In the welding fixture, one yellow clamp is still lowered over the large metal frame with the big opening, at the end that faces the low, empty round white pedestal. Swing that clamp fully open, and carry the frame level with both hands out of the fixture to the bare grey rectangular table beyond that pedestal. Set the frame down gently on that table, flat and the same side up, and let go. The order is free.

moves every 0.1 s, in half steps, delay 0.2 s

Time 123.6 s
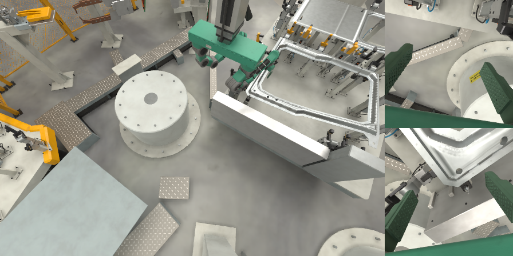C567 R678840542501600502558501418104e607814491 L625856624508600501438505422104e546830579

hold
B501502498
B504506492
B508512484
B513519475
B517525468
B521530460
B525535452
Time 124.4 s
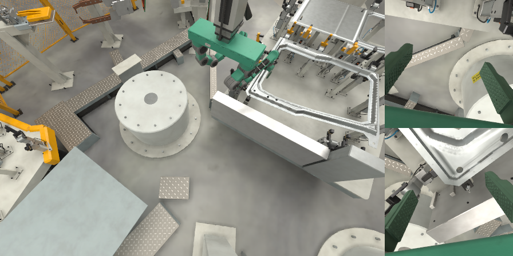C567 R677840542501600502554501416104e602814496 L628856627507600500434505425104e546830588

B529541445
B533545440
B536549434
B539552429
B541556424
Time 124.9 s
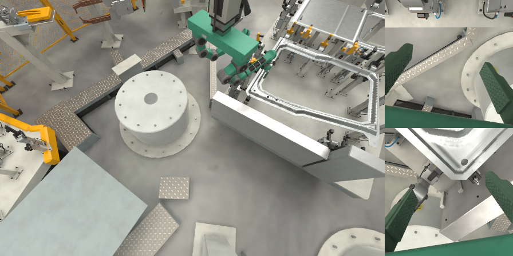C567 R670840544501600502537501407104e587814513 L638856636507600499421505439104e551830614

B543558422
B545559419
B546560417
B546561417
B546561416
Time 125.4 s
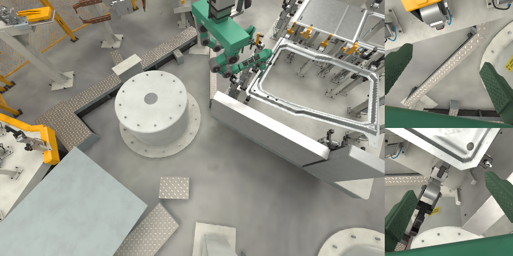C567 R662840548502600502513501401104e575814536 L654856645507600497408505460104e563830642

B546561416
B545559419
B544558421
B542556424
B539552428
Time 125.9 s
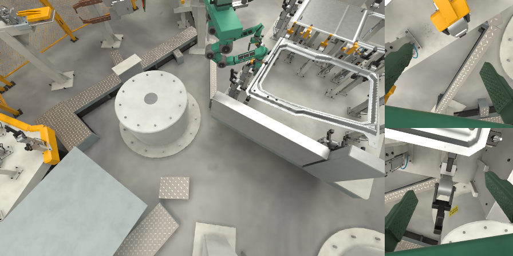C567 R654840555502600501481501402104e568814575 L677856650505600495400505491104e593830679

B536549433
B533545439
B529541445
B526537450
B522531459
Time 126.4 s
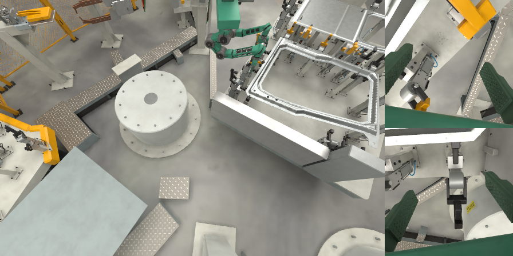C567 R650840562502600501458501409104e571814601 L695856649504600494401505515104e619830697

B518526466
B513519474
B509513482
B505507491
hold
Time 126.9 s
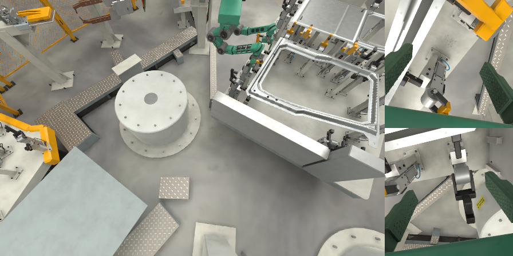C567 R649840567502600500447501415104e574814613 L704855647503600493404505528104e633830703

hold
hold
hold
L500500500500500500460
L498502496498496499460
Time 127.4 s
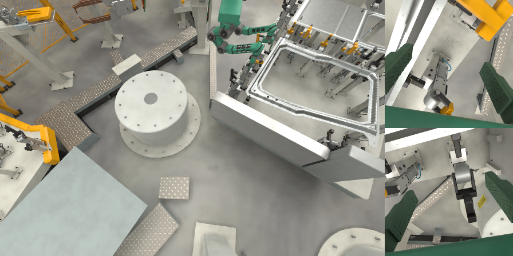C567 R649840567502600500446501416104e574814614 L705856646503600493404505529104e634830703

L499504492496488499460
L497508485491480498500
L496510479488472498462
L494512472485466496500
L495512471485462496500
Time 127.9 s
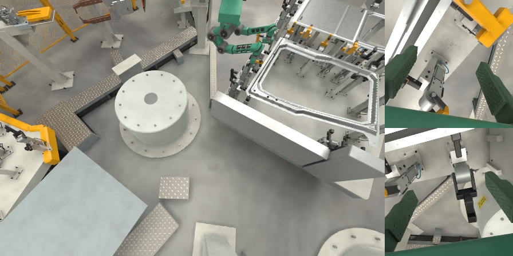C567 R649840567502600500446501416104e574814614 L704857644505599489402507517081e632832704

L495514471485462496500
L494514472484460498500
L494514472482460496500
L494514472484460495500
L496514473484462495500
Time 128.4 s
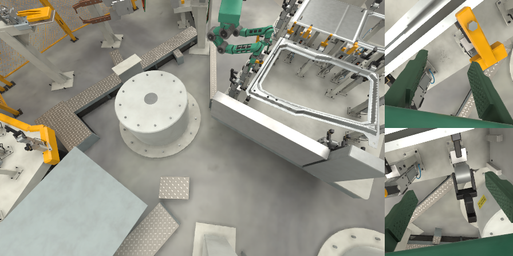C567 R649840567502600500446501416104e574814614 L703860637513597480402510484060e628836706

L496514473485462496500
L496512473484462498500
L496512473484462498500
L496512473484462495500
L496514473484460495500
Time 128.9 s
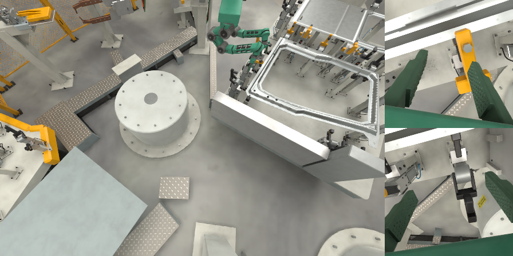C567 R649840567502600500446501416104e574814614 L702863631524593473412509453060e623839708

L496512473484460495500
L497512475485462496500
L496512476485464496500
L498512480485466496500
L497508485488474498500
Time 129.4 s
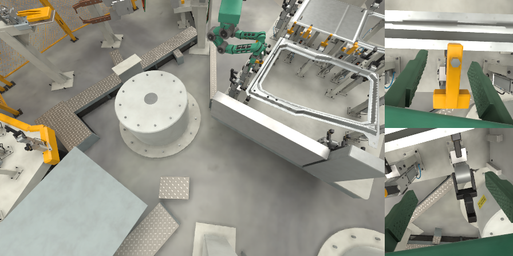C567 R649840567502600500446501416104e574814614 L701866624536589472432504426060e619841709

L497506490493482499500
L501502493496492499500
L500502497
hold
hold
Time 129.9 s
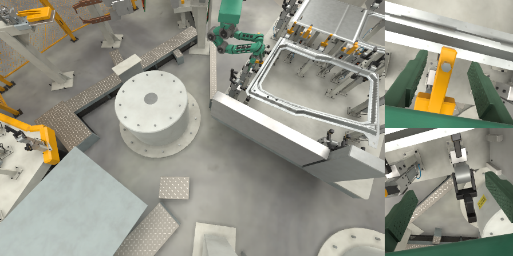C567 R649840567502600500446501416104e574814614 L700868622541587472443500418060e617842709

hold
L504514498
L508530496
L512552492
L516562490
L517568488
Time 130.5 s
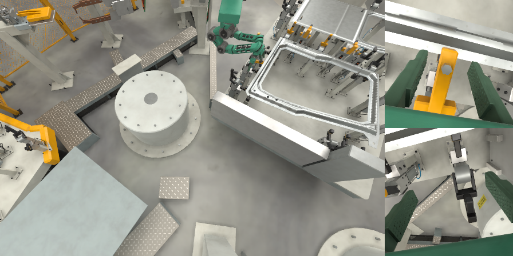C567 R649840567502600500446501416104e574814614 L702873621541587472443500418060e617842709

L517562488
L514554488
L513546490
L512534492
L509526495
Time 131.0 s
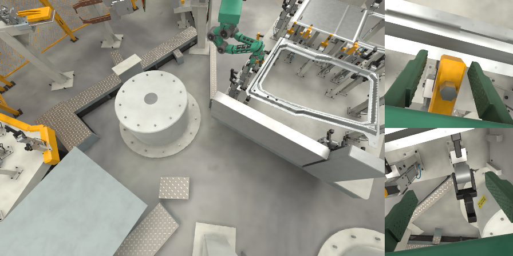C567 R649840567502600500446501416104e574814614 L706887618541587472443500418060e619842708

hold
hold
hold
L500502500500500500460
L500502500500500500460
L500500500500500500460
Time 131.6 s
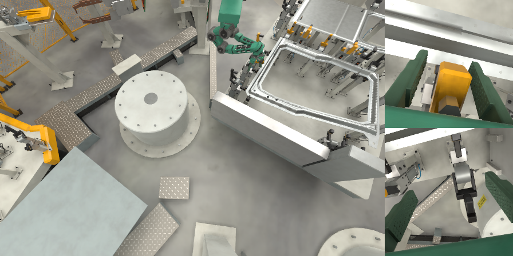C567 R649840567502600500446501416104e574814614 L707890618541587471443500418060e619842707

hold
L500500500500500500460
L500500500500500500460
L500500500500500500461
hold
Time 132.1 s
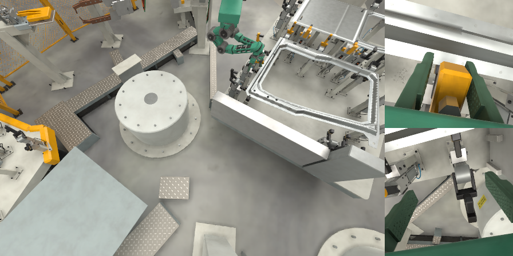C567 R649840567502600500446501416104e574814614 L707891618541587471443500418034e619842707

hold
L502500501500500500500
hold
hold
L495492506
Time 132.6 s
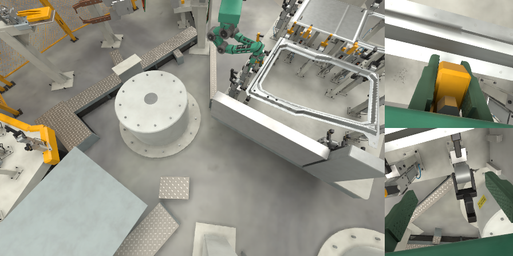C567 R649840567502600500446501416104e574814614 L707891617541587472443500418028e619842707

L488482511498500499500
L475468519498500496500
L462454529498500496500
L450450537498500496500
L442450541498500499500
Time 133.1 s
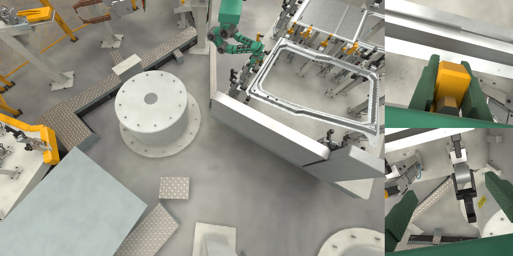C567 R649840566502600500446501416104e574814614 L704886619544585470443500418028e616843711

L440456544498500499500
L436462546498500499500
L433470549498500496500
L430478549497500498500
L429486551498500499500
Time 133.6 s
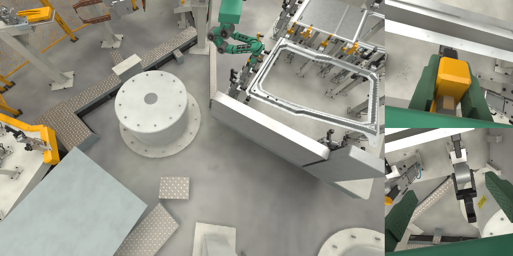C567 R649840566502600500446501416104e574814614 L693877627548582468443500417028e608845720

L426494551498500499500
L425502553498500499500
L424510554498500499500
L428518552498500499500
L429526551500498500500
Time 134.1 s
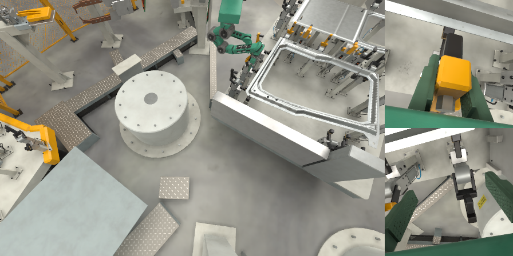C567 R649840566502600500446501416104e574814614 L679874637552578465444500417028e597845736

L436530546500498500500
L441534542500498500500
L453532534500500500500
L458534530502500501500
L463534527503498502500
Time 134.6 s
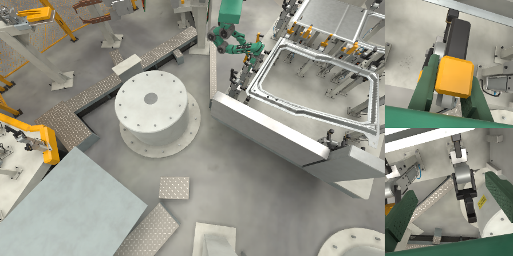C567 R649840567502600500446501416104e574814614 L666878645555574462443500418028e590841752

L469532524
L474530520503498502500
L482524516
L490520510
hold
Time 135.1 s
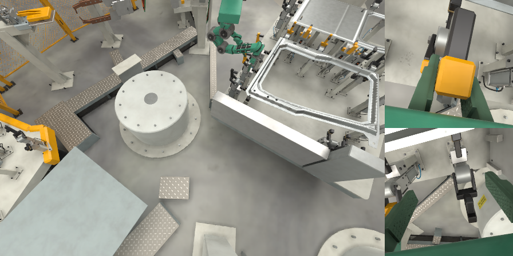C567 R649840567502600500446501416104e574814614 L660882650556573462444500417028e588838761

L495514506502500501500
hold
hold
L496514505502498501520
hold
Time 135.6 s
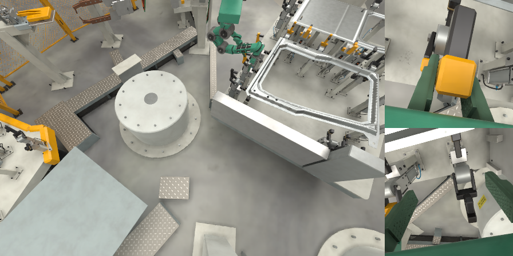C567 R649840567502600500446501416104e574814614 L660883650555574461442499418028e588837762

L496514505
hold
hold
hold
hold
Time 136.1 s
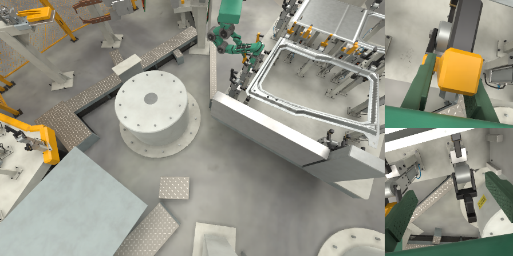C567 R649840567502600500446501416104e574814614 L659885650555574462443500418045e588837762

hold
R504500498500500500460 L500492500
R509500495497498500460 L499480502
R520500488493494499460 L497456500
R532498482488490498500 L496432502500502500500
R545498475484486498460 L497410500
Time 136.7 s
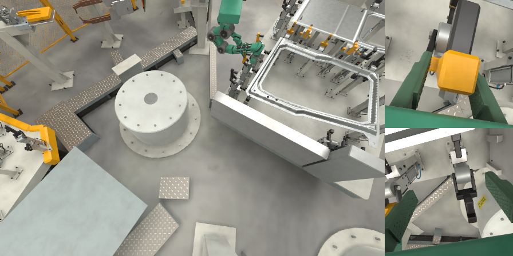C567 R650840566502600499447500415101e576815613 L659882651555574462443500418048e588837762

R559496468481484498460 L502396501
R564498464478482498460 L513398506503498500500
R569496461477482497460 L532408515506494499500
R568496462477480497465 L558434530511490499500
R568496462477480497500 L582456545518486499500
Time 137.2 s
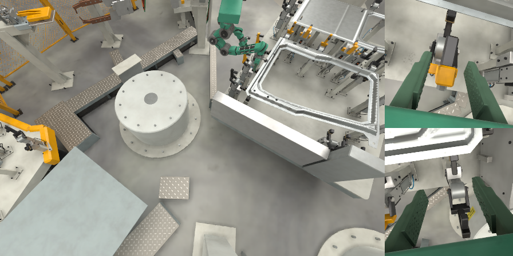C567 R661840560503599487456490411062e583817609 L659862651555574462443500418048e588837760

R568496462478480495500 L602474558524482499500
R568496462478482495500 L608482563526480500500
R571496462477480497500 L613484567527478498500
R571494462477480497500 L613484567527478498500
R570496463477480497500 L613484567527478498500
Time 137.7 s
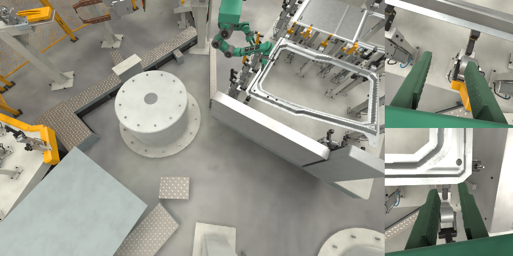C567 R678839550509595469472472408027e596821604 L681851663559578482454515412048e592842740

R568494462477480497500 L612484568527478498500
R570496463477480497500 L612484568528478497500
R570494463478480495500 L612482568528480497500
R569496465478480495500 L613482567528480497479
R570494463477480497500 L613480567525478497500
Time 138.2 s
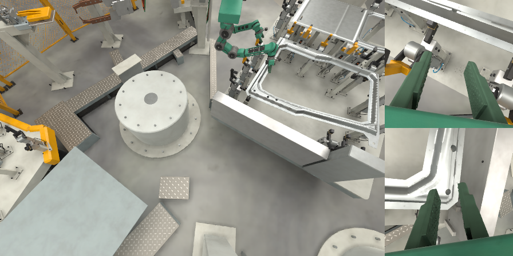C567 R695838541517587454486456411027e605821601 L708847679561578510470535411048e607842724

R571494465477480497500 L611482565525478497500
R571494465477480497500 L610480567527480498500
R569494465477482497500 L609480566528480497500
R569494465477482497500 L610480564528480497500
R571494465478480495500 L610480564527480496500
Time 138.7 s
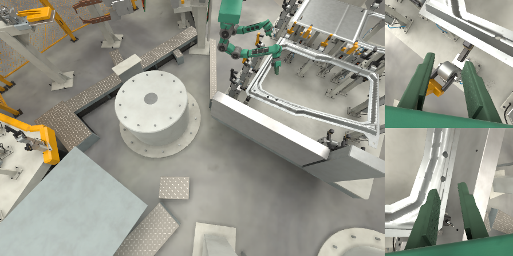C567 R712836532527577442499440420027e613820599 L735842695558573537485554417032e627837714

R571494465478478495500e515500494 L610478564525480497500e587446477
R570494466477480497500e527494488 L608478563527480498500
R569494468477480497500e527490488 L608476563527480498500
R566494471480482497500 L605480560525482497500
R555494472482484496500 L602478558525482497500
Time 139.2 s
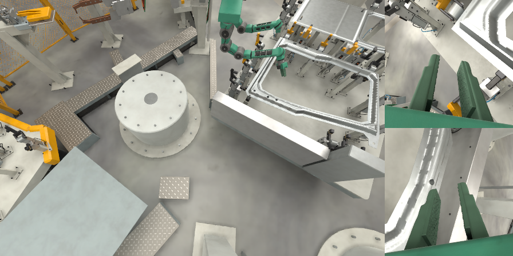C567 R729834524538565434510426433027e620818596 L761837710550561561499571429027e649825708

R543494478484488498500 L584484546521486496500
R530498485488490498500 L562486531515490497500
R517500491 L536494519510494497500
hold
hold
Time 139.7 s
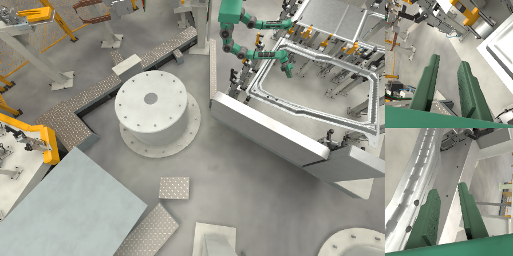C567 R741833519547556431515418444027e624817595 L781833722542549576509581443027e666808705

hold
hold
hold
L500500500
hold
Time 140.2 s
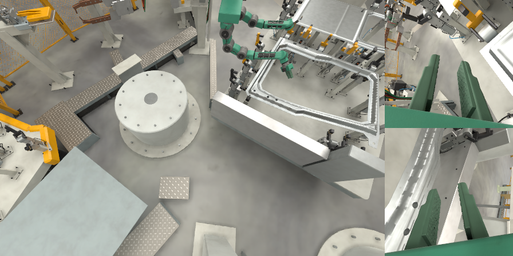C567 R741833518547555431515418445027e624816594 L782833723542548577510582444027e666808705

Re496482502 Le500502500
Re495468503 Le500504500
Re493462502 Le500504500
hold
hold
hold
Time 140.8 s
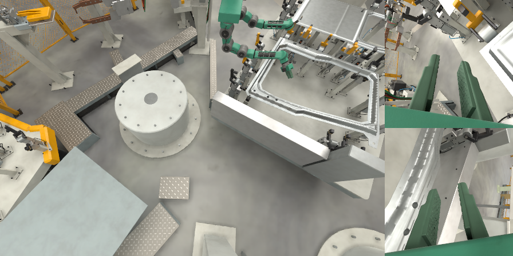C567 R741833518547555431515418445027e623811595 L782833723542548577510582444027e666808705

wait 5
B503504497
B507509493
B512515488
B516520485
B521525481
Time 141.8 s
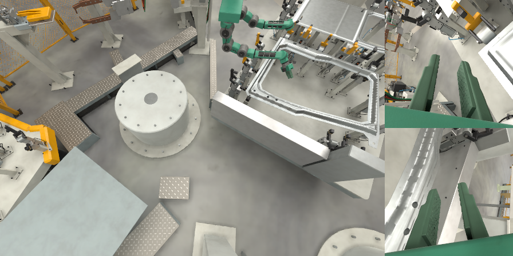C567 R741833518547555431515418444027e624811596 L785833722543548576509582444027e668808706

B525529477
B529534473
B532538470
B535541468
B539545464
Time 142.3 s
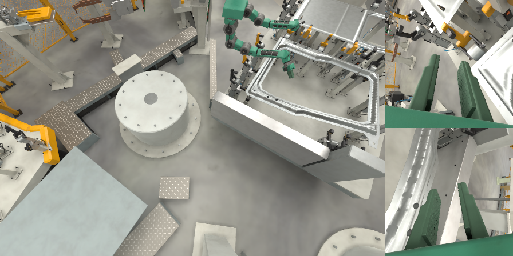C567 R744833518540555427510418443027e635811606 L806833717550548572504582443027e689808711

B541549462
B544552459
B546553458
B548555456
B549557454
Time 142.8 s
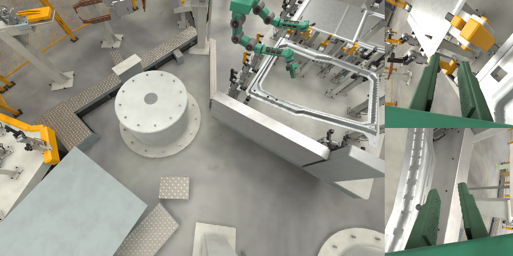C567 R749833517530555422502418442027e653811619 L837833706559548565496582443027e721808716

B550558454
B551558453
B552559453
B551558453
B551559454
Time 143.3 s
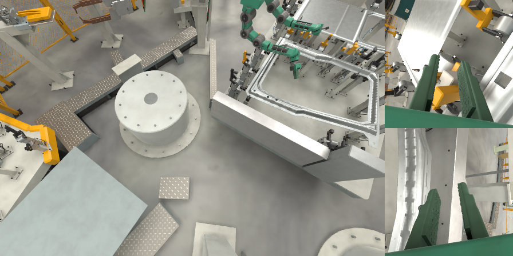C567 R754833515517555418492418443027e676811631 L872832686569548554487582444027e759808716

B549557455
B547555456
B546552458
B545551459
L503498500 B542549462
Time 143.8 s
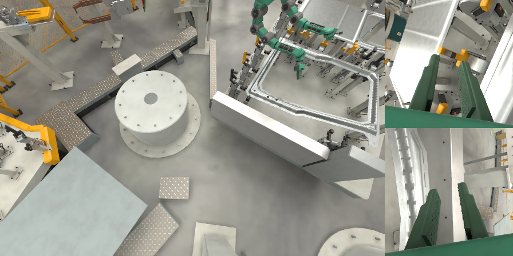C567 R758833512503555417483418445027e700811640 L903833663577548543478582447027e795808710

B538546464
B535542467
B532537470
B528533474
B524529477
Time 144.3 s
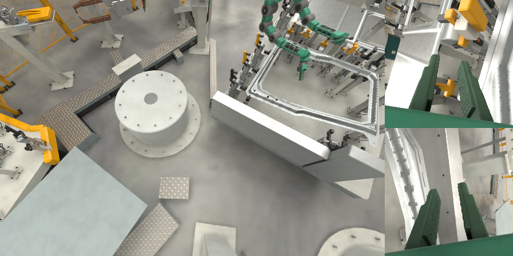C567 R762833509493555417477418447027e720811643 L924832641582548533472582450027e823808701

B520525481
B516520485
B512514489
B507509493
hold
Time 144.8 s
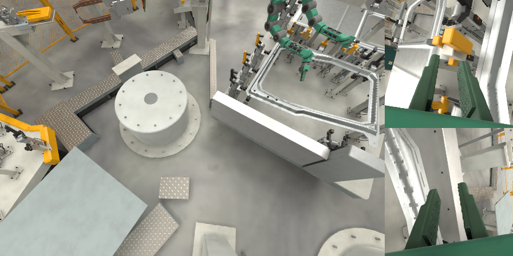C567 R764833508488555418473418449027e730811644 L934832629584548527469582452027e837808695

hold
hold
hold
hold
hold
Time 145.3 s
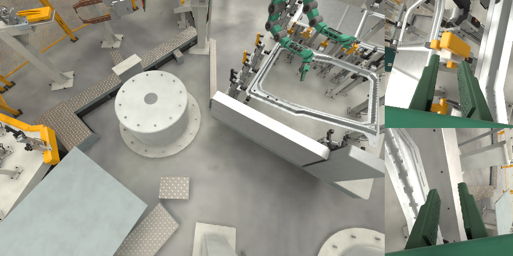C567 R764833508487555418473418449027e731811644 L934833628584548527468582452027e838808695

hold
R500506500 L500506500
R500516500e500516500 L500516500e500516500
R500530500e500532500 L500530500e500532500
R500542500e500544500 L500542500e500546500
R500550500e500548500 L500550500e500548500
R500560500e499552502 L500560500e500550500
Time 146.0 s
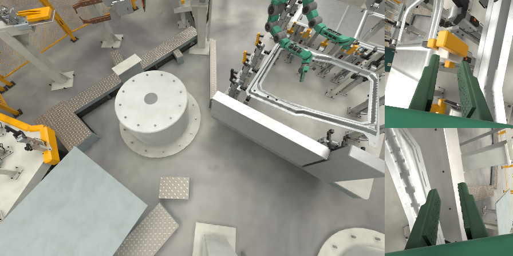C567 R764838508487555418473418449027e731816644 L934838628584548527468582452027e838813695

R500558500e499552502 L500558500e500548500
R500550500e500550500 L500552500e500548500
R500548500e500548500 L500548500e500548500
R500546500e500546500 L500546500e500548500
R499548502e500546500 L499548502e500548500
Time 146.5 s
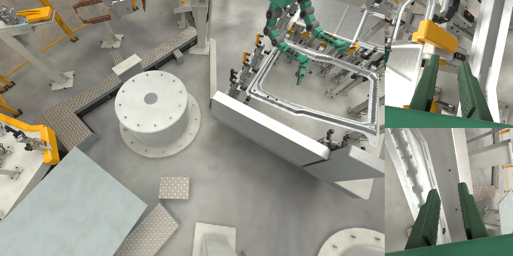C567 R764851508487555418473418449027e731828644 L934851628584548527468582452027e838825695

R500546500e500546500 L500546500e500546500
R500544500e500546500 L500544500e500544500
R500542500e500544500 L500542500e500544500
R500540500e500544500 L500540500e500544500
R500546500e500544500 L501544498e500544500
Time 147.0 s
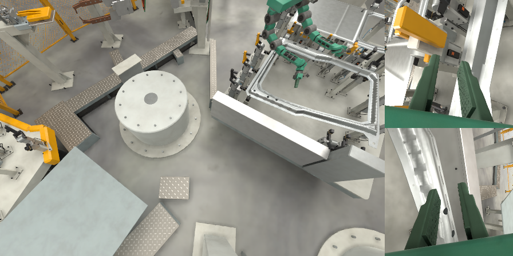C567 R764862508487555418473418449027e731839645 L934862628584548527468582452027e838836695

R500548500e500546500 L500546500e500544500
R500544500e500544500 L500546500e500544500
R500542500e500544500 L500544500e500546500
R500544500e500546500 L500546500e500548500
R500544500e500546500 L500542500e500548500
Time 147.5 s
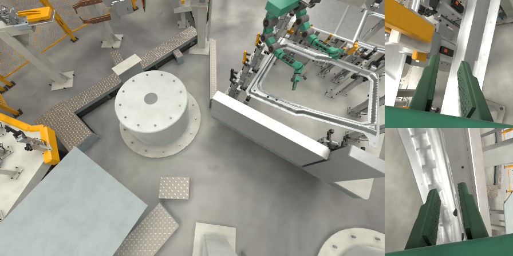C567 R764873508487555418473418449027e731850644 L934873628584548527468582452027e838847695

R500534500e501542498 L500532500e500544500
R500520500e501528498 L500518500e500530500
hold
R500500500 L500502500
hold
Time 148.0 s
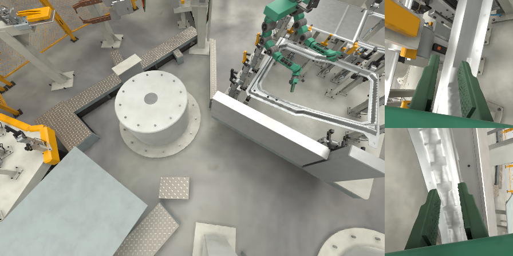C567 R764880508487555418473418449027e731858644 L934879628584548527468582452027e838855695

hold
hold
R498508499 L500508497
R498518496 L499518494
R497534495 L497534490
R495546493 L497546488500502500500
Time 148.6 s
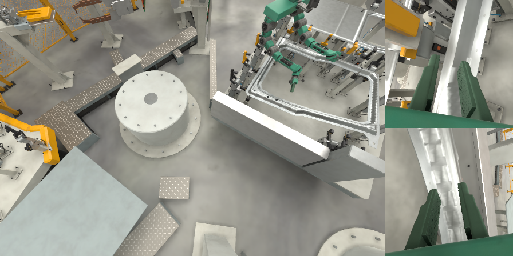C567 R764881508487555418473418449027e731858644 L934880628584548527468582452027e838855694

R493552492 L498552486
R493550492 L497552488
R495540493 L499540489
R497530495500502500500 L499528492
L501516496
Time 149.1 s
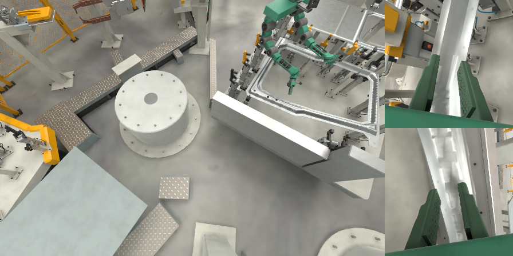C567 R762892506487555418473418449027e730861644 L934891625584548526468582453027e838852692

R501506498
hold
hold
hold
R495514493 L504514508
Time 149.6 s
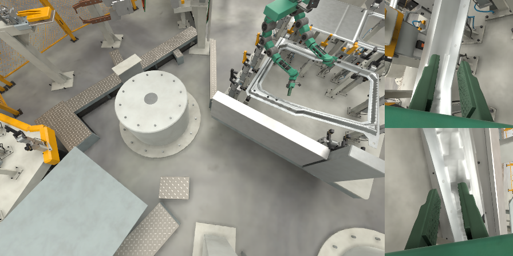C567 R762894505486555418472418449027e731861643 L934894624584548526468582453027e839850691

R488530483 L509528517
R480548474 L516548531500502503500
R476554469497498500500 L520554536
R476546466 L520548536
R479536468 L520536533
R487520472500500500500 L517522524
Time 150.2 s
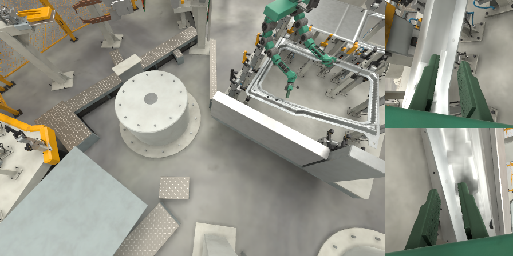C567 R759902501486555418473418450027e730861640 L936901629583549526467582453027e839855695

R491516480 L512516517
R496510492 L508508512
R500506500
hold
R503502502501500498473 L503498502500500500473
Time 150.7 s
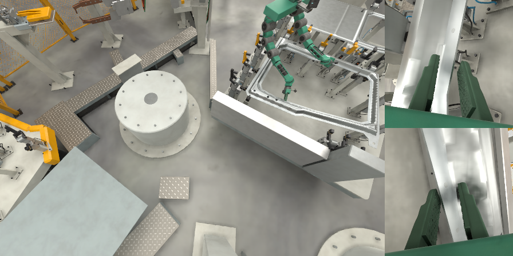C567 R755907495487554417473418450027e730859635 L939907634583549525466582453027e840860699

hold
hold
hold
hold
L502500504
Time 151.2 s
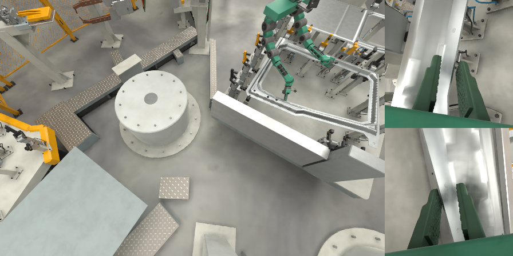C567 R755908495487555418473418450017e730859635 L940907634583549525466581453015e840860699

R503500502500500500500
hold
hold
hold
R501492498 L505494504499500502500
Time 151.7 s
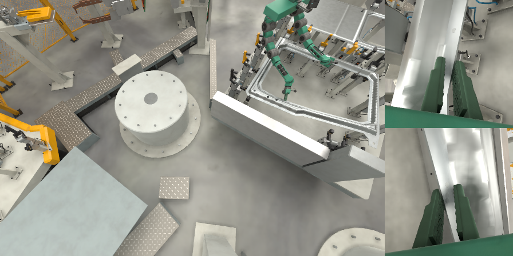C567 R755908495486553416474417451016e730859635 L940907634584548525467582453013e840859698

R501484496502500497500 L509486502497500500500
R499474492501500498500 L512478502
R497466488498500499500 L517472501498500499500
R498456483 L520464501
R497448478496500499500 L525456497498498496500
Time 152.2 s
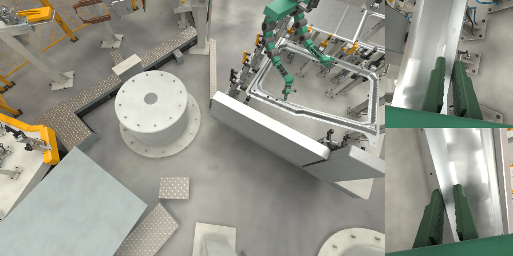C567 R755908495486553417474417451016e730859635 L939907634584548525467582454013e840860698

R497438472 L529450495
R495428468 L532440492497500495500
R497414465493500499500 L535426492
R497400465 L536412490495500493500
R498394468 L536406490
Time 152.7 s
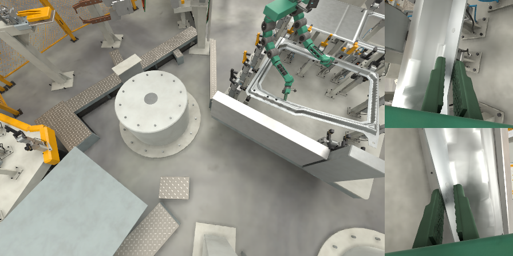C567 R755906495487554417474417450016e730858634 L939906635583549526466582454013e840859698

R498396468 L535408492
R495406468 L532414495
R495416471 L532424495
R494426472 L532436495
hold
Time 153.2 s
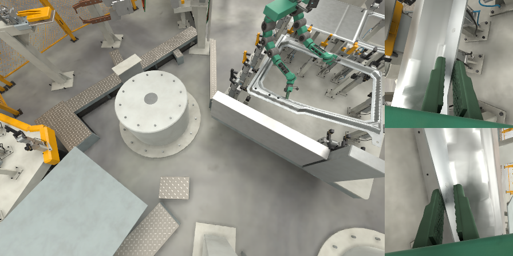C567 R755897495487554417474417450016e730856635 L939896634583549526466582454013e840859699

hold
R494440469
hold
R494436469 L532446495
R494428469e497472490 L532436495e508482499
R494414469e497460490 L532424495e508470499
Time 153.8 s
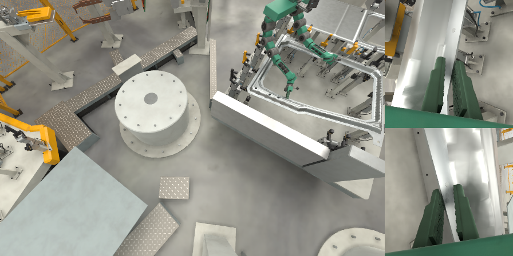C567 R755896495487554417474417450016e730856635 L939896634584549525466582453013e840860699

R494398469e497446490 L533408493e508454499
R495386468e497440490 L535396492e508448499
R496376466e497436490 L533384490e508444499
R493380467e497438490 L532388492e508444499
R492382468e497436490 L532392492e508442499
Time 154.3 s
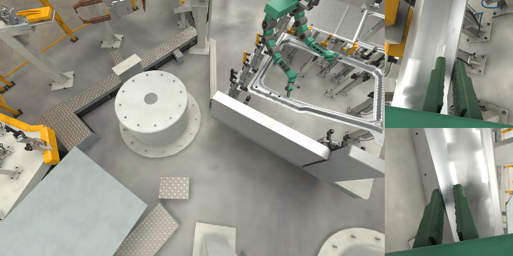C567 R755889495487554417474417450016e730847635 L939888635583549526466582454013e840852699

R494388469e497434490 L534378489e510438497
R509504489498500499500e501492498 L509492489498500499500e501486498
Re501520498 L510502487e501516498
L507512491
hold
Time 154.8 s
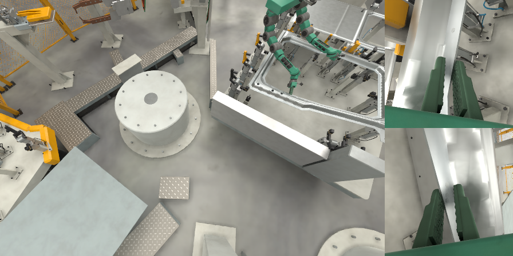C567 R756882494487553416475416451016e730843635 L939885635583550526465581453013e839846700

hold
R513416454 L529434464
R506450469e502500491 L520444475e504504495
R501482483e499520494 L512472489e502526497
R501492483e500534497 L512488489e502538497
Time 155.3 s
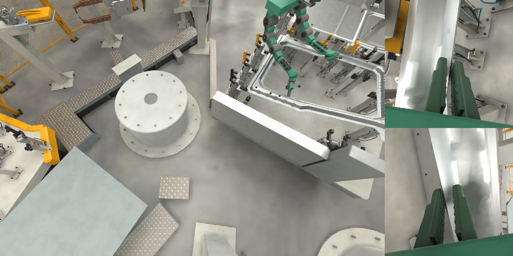C567 R757888496487555418474418449014e730844635 L938889635581552526464580453009e839848700

R505466481e500528500 L516484482e504532495
R507440475e501510496 L520462478e507512495
L523446477e508498493
hold
hold
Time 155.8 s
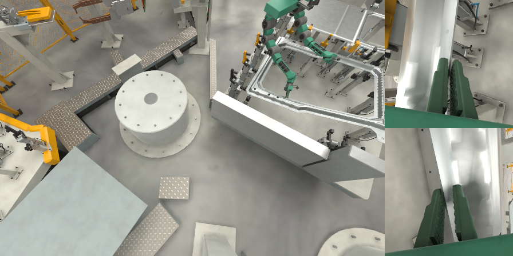C567 R756897498487556418474419448014e730852636 L937897637581553526463580454006e839856700

hold
hold
R502440471 L522448482
R502442468 L525450481
R499454466 L525458481499502489500
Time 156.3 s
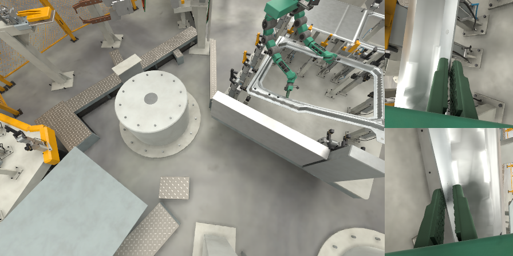C567 R756896498487556418474419448014e730852636 L937897636581553526462580453006e839856700

R497462465492500501500 L525466481
R496470463490500500500 L523472477500500484500
R496472463 L524474476498500483500
R497470465490500500500 L524474473
R499466469 L523472475498502486500
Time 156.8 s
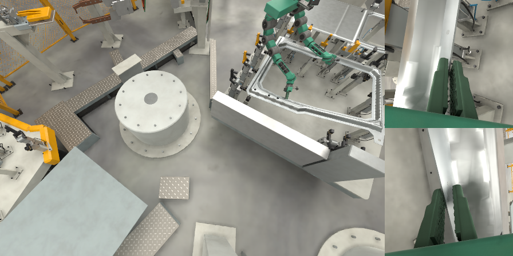C567 R756902497487556418474418449013e730853634 L937901635582551526465581453006e839854698

R502462471493500499500 L520470478
R506462477 L516472480
R509464479 L512474484499500494500
R511470483496500499500 L510478485
R514470486 L508472486
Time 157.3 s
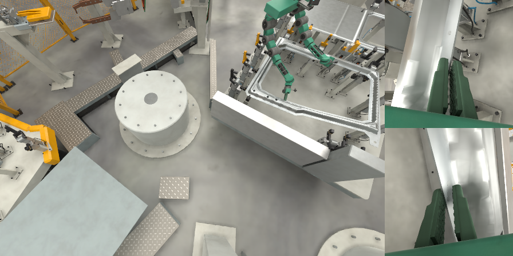C567 R755907496486555418473418449013e730853634 L936905633584548525467582453005e839853697

R515484484497500498515 L514482488499500494521
R515484484497498498514
hold
hold
hold
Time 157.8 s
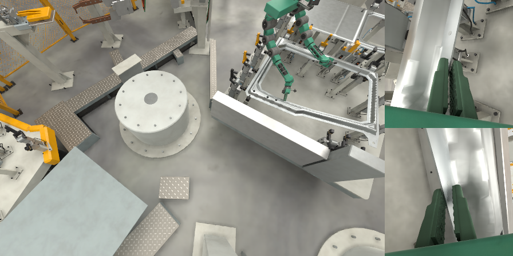C567 R754907496486554417474417451012e731853634 L936906633584548525468582453005e839851696

R507498495501500498500 L508490493
hold
R501500498
hold
hold
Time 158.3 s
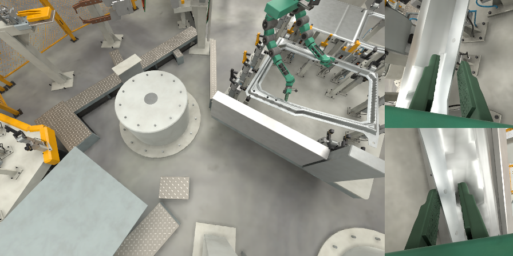C567 R757905494487554417473418450027e731852633 L938905632585547525469582453027e840851696

hold
hold
hold
L498498499
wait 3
R496502502500500500496 L499500504500498500496
R493504502 L498504509
R489508507 L498508516500498503500
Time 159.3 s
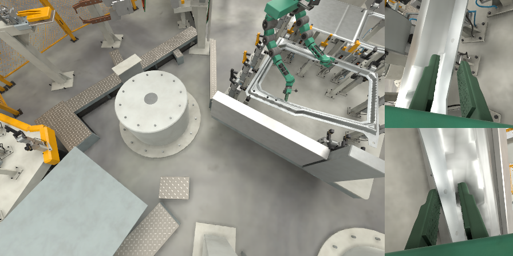C567 R756906494487554417473418450027e731853633 L938904632585547525469582453027e840851696

R489510507502500501506 L499512520500498503506
R491510505 L505510517
R493506499 L506508512
hold
hold
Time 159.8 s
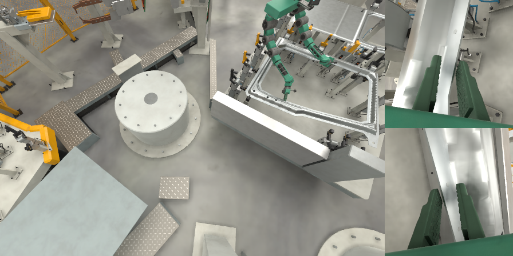C567 R754908495487555417473418450023e730854634 L938907635584548526468582452023e839854698

hold
R500500500501500498477 L501500498500500500477
hold
L500500500
hold
hold
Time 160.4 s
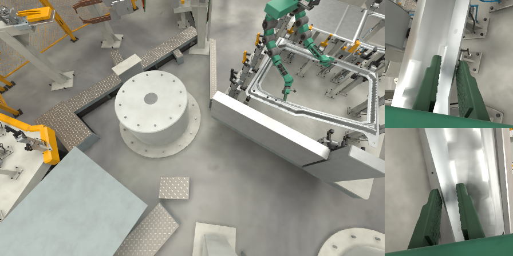C567 R754908495487555418473418449021e730854634 L938907635584548526468582452023e839854698

hold
R502500501500500500500
hold
hold
hold
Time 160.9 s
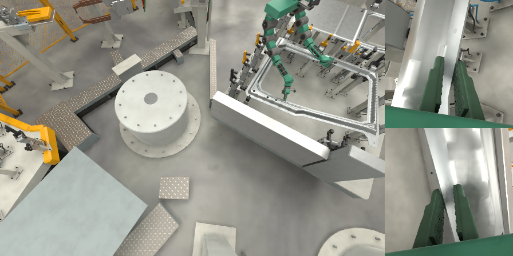C567 R754908495487554417474417450015e730854634 L938907635584547527468583453015e839854698

hold
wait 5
R501492498 L503492500
R499482494502500497500 L508484499
R500474490500500497500 L511476499
R498464486 L515468497496498499500
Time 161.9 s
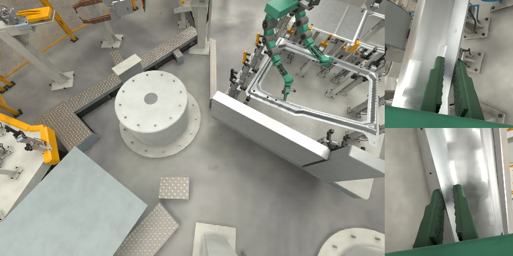C567 R754908495487554417474417451015e730854634 L938907635584546527469583454015e839854698

R496456482 L518462496
R497446478496500499500 L522454495495498496500
R498436470 L526446493
R499428466493502499500 L533438490494498495500
R501420463 L534432489
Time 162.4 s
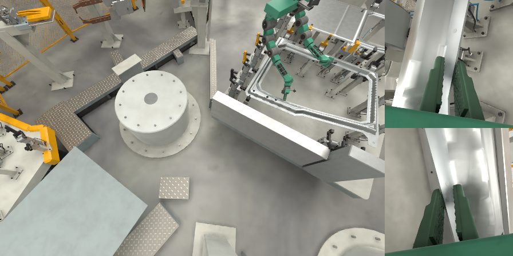C567 R753908496487555417474418450015e730854634 L937907636584547527468583454015e839854698

R503414464490500500500 L536430490
R502406466 L535422492
R498400470 L533412493
R496392469 L531402494
R493384467 L529398490
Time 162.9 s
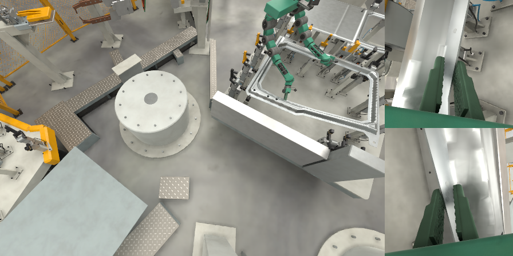C567 R754903496487555417474418450015e730853635 L938902637583548527468583454015e839855699

R489386463 L524400486
R484394462 L521408483
R474410456 L509420479
R463422450 L498432473
R451430443 L489444466
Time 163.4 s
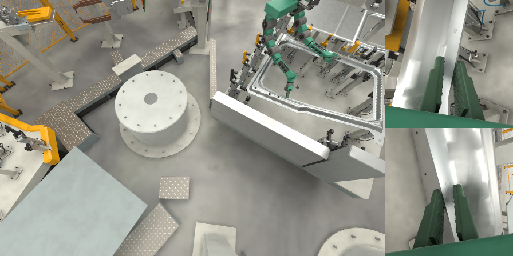C567 R753891495487554417474417450015e729851635 L937891636584548527468583453015e838856700

R448432441 L485448460
R446432439 L484448459
R449432439 L485448460
R448432441 L485448460
R449432442 L488450460
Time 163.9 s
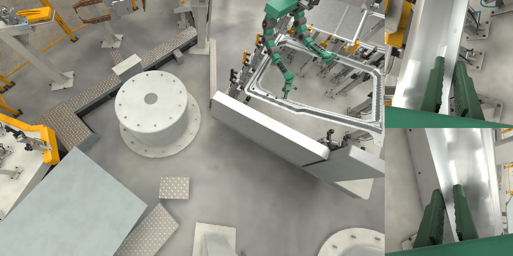C567 R745890490488554417473418450015e726849631 L929889631584547527468583453015e835855697

R455430447 L495450465
R466430453 L504452472
R478432460 L516450482
hold
hold
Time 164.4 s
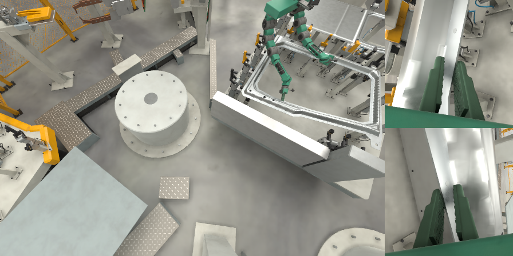C567 R736889484488554417473418450015e723845627 L920888625584547527468583453015e832852694

L527454488
R488430467
hold
R506492489498500499500 L506492489498500499500
hold
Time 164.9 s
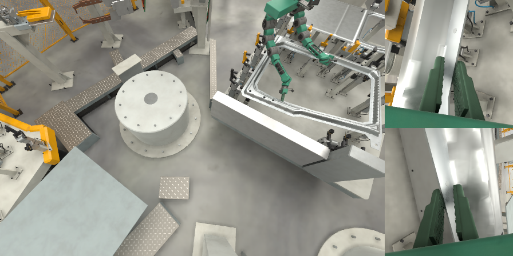C567 R736890484488555417473418450015e723845627 L920888625584547527468583454015e832852694

hold
hold
L508466483
R504458482 L512460484
R501442476496500499500 L519446482
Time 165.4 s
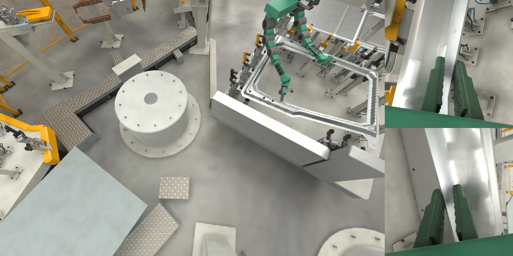C567 R736893484487555417474418449015e723846627 L919892625584547528468583455014e832853694

R500428467493500499500 L525432481494500495500
R497410459490500500500 L533420478493500492500
R490402459487500500500 L533420478
R478408470487502500500 L525432484493502492500
R462430487 L514446498
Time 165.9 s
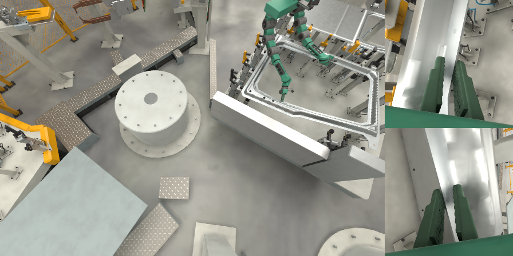C567 R737889483487555417474418449015e724844626 L920887624583547528468583455014e832851693

R445446508493504499500 L501458511495504493500
R442450512 L499460514
R449442503493504502500 L505454507497504495500
R464436487 L515452497
hold
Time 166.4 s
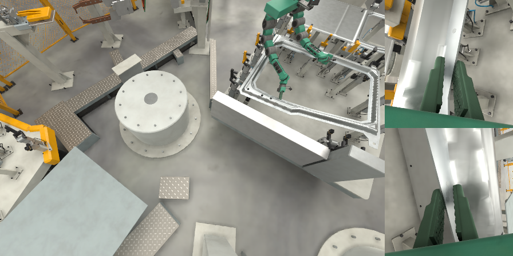C567 R729889490487554417472418451015e720851634 L915887627584547526468583454014e829858698

R485438470 L527452491
hold
hold
hold
R485432470e496480492 L529446492e507490501
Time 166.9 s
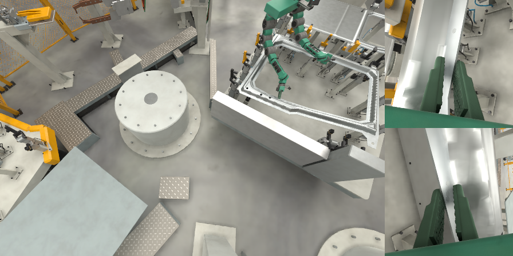C567 R728888491486554417472418451015e719852635 L915886627585547526468583454014e828859699

R486418469e496468492 L529434492e507476501
R486402469e496452492 L529418492e508460499
R486388469490502503500e496440492 L529404490e508450499
R486378469e496436492 L529394490e508446499
R485380470e496436492 L529394492e508446499
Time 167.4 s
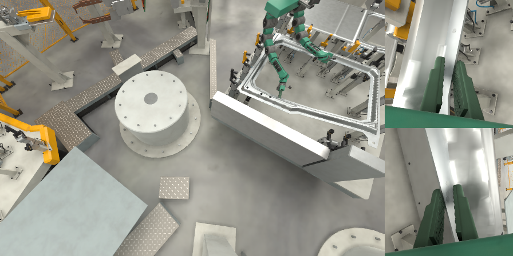C567 R728882491486554417472418451015e719846635 L915881627585547525468583454014e828853699

R487384472e497436490 L528396494e508444499
R485392470e497436490 L528406494e508446499
R484394472e496438489 L528408494e508446499
R484396472e496440489 L528410494e508448499
R484392472e496438489 L528406494e508448499
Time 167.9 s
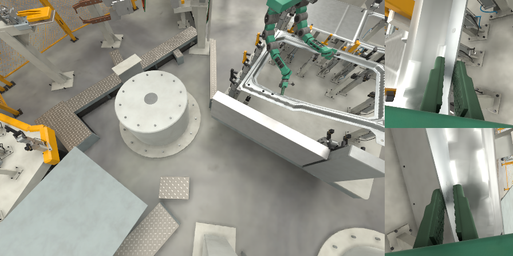C567 R728869490486554417472417451015e719834635 L915867627585547525468583454014e828841699

R487390472e496436489 L528404494e508448499
R487390472e496438489 L529406492e508448499
R485392470e496440489 L529406492e508448499
R485396470e496442489 L527410491e508448499
R484400472e495442491 L526416493e507450501
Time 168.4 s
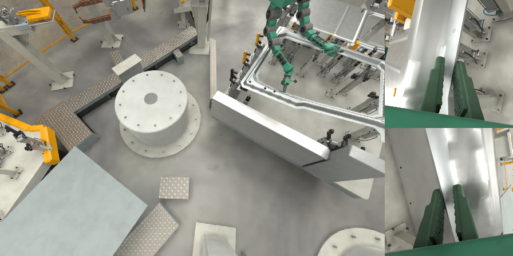C567 R728859490486554417472417451015e720825635 L915857627585547525468583454014e828832699

R484410472e496446492 L528426494e507454501
R486426473 L528438494
hold
hold
hold
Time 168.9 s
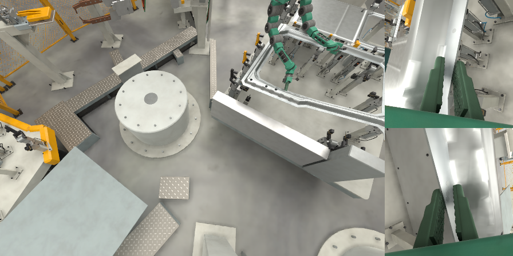C567 R728852490486554417472417451015e720815635 L915850627585547525468583454014e828822699

hold
hold
B498499500
B493497500
B484493499
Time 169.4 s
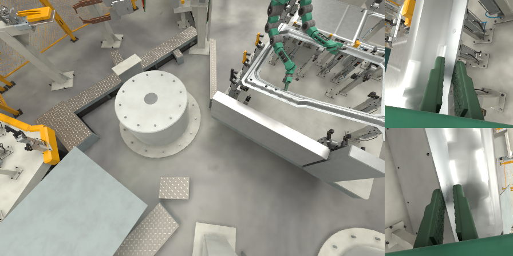C567 R728852490486554417472417451015e719815635 L915850627585547525468583454014e828823699

L524456496 B474489499
B465485498
B457482498
B450479498
B444477498
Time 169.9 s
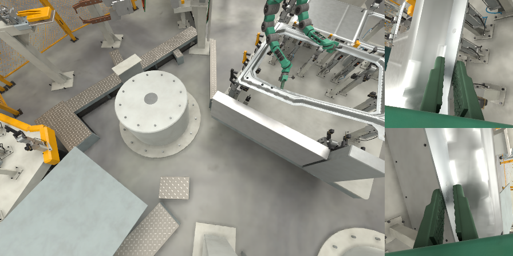C567 R715852499485554417472417451015e706815643 L902850635585547525468583454014e815823707

B440475498
B436473497
B433471497
B433472497
B433472497
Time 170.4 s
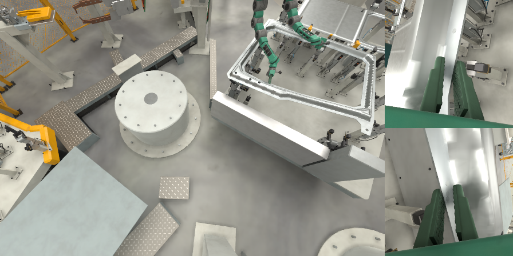C567 R684852518485554417471417451015e677815662 L873850652585547524467583455014e787823725

B435473497
B437473498
B443476498
B449478498
B455481498
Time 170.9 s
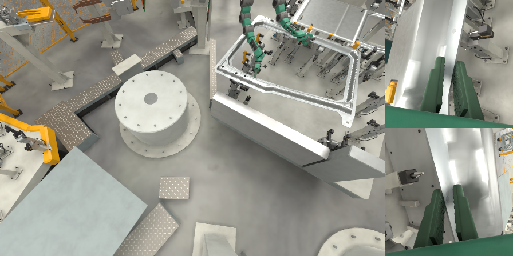C567 R652852538484554417471417452015e647815682 L842850671585547523467583455014e757823744

B463484498
B471488499
B480492499
B490496500
B498498499
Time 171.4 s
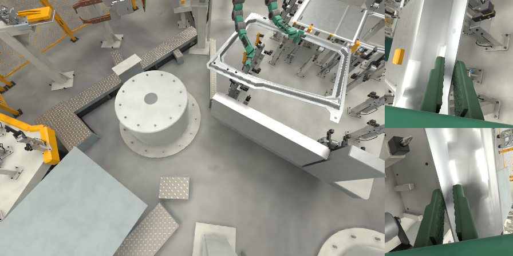C567 R635852549483554418471417452015e631815694 L825850681585547523466583455014e741823754

B504499497
B508498494
B513496490
B517493487
B521492484
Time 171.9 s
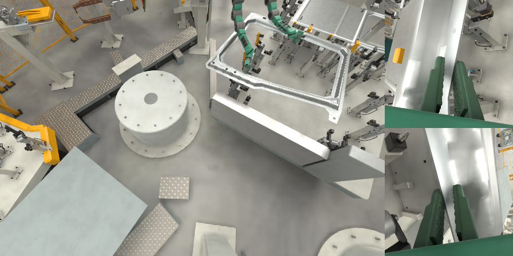C567 R633852548483554418470417452015e630815693 L825850678586547522466583456014e741823753

B524491481
B529489478
B532488475
B536486472
B540485469
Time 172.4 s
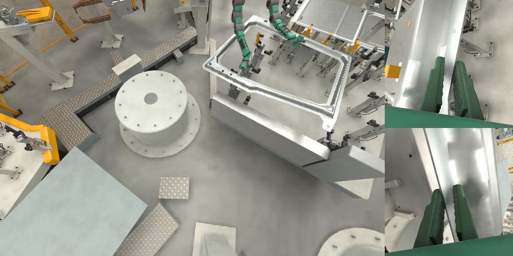C567 R620852538477554419467418454015e627815684 L820850655587547516463583458014e741823737

B544484467
B547482464
B550481461
B553479459
B556479457
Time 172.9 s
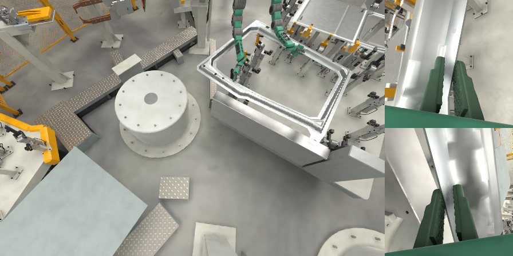C567 R594852521467554423461418459015e619815664 L807850611588547505458583463014e739823700

B559477455
B561476453
B564475451
B566474449
B567473448
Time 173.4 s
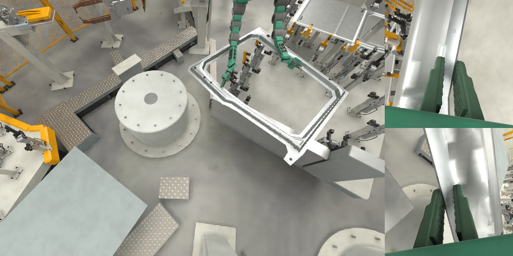C567 R558852505455554429455417466015e605815641 L783850559588547491453583471014e730823658

B569472447
B571472445
B572472444
B572471443
B573470443
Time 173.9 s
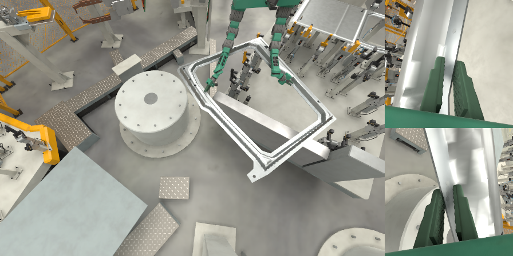C567 R512852494442554439449417475015e586815619 L743850503584547474448583480014e711823611

B575470442
B576470442
B576470442
B574470443
B574470442
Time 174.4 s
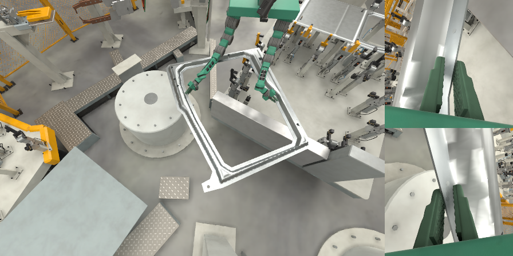C567 R463852491431554452445417486015e560815599 L691850453577547457445583491014e681823565

B574470442
B574470443
B572471444
B570472446
B570472446
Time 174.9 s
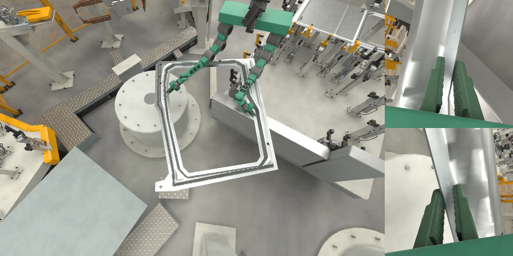C567 R414852499423554467444417497015e531815585 L629850416567547442444583503014e643823528

B569473447
B566474449
B564475451
B561476453
B558477455
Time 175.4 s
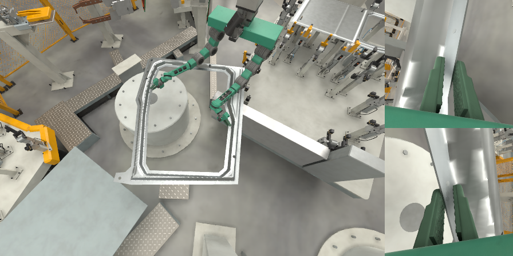C567 R371852515418554482444417508015e502815578 L568850393555547431446583513014e602823500

B557478456
B553480459
B550481461
B546482464
B544483466
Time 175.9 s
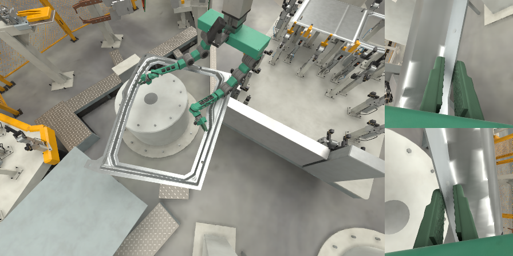C567 R340852534416554494446417516015e478815576 L515850383544547423448583521014e565823484

B540485470
B537487472
B533488475
B529490478
B525491481
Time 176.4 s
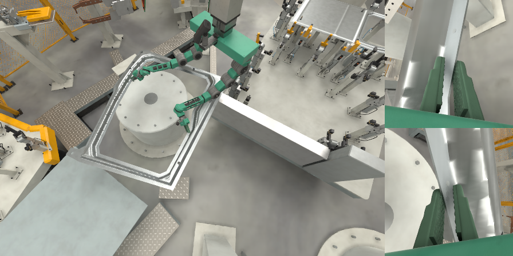C567 R319852550416554503448417522015e461815576 L478850381536547419451583526014e538823476

B521492484
B518494487
B513495490
B509497493
hold
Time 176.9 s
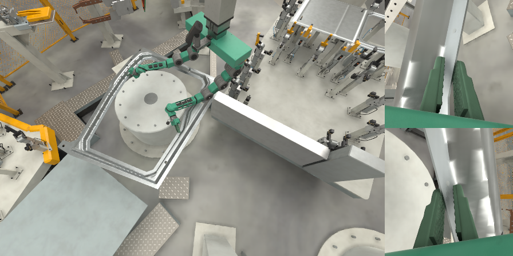C567 R309852559416554508449417525015e453815577 L458850382531547417452583529014e524823473

B503500499
B504502500
B509503500
B514504500
B519505500
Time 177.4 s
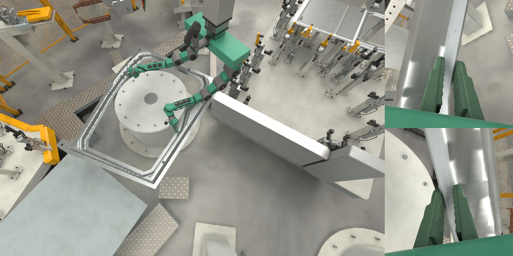C567 R308852558416554509449418525015e451815576 L456850381531547417453583529014e521823472

B523507500
B527509499
B531510499
B535511500
B539512500
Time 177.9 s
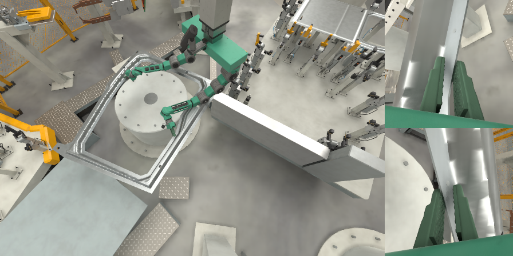C567 R300852548416554509449417525015e444815566 L448850371531547417453583529014e514823461

B543514500
B547515499
B550516500
B554517500
B557518500
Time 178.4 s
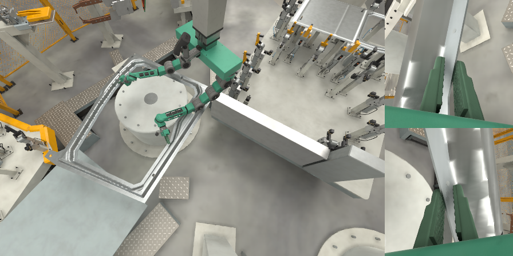C567 R287852529416554509449417525015e430815547 L435850351531547417453583529014e501823442

B560519499
B562519499
B566520499
B568521500
B570522500
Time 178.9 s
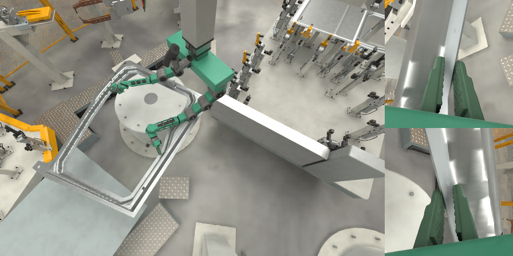C567 R268852503416554509449417525015e412815520 L416850325530547417453583529014e482823416

B571523499
B573523499
B574524499
B576524500
B577524499
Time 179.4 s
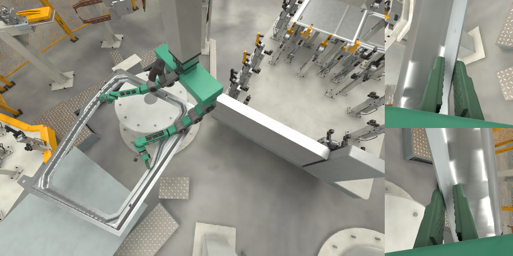C567 R246852472416554509449417525015e390815489 L394850294530547417453583530014e460823384

B577524499
B577524499
B577524500
B576524500
B575524500
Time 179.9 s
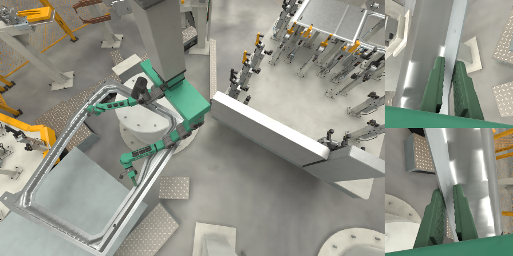C567 R222852439416554509450417525015e366815456 L369850260530547417453583530014e436823351

B575524499
B574523499
B574523499
B573523499
B570523500
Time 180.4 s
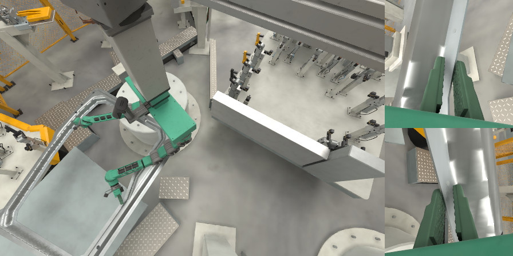C567 R200852407416554510450417525015e343815423 L346850228530547417453583530014e413823318

B568522500
B566521500
B563519499
B560519499
B556518499
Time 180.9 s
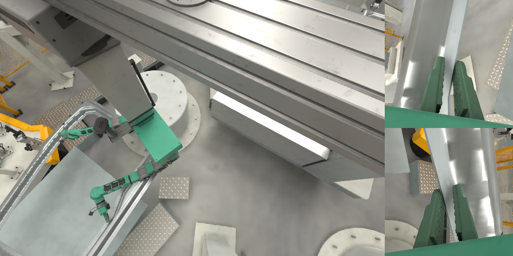C567 R179852377416554510450417525015e322815394 L325850198530547417453583530014e392823288

B554517500
B551516500
B547515500
B544514499
B540512500
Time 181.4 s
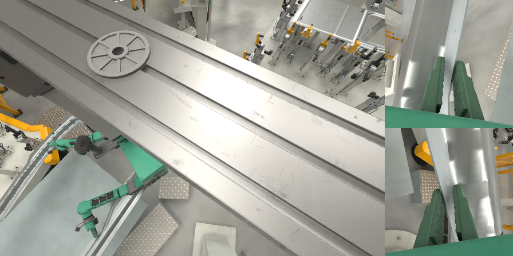C567 R162852355416554510450417525015e306815371 L308850175530547417453583530014e375823265

B536511500
B532510500
B527509499
B523507500
B518506500
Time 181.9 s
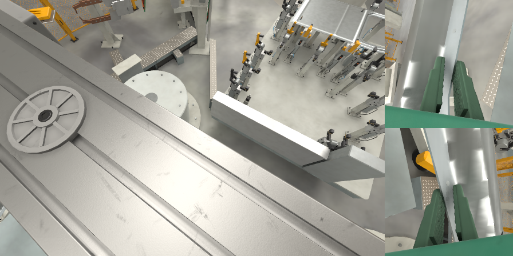C567 R151852339416554510450417526015e295815356 L297850160529547417453583530014e364823250

B514504500
B510503500
B506502500
hold
hold
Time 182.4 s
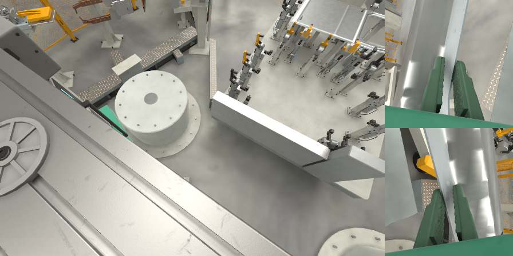C567 R147852334416554510450417526015e291815350 L293850155529547417453583530014e360823245

hold
hold
hold
R474462497501500506500 L486472482496500502500
R461438497501500508500 L486454469493500502500
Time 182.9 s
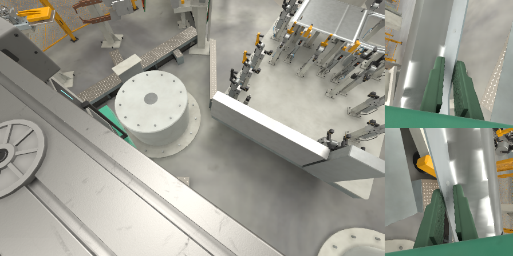C567 R147852334416554510450417526015e291815350 L293850154529547417453583530014e360823244

R462432490 L490450459
R470416484501500511500 L496436451
R478424470 L504444437
R490446459 L519458428495500503500
R496456451499498507500 L528464420
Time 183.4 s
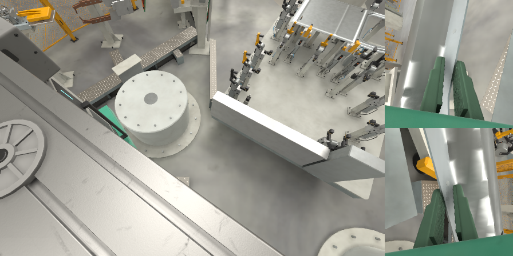C567 R146850329416553510451417525014e290814348 L293849150530546417453583529014e359821242

R495452445 L527460417495498503500
R489444443 L523456416
R486442443501498508500 L523454416
R489446446 L525452417494498501500
R491448450499498507500 L524454422
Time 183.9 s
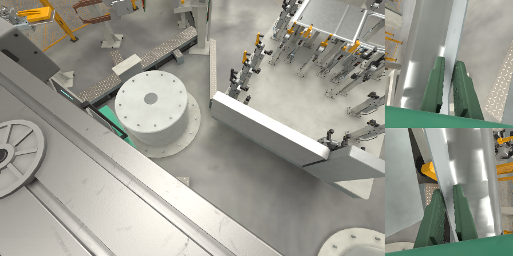C567 R151852316416553509450417525014e291815344 L299852139531547417452583529014e361821238

R487448462 L519454431
R481444472 L512454443495498503500
L502450456
R472440500
hold
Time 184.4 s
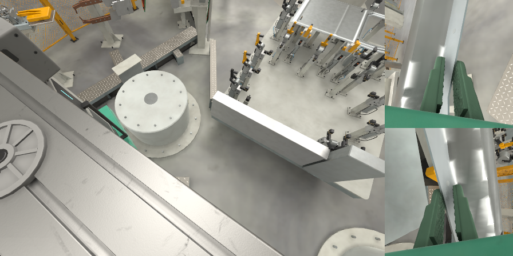C567 R154853305416553509450417524014e292815339 L305853129532546417453583529014e362819233

hold
L497448472
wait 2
B502500500
B511501498
B523503496
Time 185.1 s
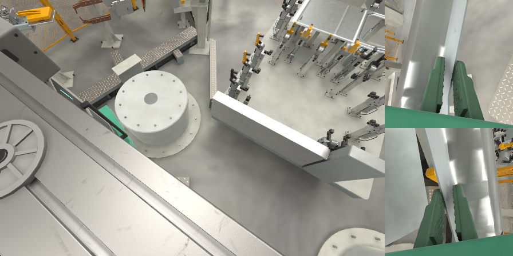C567 R154853304416553508450417524014e292815338 L305853129532546417453583529014e362819233

B536505494
B548507493
B557508492
B563509491
B567509489
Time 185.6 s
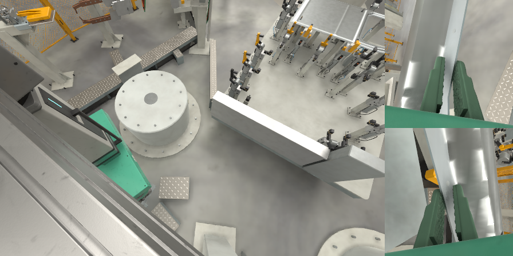C567 R143853297416553510450417525014e279815327 L290853119531547417453583530014e347819220

B568509489
B567509489
B564509490
B558508491
B550507493
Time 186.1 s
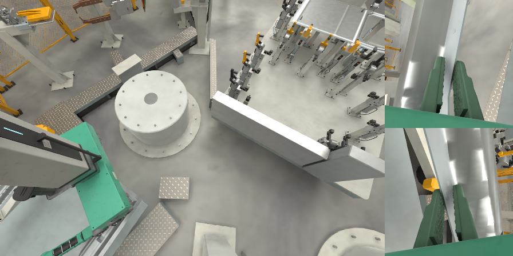C567 R117853282416553513451417527014e255815307 L258853098527546416454583531014e318819197

B540505494
B528503496
B515502497
hold
hold
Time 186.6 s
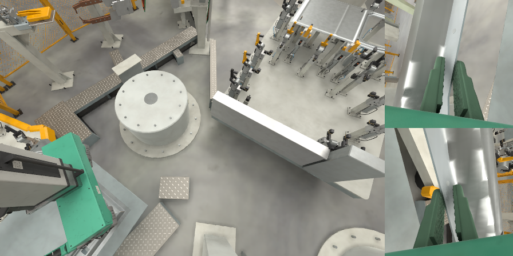C567 R100852272417553515452417528014e241815296 L237852086526546415455583532014e302819185

hold
hold
hold
R474462497501500506500 L485472480496500502500
R462440500501500508500 L484456469495500503500
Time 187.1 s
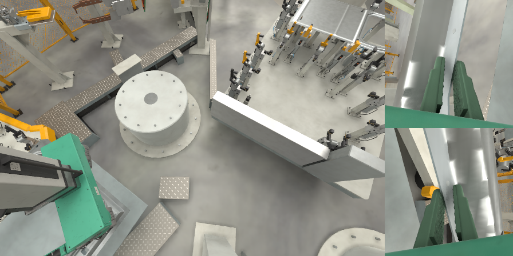C567 R101853273417553515452417528014e241815296 L238853086526547415455583532014e303819185

R462434503 L485448468
R465418505500500510500
hold
R470440509
L497456475493500502500
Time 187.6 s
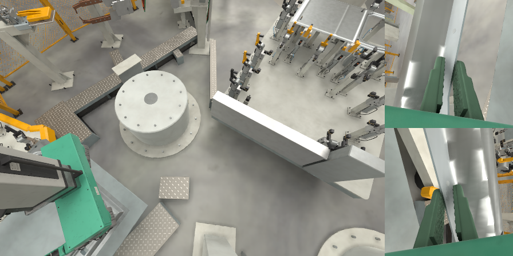C567 R099851272416553515452417527014e240813295 L236852085526547415455583532014e301817184

L494452472
hold
hold
R471442510
R474450510e493496502 L492456471e501500493
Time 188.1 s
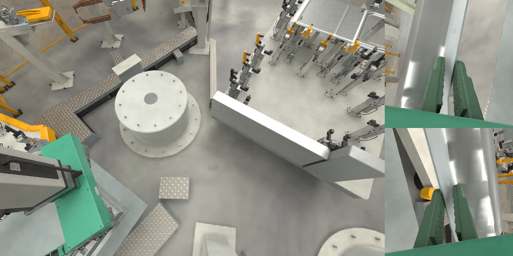C567 R099852272416553514452416527014e240813295 L236853085526546415455584532014e301817184

R474456510e493502502 L492462471e501508493
R473462509e493510502 L492472471e501516493
R471470510e492516504 L494478472e501522493
R471478510e492524504 L492484471e501530493
R471484510e492532504 L492490471e501538493
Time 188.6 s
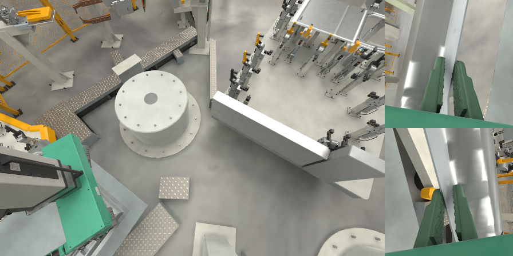C567 R099855272416553514452416527014e240817295 L236856085526546415455584532014e301821184

R471490510e492538504 L492498471e501542493
R471496510e492538504 L492504471e501542493
R471502510e493540502 L492510471e501542493
R471500510e493538502 L492508471e501542493
R473492509e493536502 L492500471e501540493
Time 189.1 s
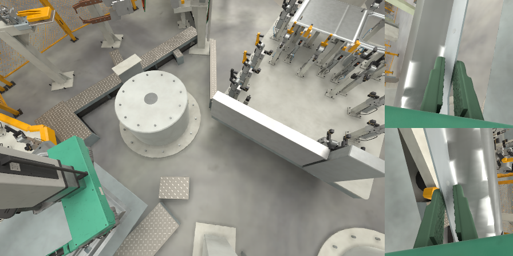C567 R099866272416553514452417527014e240829295 L236867085526546415455584532013e301832184

R470484509e493534502 L491494470e499540492
R470486509e492534504 L488494470e499540492
R470490509e492536504 L488496470e501542493
R471494510e492538504 L491498470e501544493
R473494509e493540502 L492498471e502544491
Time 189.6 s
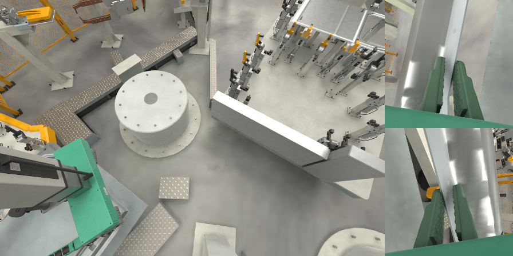C567 R099879272416553514452416527014e240840295 L236880085526546415455584532013e301843184

R471488508e493538502 L491494470e502544491
R470488509e493536502 L491496470e502542491
R470488509e492536504 L490496471e501540493
R470490509e492534504 L490496471e501540493
R470488509e492536504 L490494471e501540493
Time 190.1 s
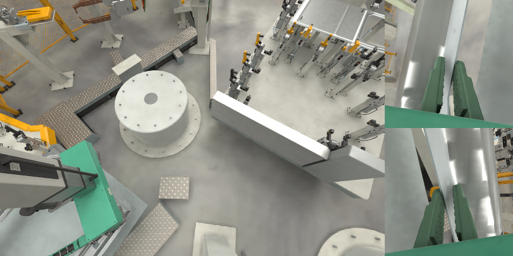C567 R099890272416553514452417527014e240850295 L236891085526546415455584532013e301853184

R470486509e493534502 L491492470e502540491
R470484509e493534502 L489490468e502538491
R470488509e493534502 L489496468e502540491
R470488509e493536502 L489496468e502542491
R470492509e493538502 L491500470e502544491
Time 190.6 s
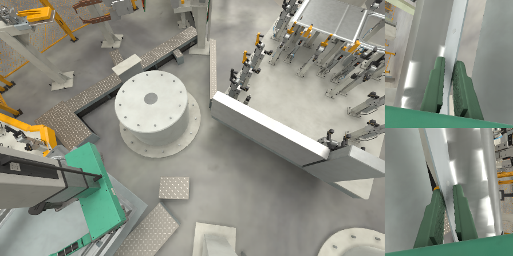C567 R099902272416553514452417527014e240863295 L236903085526546415455584532013e301866184

R470490509e493536502 L491496470e502542491
R470490509e492536504 L490496471e501540493
R468486508e492534504 L488492470e501540493
R470488509e493534502 L488494470e501540493
R470488509e493534502 L489496468e502540491
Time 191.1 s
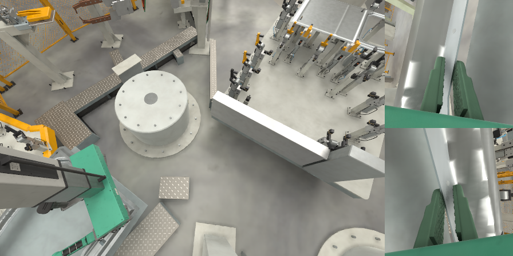C567 R099914272416553514452417528014e240875295 L236915085526546415455584531013e301878184

R470490509e493536502 L489496468e502540491
R469488506e493536502 L491492470e502540491
R468486508e492534504 L491492470e502540491
R468486508e493534502 L488494470e502540491
R468486508501502508500e493534502 L488494470e501540493
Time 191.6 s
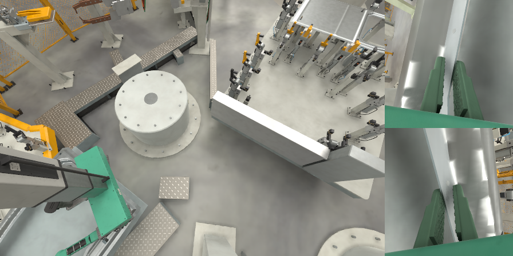C567 R100925272416553514452417528014e240887295 L237926085526546415455584531013e301890184

R470486509e493534502 L488494470e501540493
R470488509e493534502 L488494470e502540491
R470488509e492534504 L488496470e501540493
R468488508e492534504 L488494470e502540491
R468488508e492534504 L488494470e502540491
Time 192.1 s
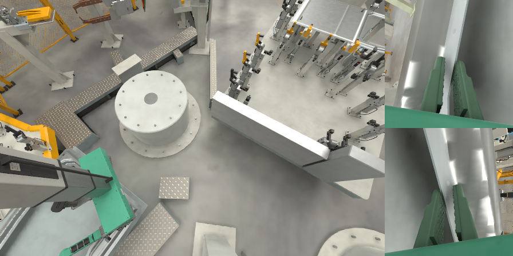C567 R100935272416552514452416527014e240895295 L237936086526546415455584532013e301899184

R468486508e492534504 L489492468e502540491
R468482508e493534502 L488488467e502540491
R468474508e493530502 L489480468e502538491
R468464508e492520504 L488472470e502528491
R468456508e492508504 L486462469e501514493
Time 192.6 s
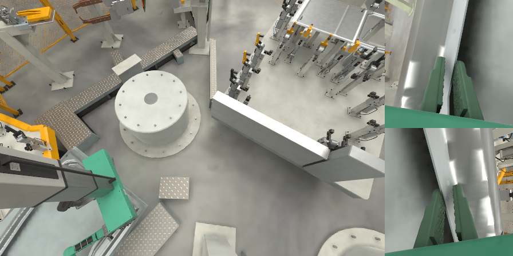C567 R100947272416553514452416527014e240909295 L237948086526546415455584532013e301912184

L486456469
hold
hold
R469448506 L486454469
R469456506501502506500 L486460469496502505500
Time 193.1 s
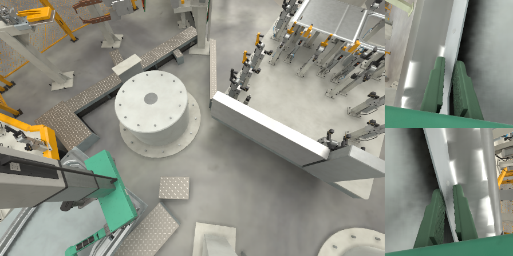C567 R100950272416553514452416527014e240911295 L237951086526546415455584532013e301915184

R472466506500502503500 L485468470498502506500
R473472504500502503500 L485472470
R473472504500502503500 L484474469497502508500
R473472504 L484472472
R472464503499502504500 L484468475498500506500
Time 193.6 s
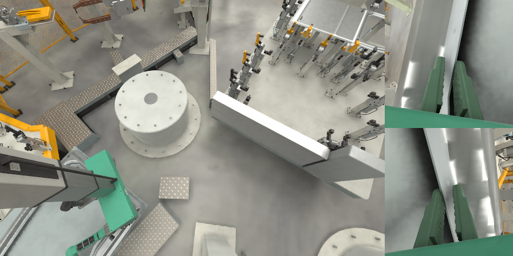C567 R100953272417553515452417528014e239912295 L236954085525547415455583532014e301915184

R473464502 L485472478
R477472500499500504500 L486478482499500504500
R480480497499500502500 L486484486
R484486495 L486488489
R484490495498500499514 L486492489501500506514
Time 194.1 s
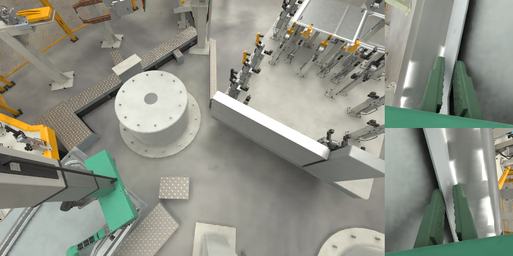C567 R100956272417554515451417528014e239912295 L236955085525547415454583533014e301915184

R487496494498500499508 L486496492502500504508
R488502493 L488502493
R489506491 L488506496503500505500
R491512493 L488510496
R492514491495498493500 L487512497508500509500
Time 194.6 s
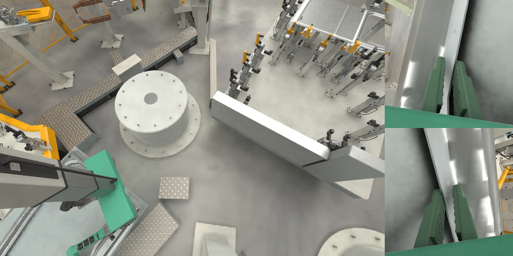C567 R100956272417553516452417527014e240912295 L236955085525545415455584531014e301915184

R493520489493498489500 L486514499510502513500
R495522491490498484500 L487518500514502518500
R497522490488498480500 L486518502517502521500
R499522492486498479500 L485518503518502522500
R500522490488500480500 L485518503517502521500
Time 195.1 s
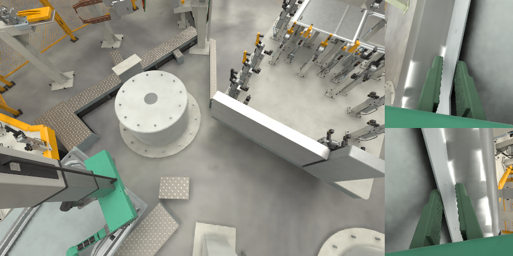C567 R100955272419556515449419529021e239911295 L236955085523549416451580533018e303916185

R500522490488500483500 L488518503515502520500
R503522490488498483500 L488518503514502518500
R502522491490498484500 L488518503514502518500
R502522491490498484500 L488518503513502516500
R503522492490500484500 L488518503513502516500
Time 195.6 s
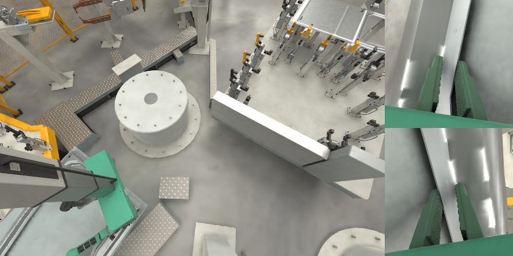C567 R100956271427568510439429535021e234905295 L236956085516560421440569540020e306919184

R503522492490500484500 L488518503513502516500
R502522494490500484500 L489520501515502517500
R505522494491498485500 L490520503515502517500
R504522495491498485500 L490520503513502516500
R504522495491500485500 L492520501513502516500
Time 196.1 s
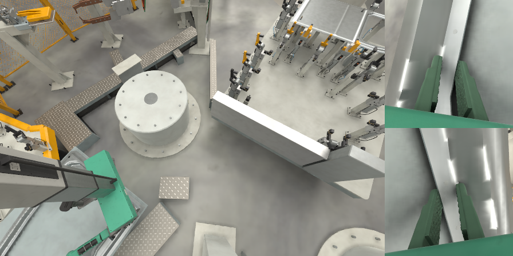C567 R100956271433574506433437539022e231900296 L235956085510566426434560545021e308921183

R505522497490500484500e480490502 L494518501512502514500e508506496
R504522498490500484500e483492505 L494518501512502514500
R504522498491500485500e482496504 L496518502510502513500e508506496
R504522501491502485500e482492504 L497518500511502512500e514506498
R504522501490502487500e486490504 L500518500510502510500
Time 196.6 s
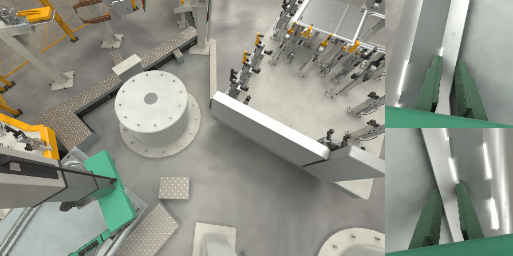C567 R100957270440580502427445540022e228898296 L234957086502572431428549549020e310922183

R504522501492502488500e486492504 L502518501508502509500e507506498
R507524501492502488500e485492503 L506518502505500507500e512508502
R510522500493502487500e485490503 L506518505505500504500e510508503
R512522502494500488500 L507518508
R513522500496500489500 L506518512504500501500
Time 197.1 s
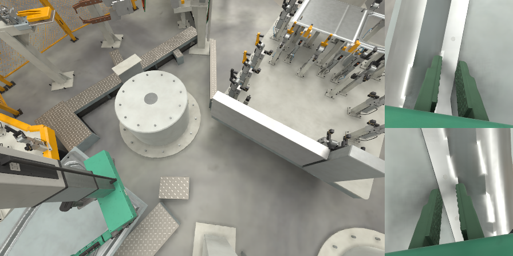C567 R100958270449586497422455544022e223893297 L233957086494576436424538553021e313923183

R516522500495500491500 L506518515504500501500
R519522502496500492500 L508518516504500501500
R520522503496500492500 L509518517504500501500
R522522505 L508518519504502501500
R523522506499500492500 L508518522
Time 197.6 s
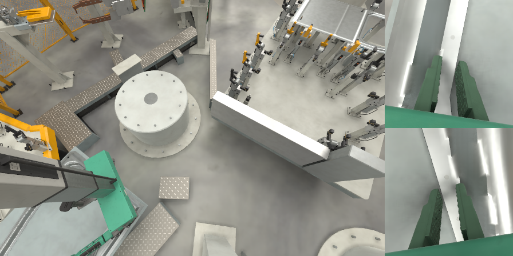C567 R100958270454588493420461546022e221891297 L233957087492577437423536553021e314925183

R523522506 L507516523
R523520506499500494500 L507516523504500498500
R521520506 L507516521
R518520506
hold
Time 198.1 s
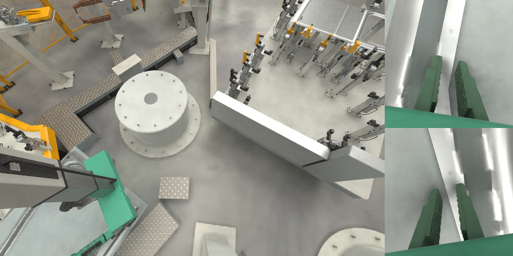C567 R103958270456589492419464547022e223893298 L234958090491578438423534554021e315926185

L505516509
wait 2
R515518504 L504514511
R517514501 L500510513
R522504497 L496500515
R525490494 L489488517
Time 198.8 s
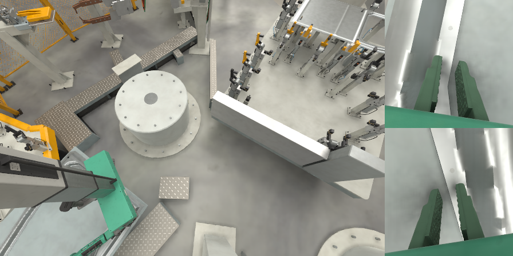C567 R103958270456589492419464547022e223894298 L234958091491578438423534554021e315926185

R526468490e521518499 L486470517
R526448487501500498523e522518497 L484448518500500500523
R537430486 L484430523e485486503
R550422491 L487420533e483488505
R561414494 L492412539e481486505
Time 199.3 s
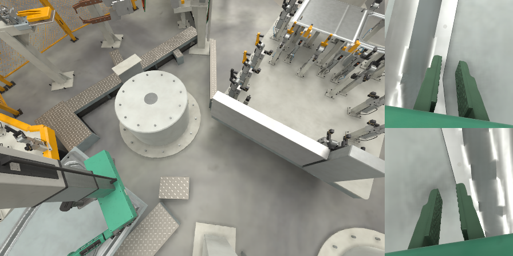C567 R109951268457590492419465546022e228899298 L231951095491578438423534554022e312923186

R567412497 L494404546e479480507
R565412493 L492404545
R561418494 L495412542
R547436496 L495434532
R534456499 L497454523
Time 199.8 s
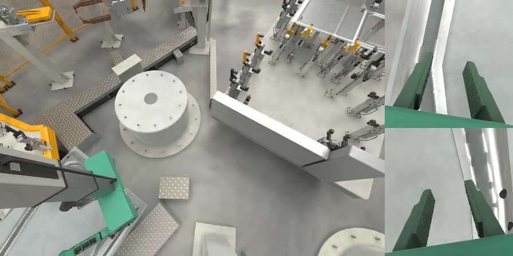C567 R123930266456590492419465546045e238902298 L229929105491578438423534554045e308919187

R517480498 L498478512
R507494498
L500500500
hold
hold
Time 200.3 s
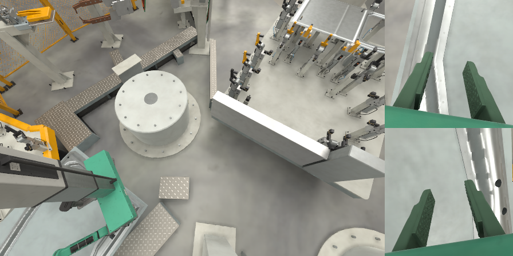C567 R129922265457590492419465546045e239901298 L229921109492578439423534554045e306917188

hold
hold
R500502503 L503502500
hold
hold
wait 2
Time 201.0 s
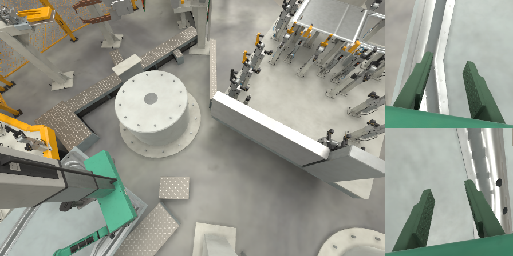C567 R129922266457590492418465546045e240901298 L229921109492579439423534554045e307917188

hold
hold
hold
hold
hold
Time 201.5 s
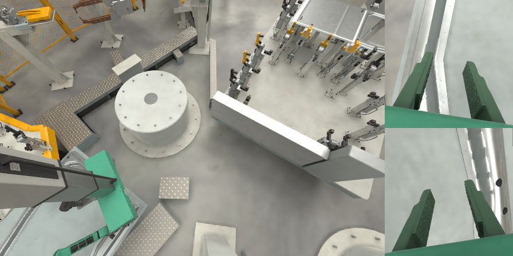C567 R129922266457590492419465546045e240901298 L229921109492579439423534554045e307917188

hold
hold
hold
hold
hold
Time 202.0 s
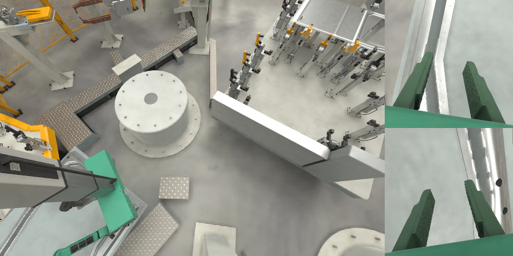C567 R129922266457590492419465546045e240901298 L229921109492579439423534554045e307917188

done
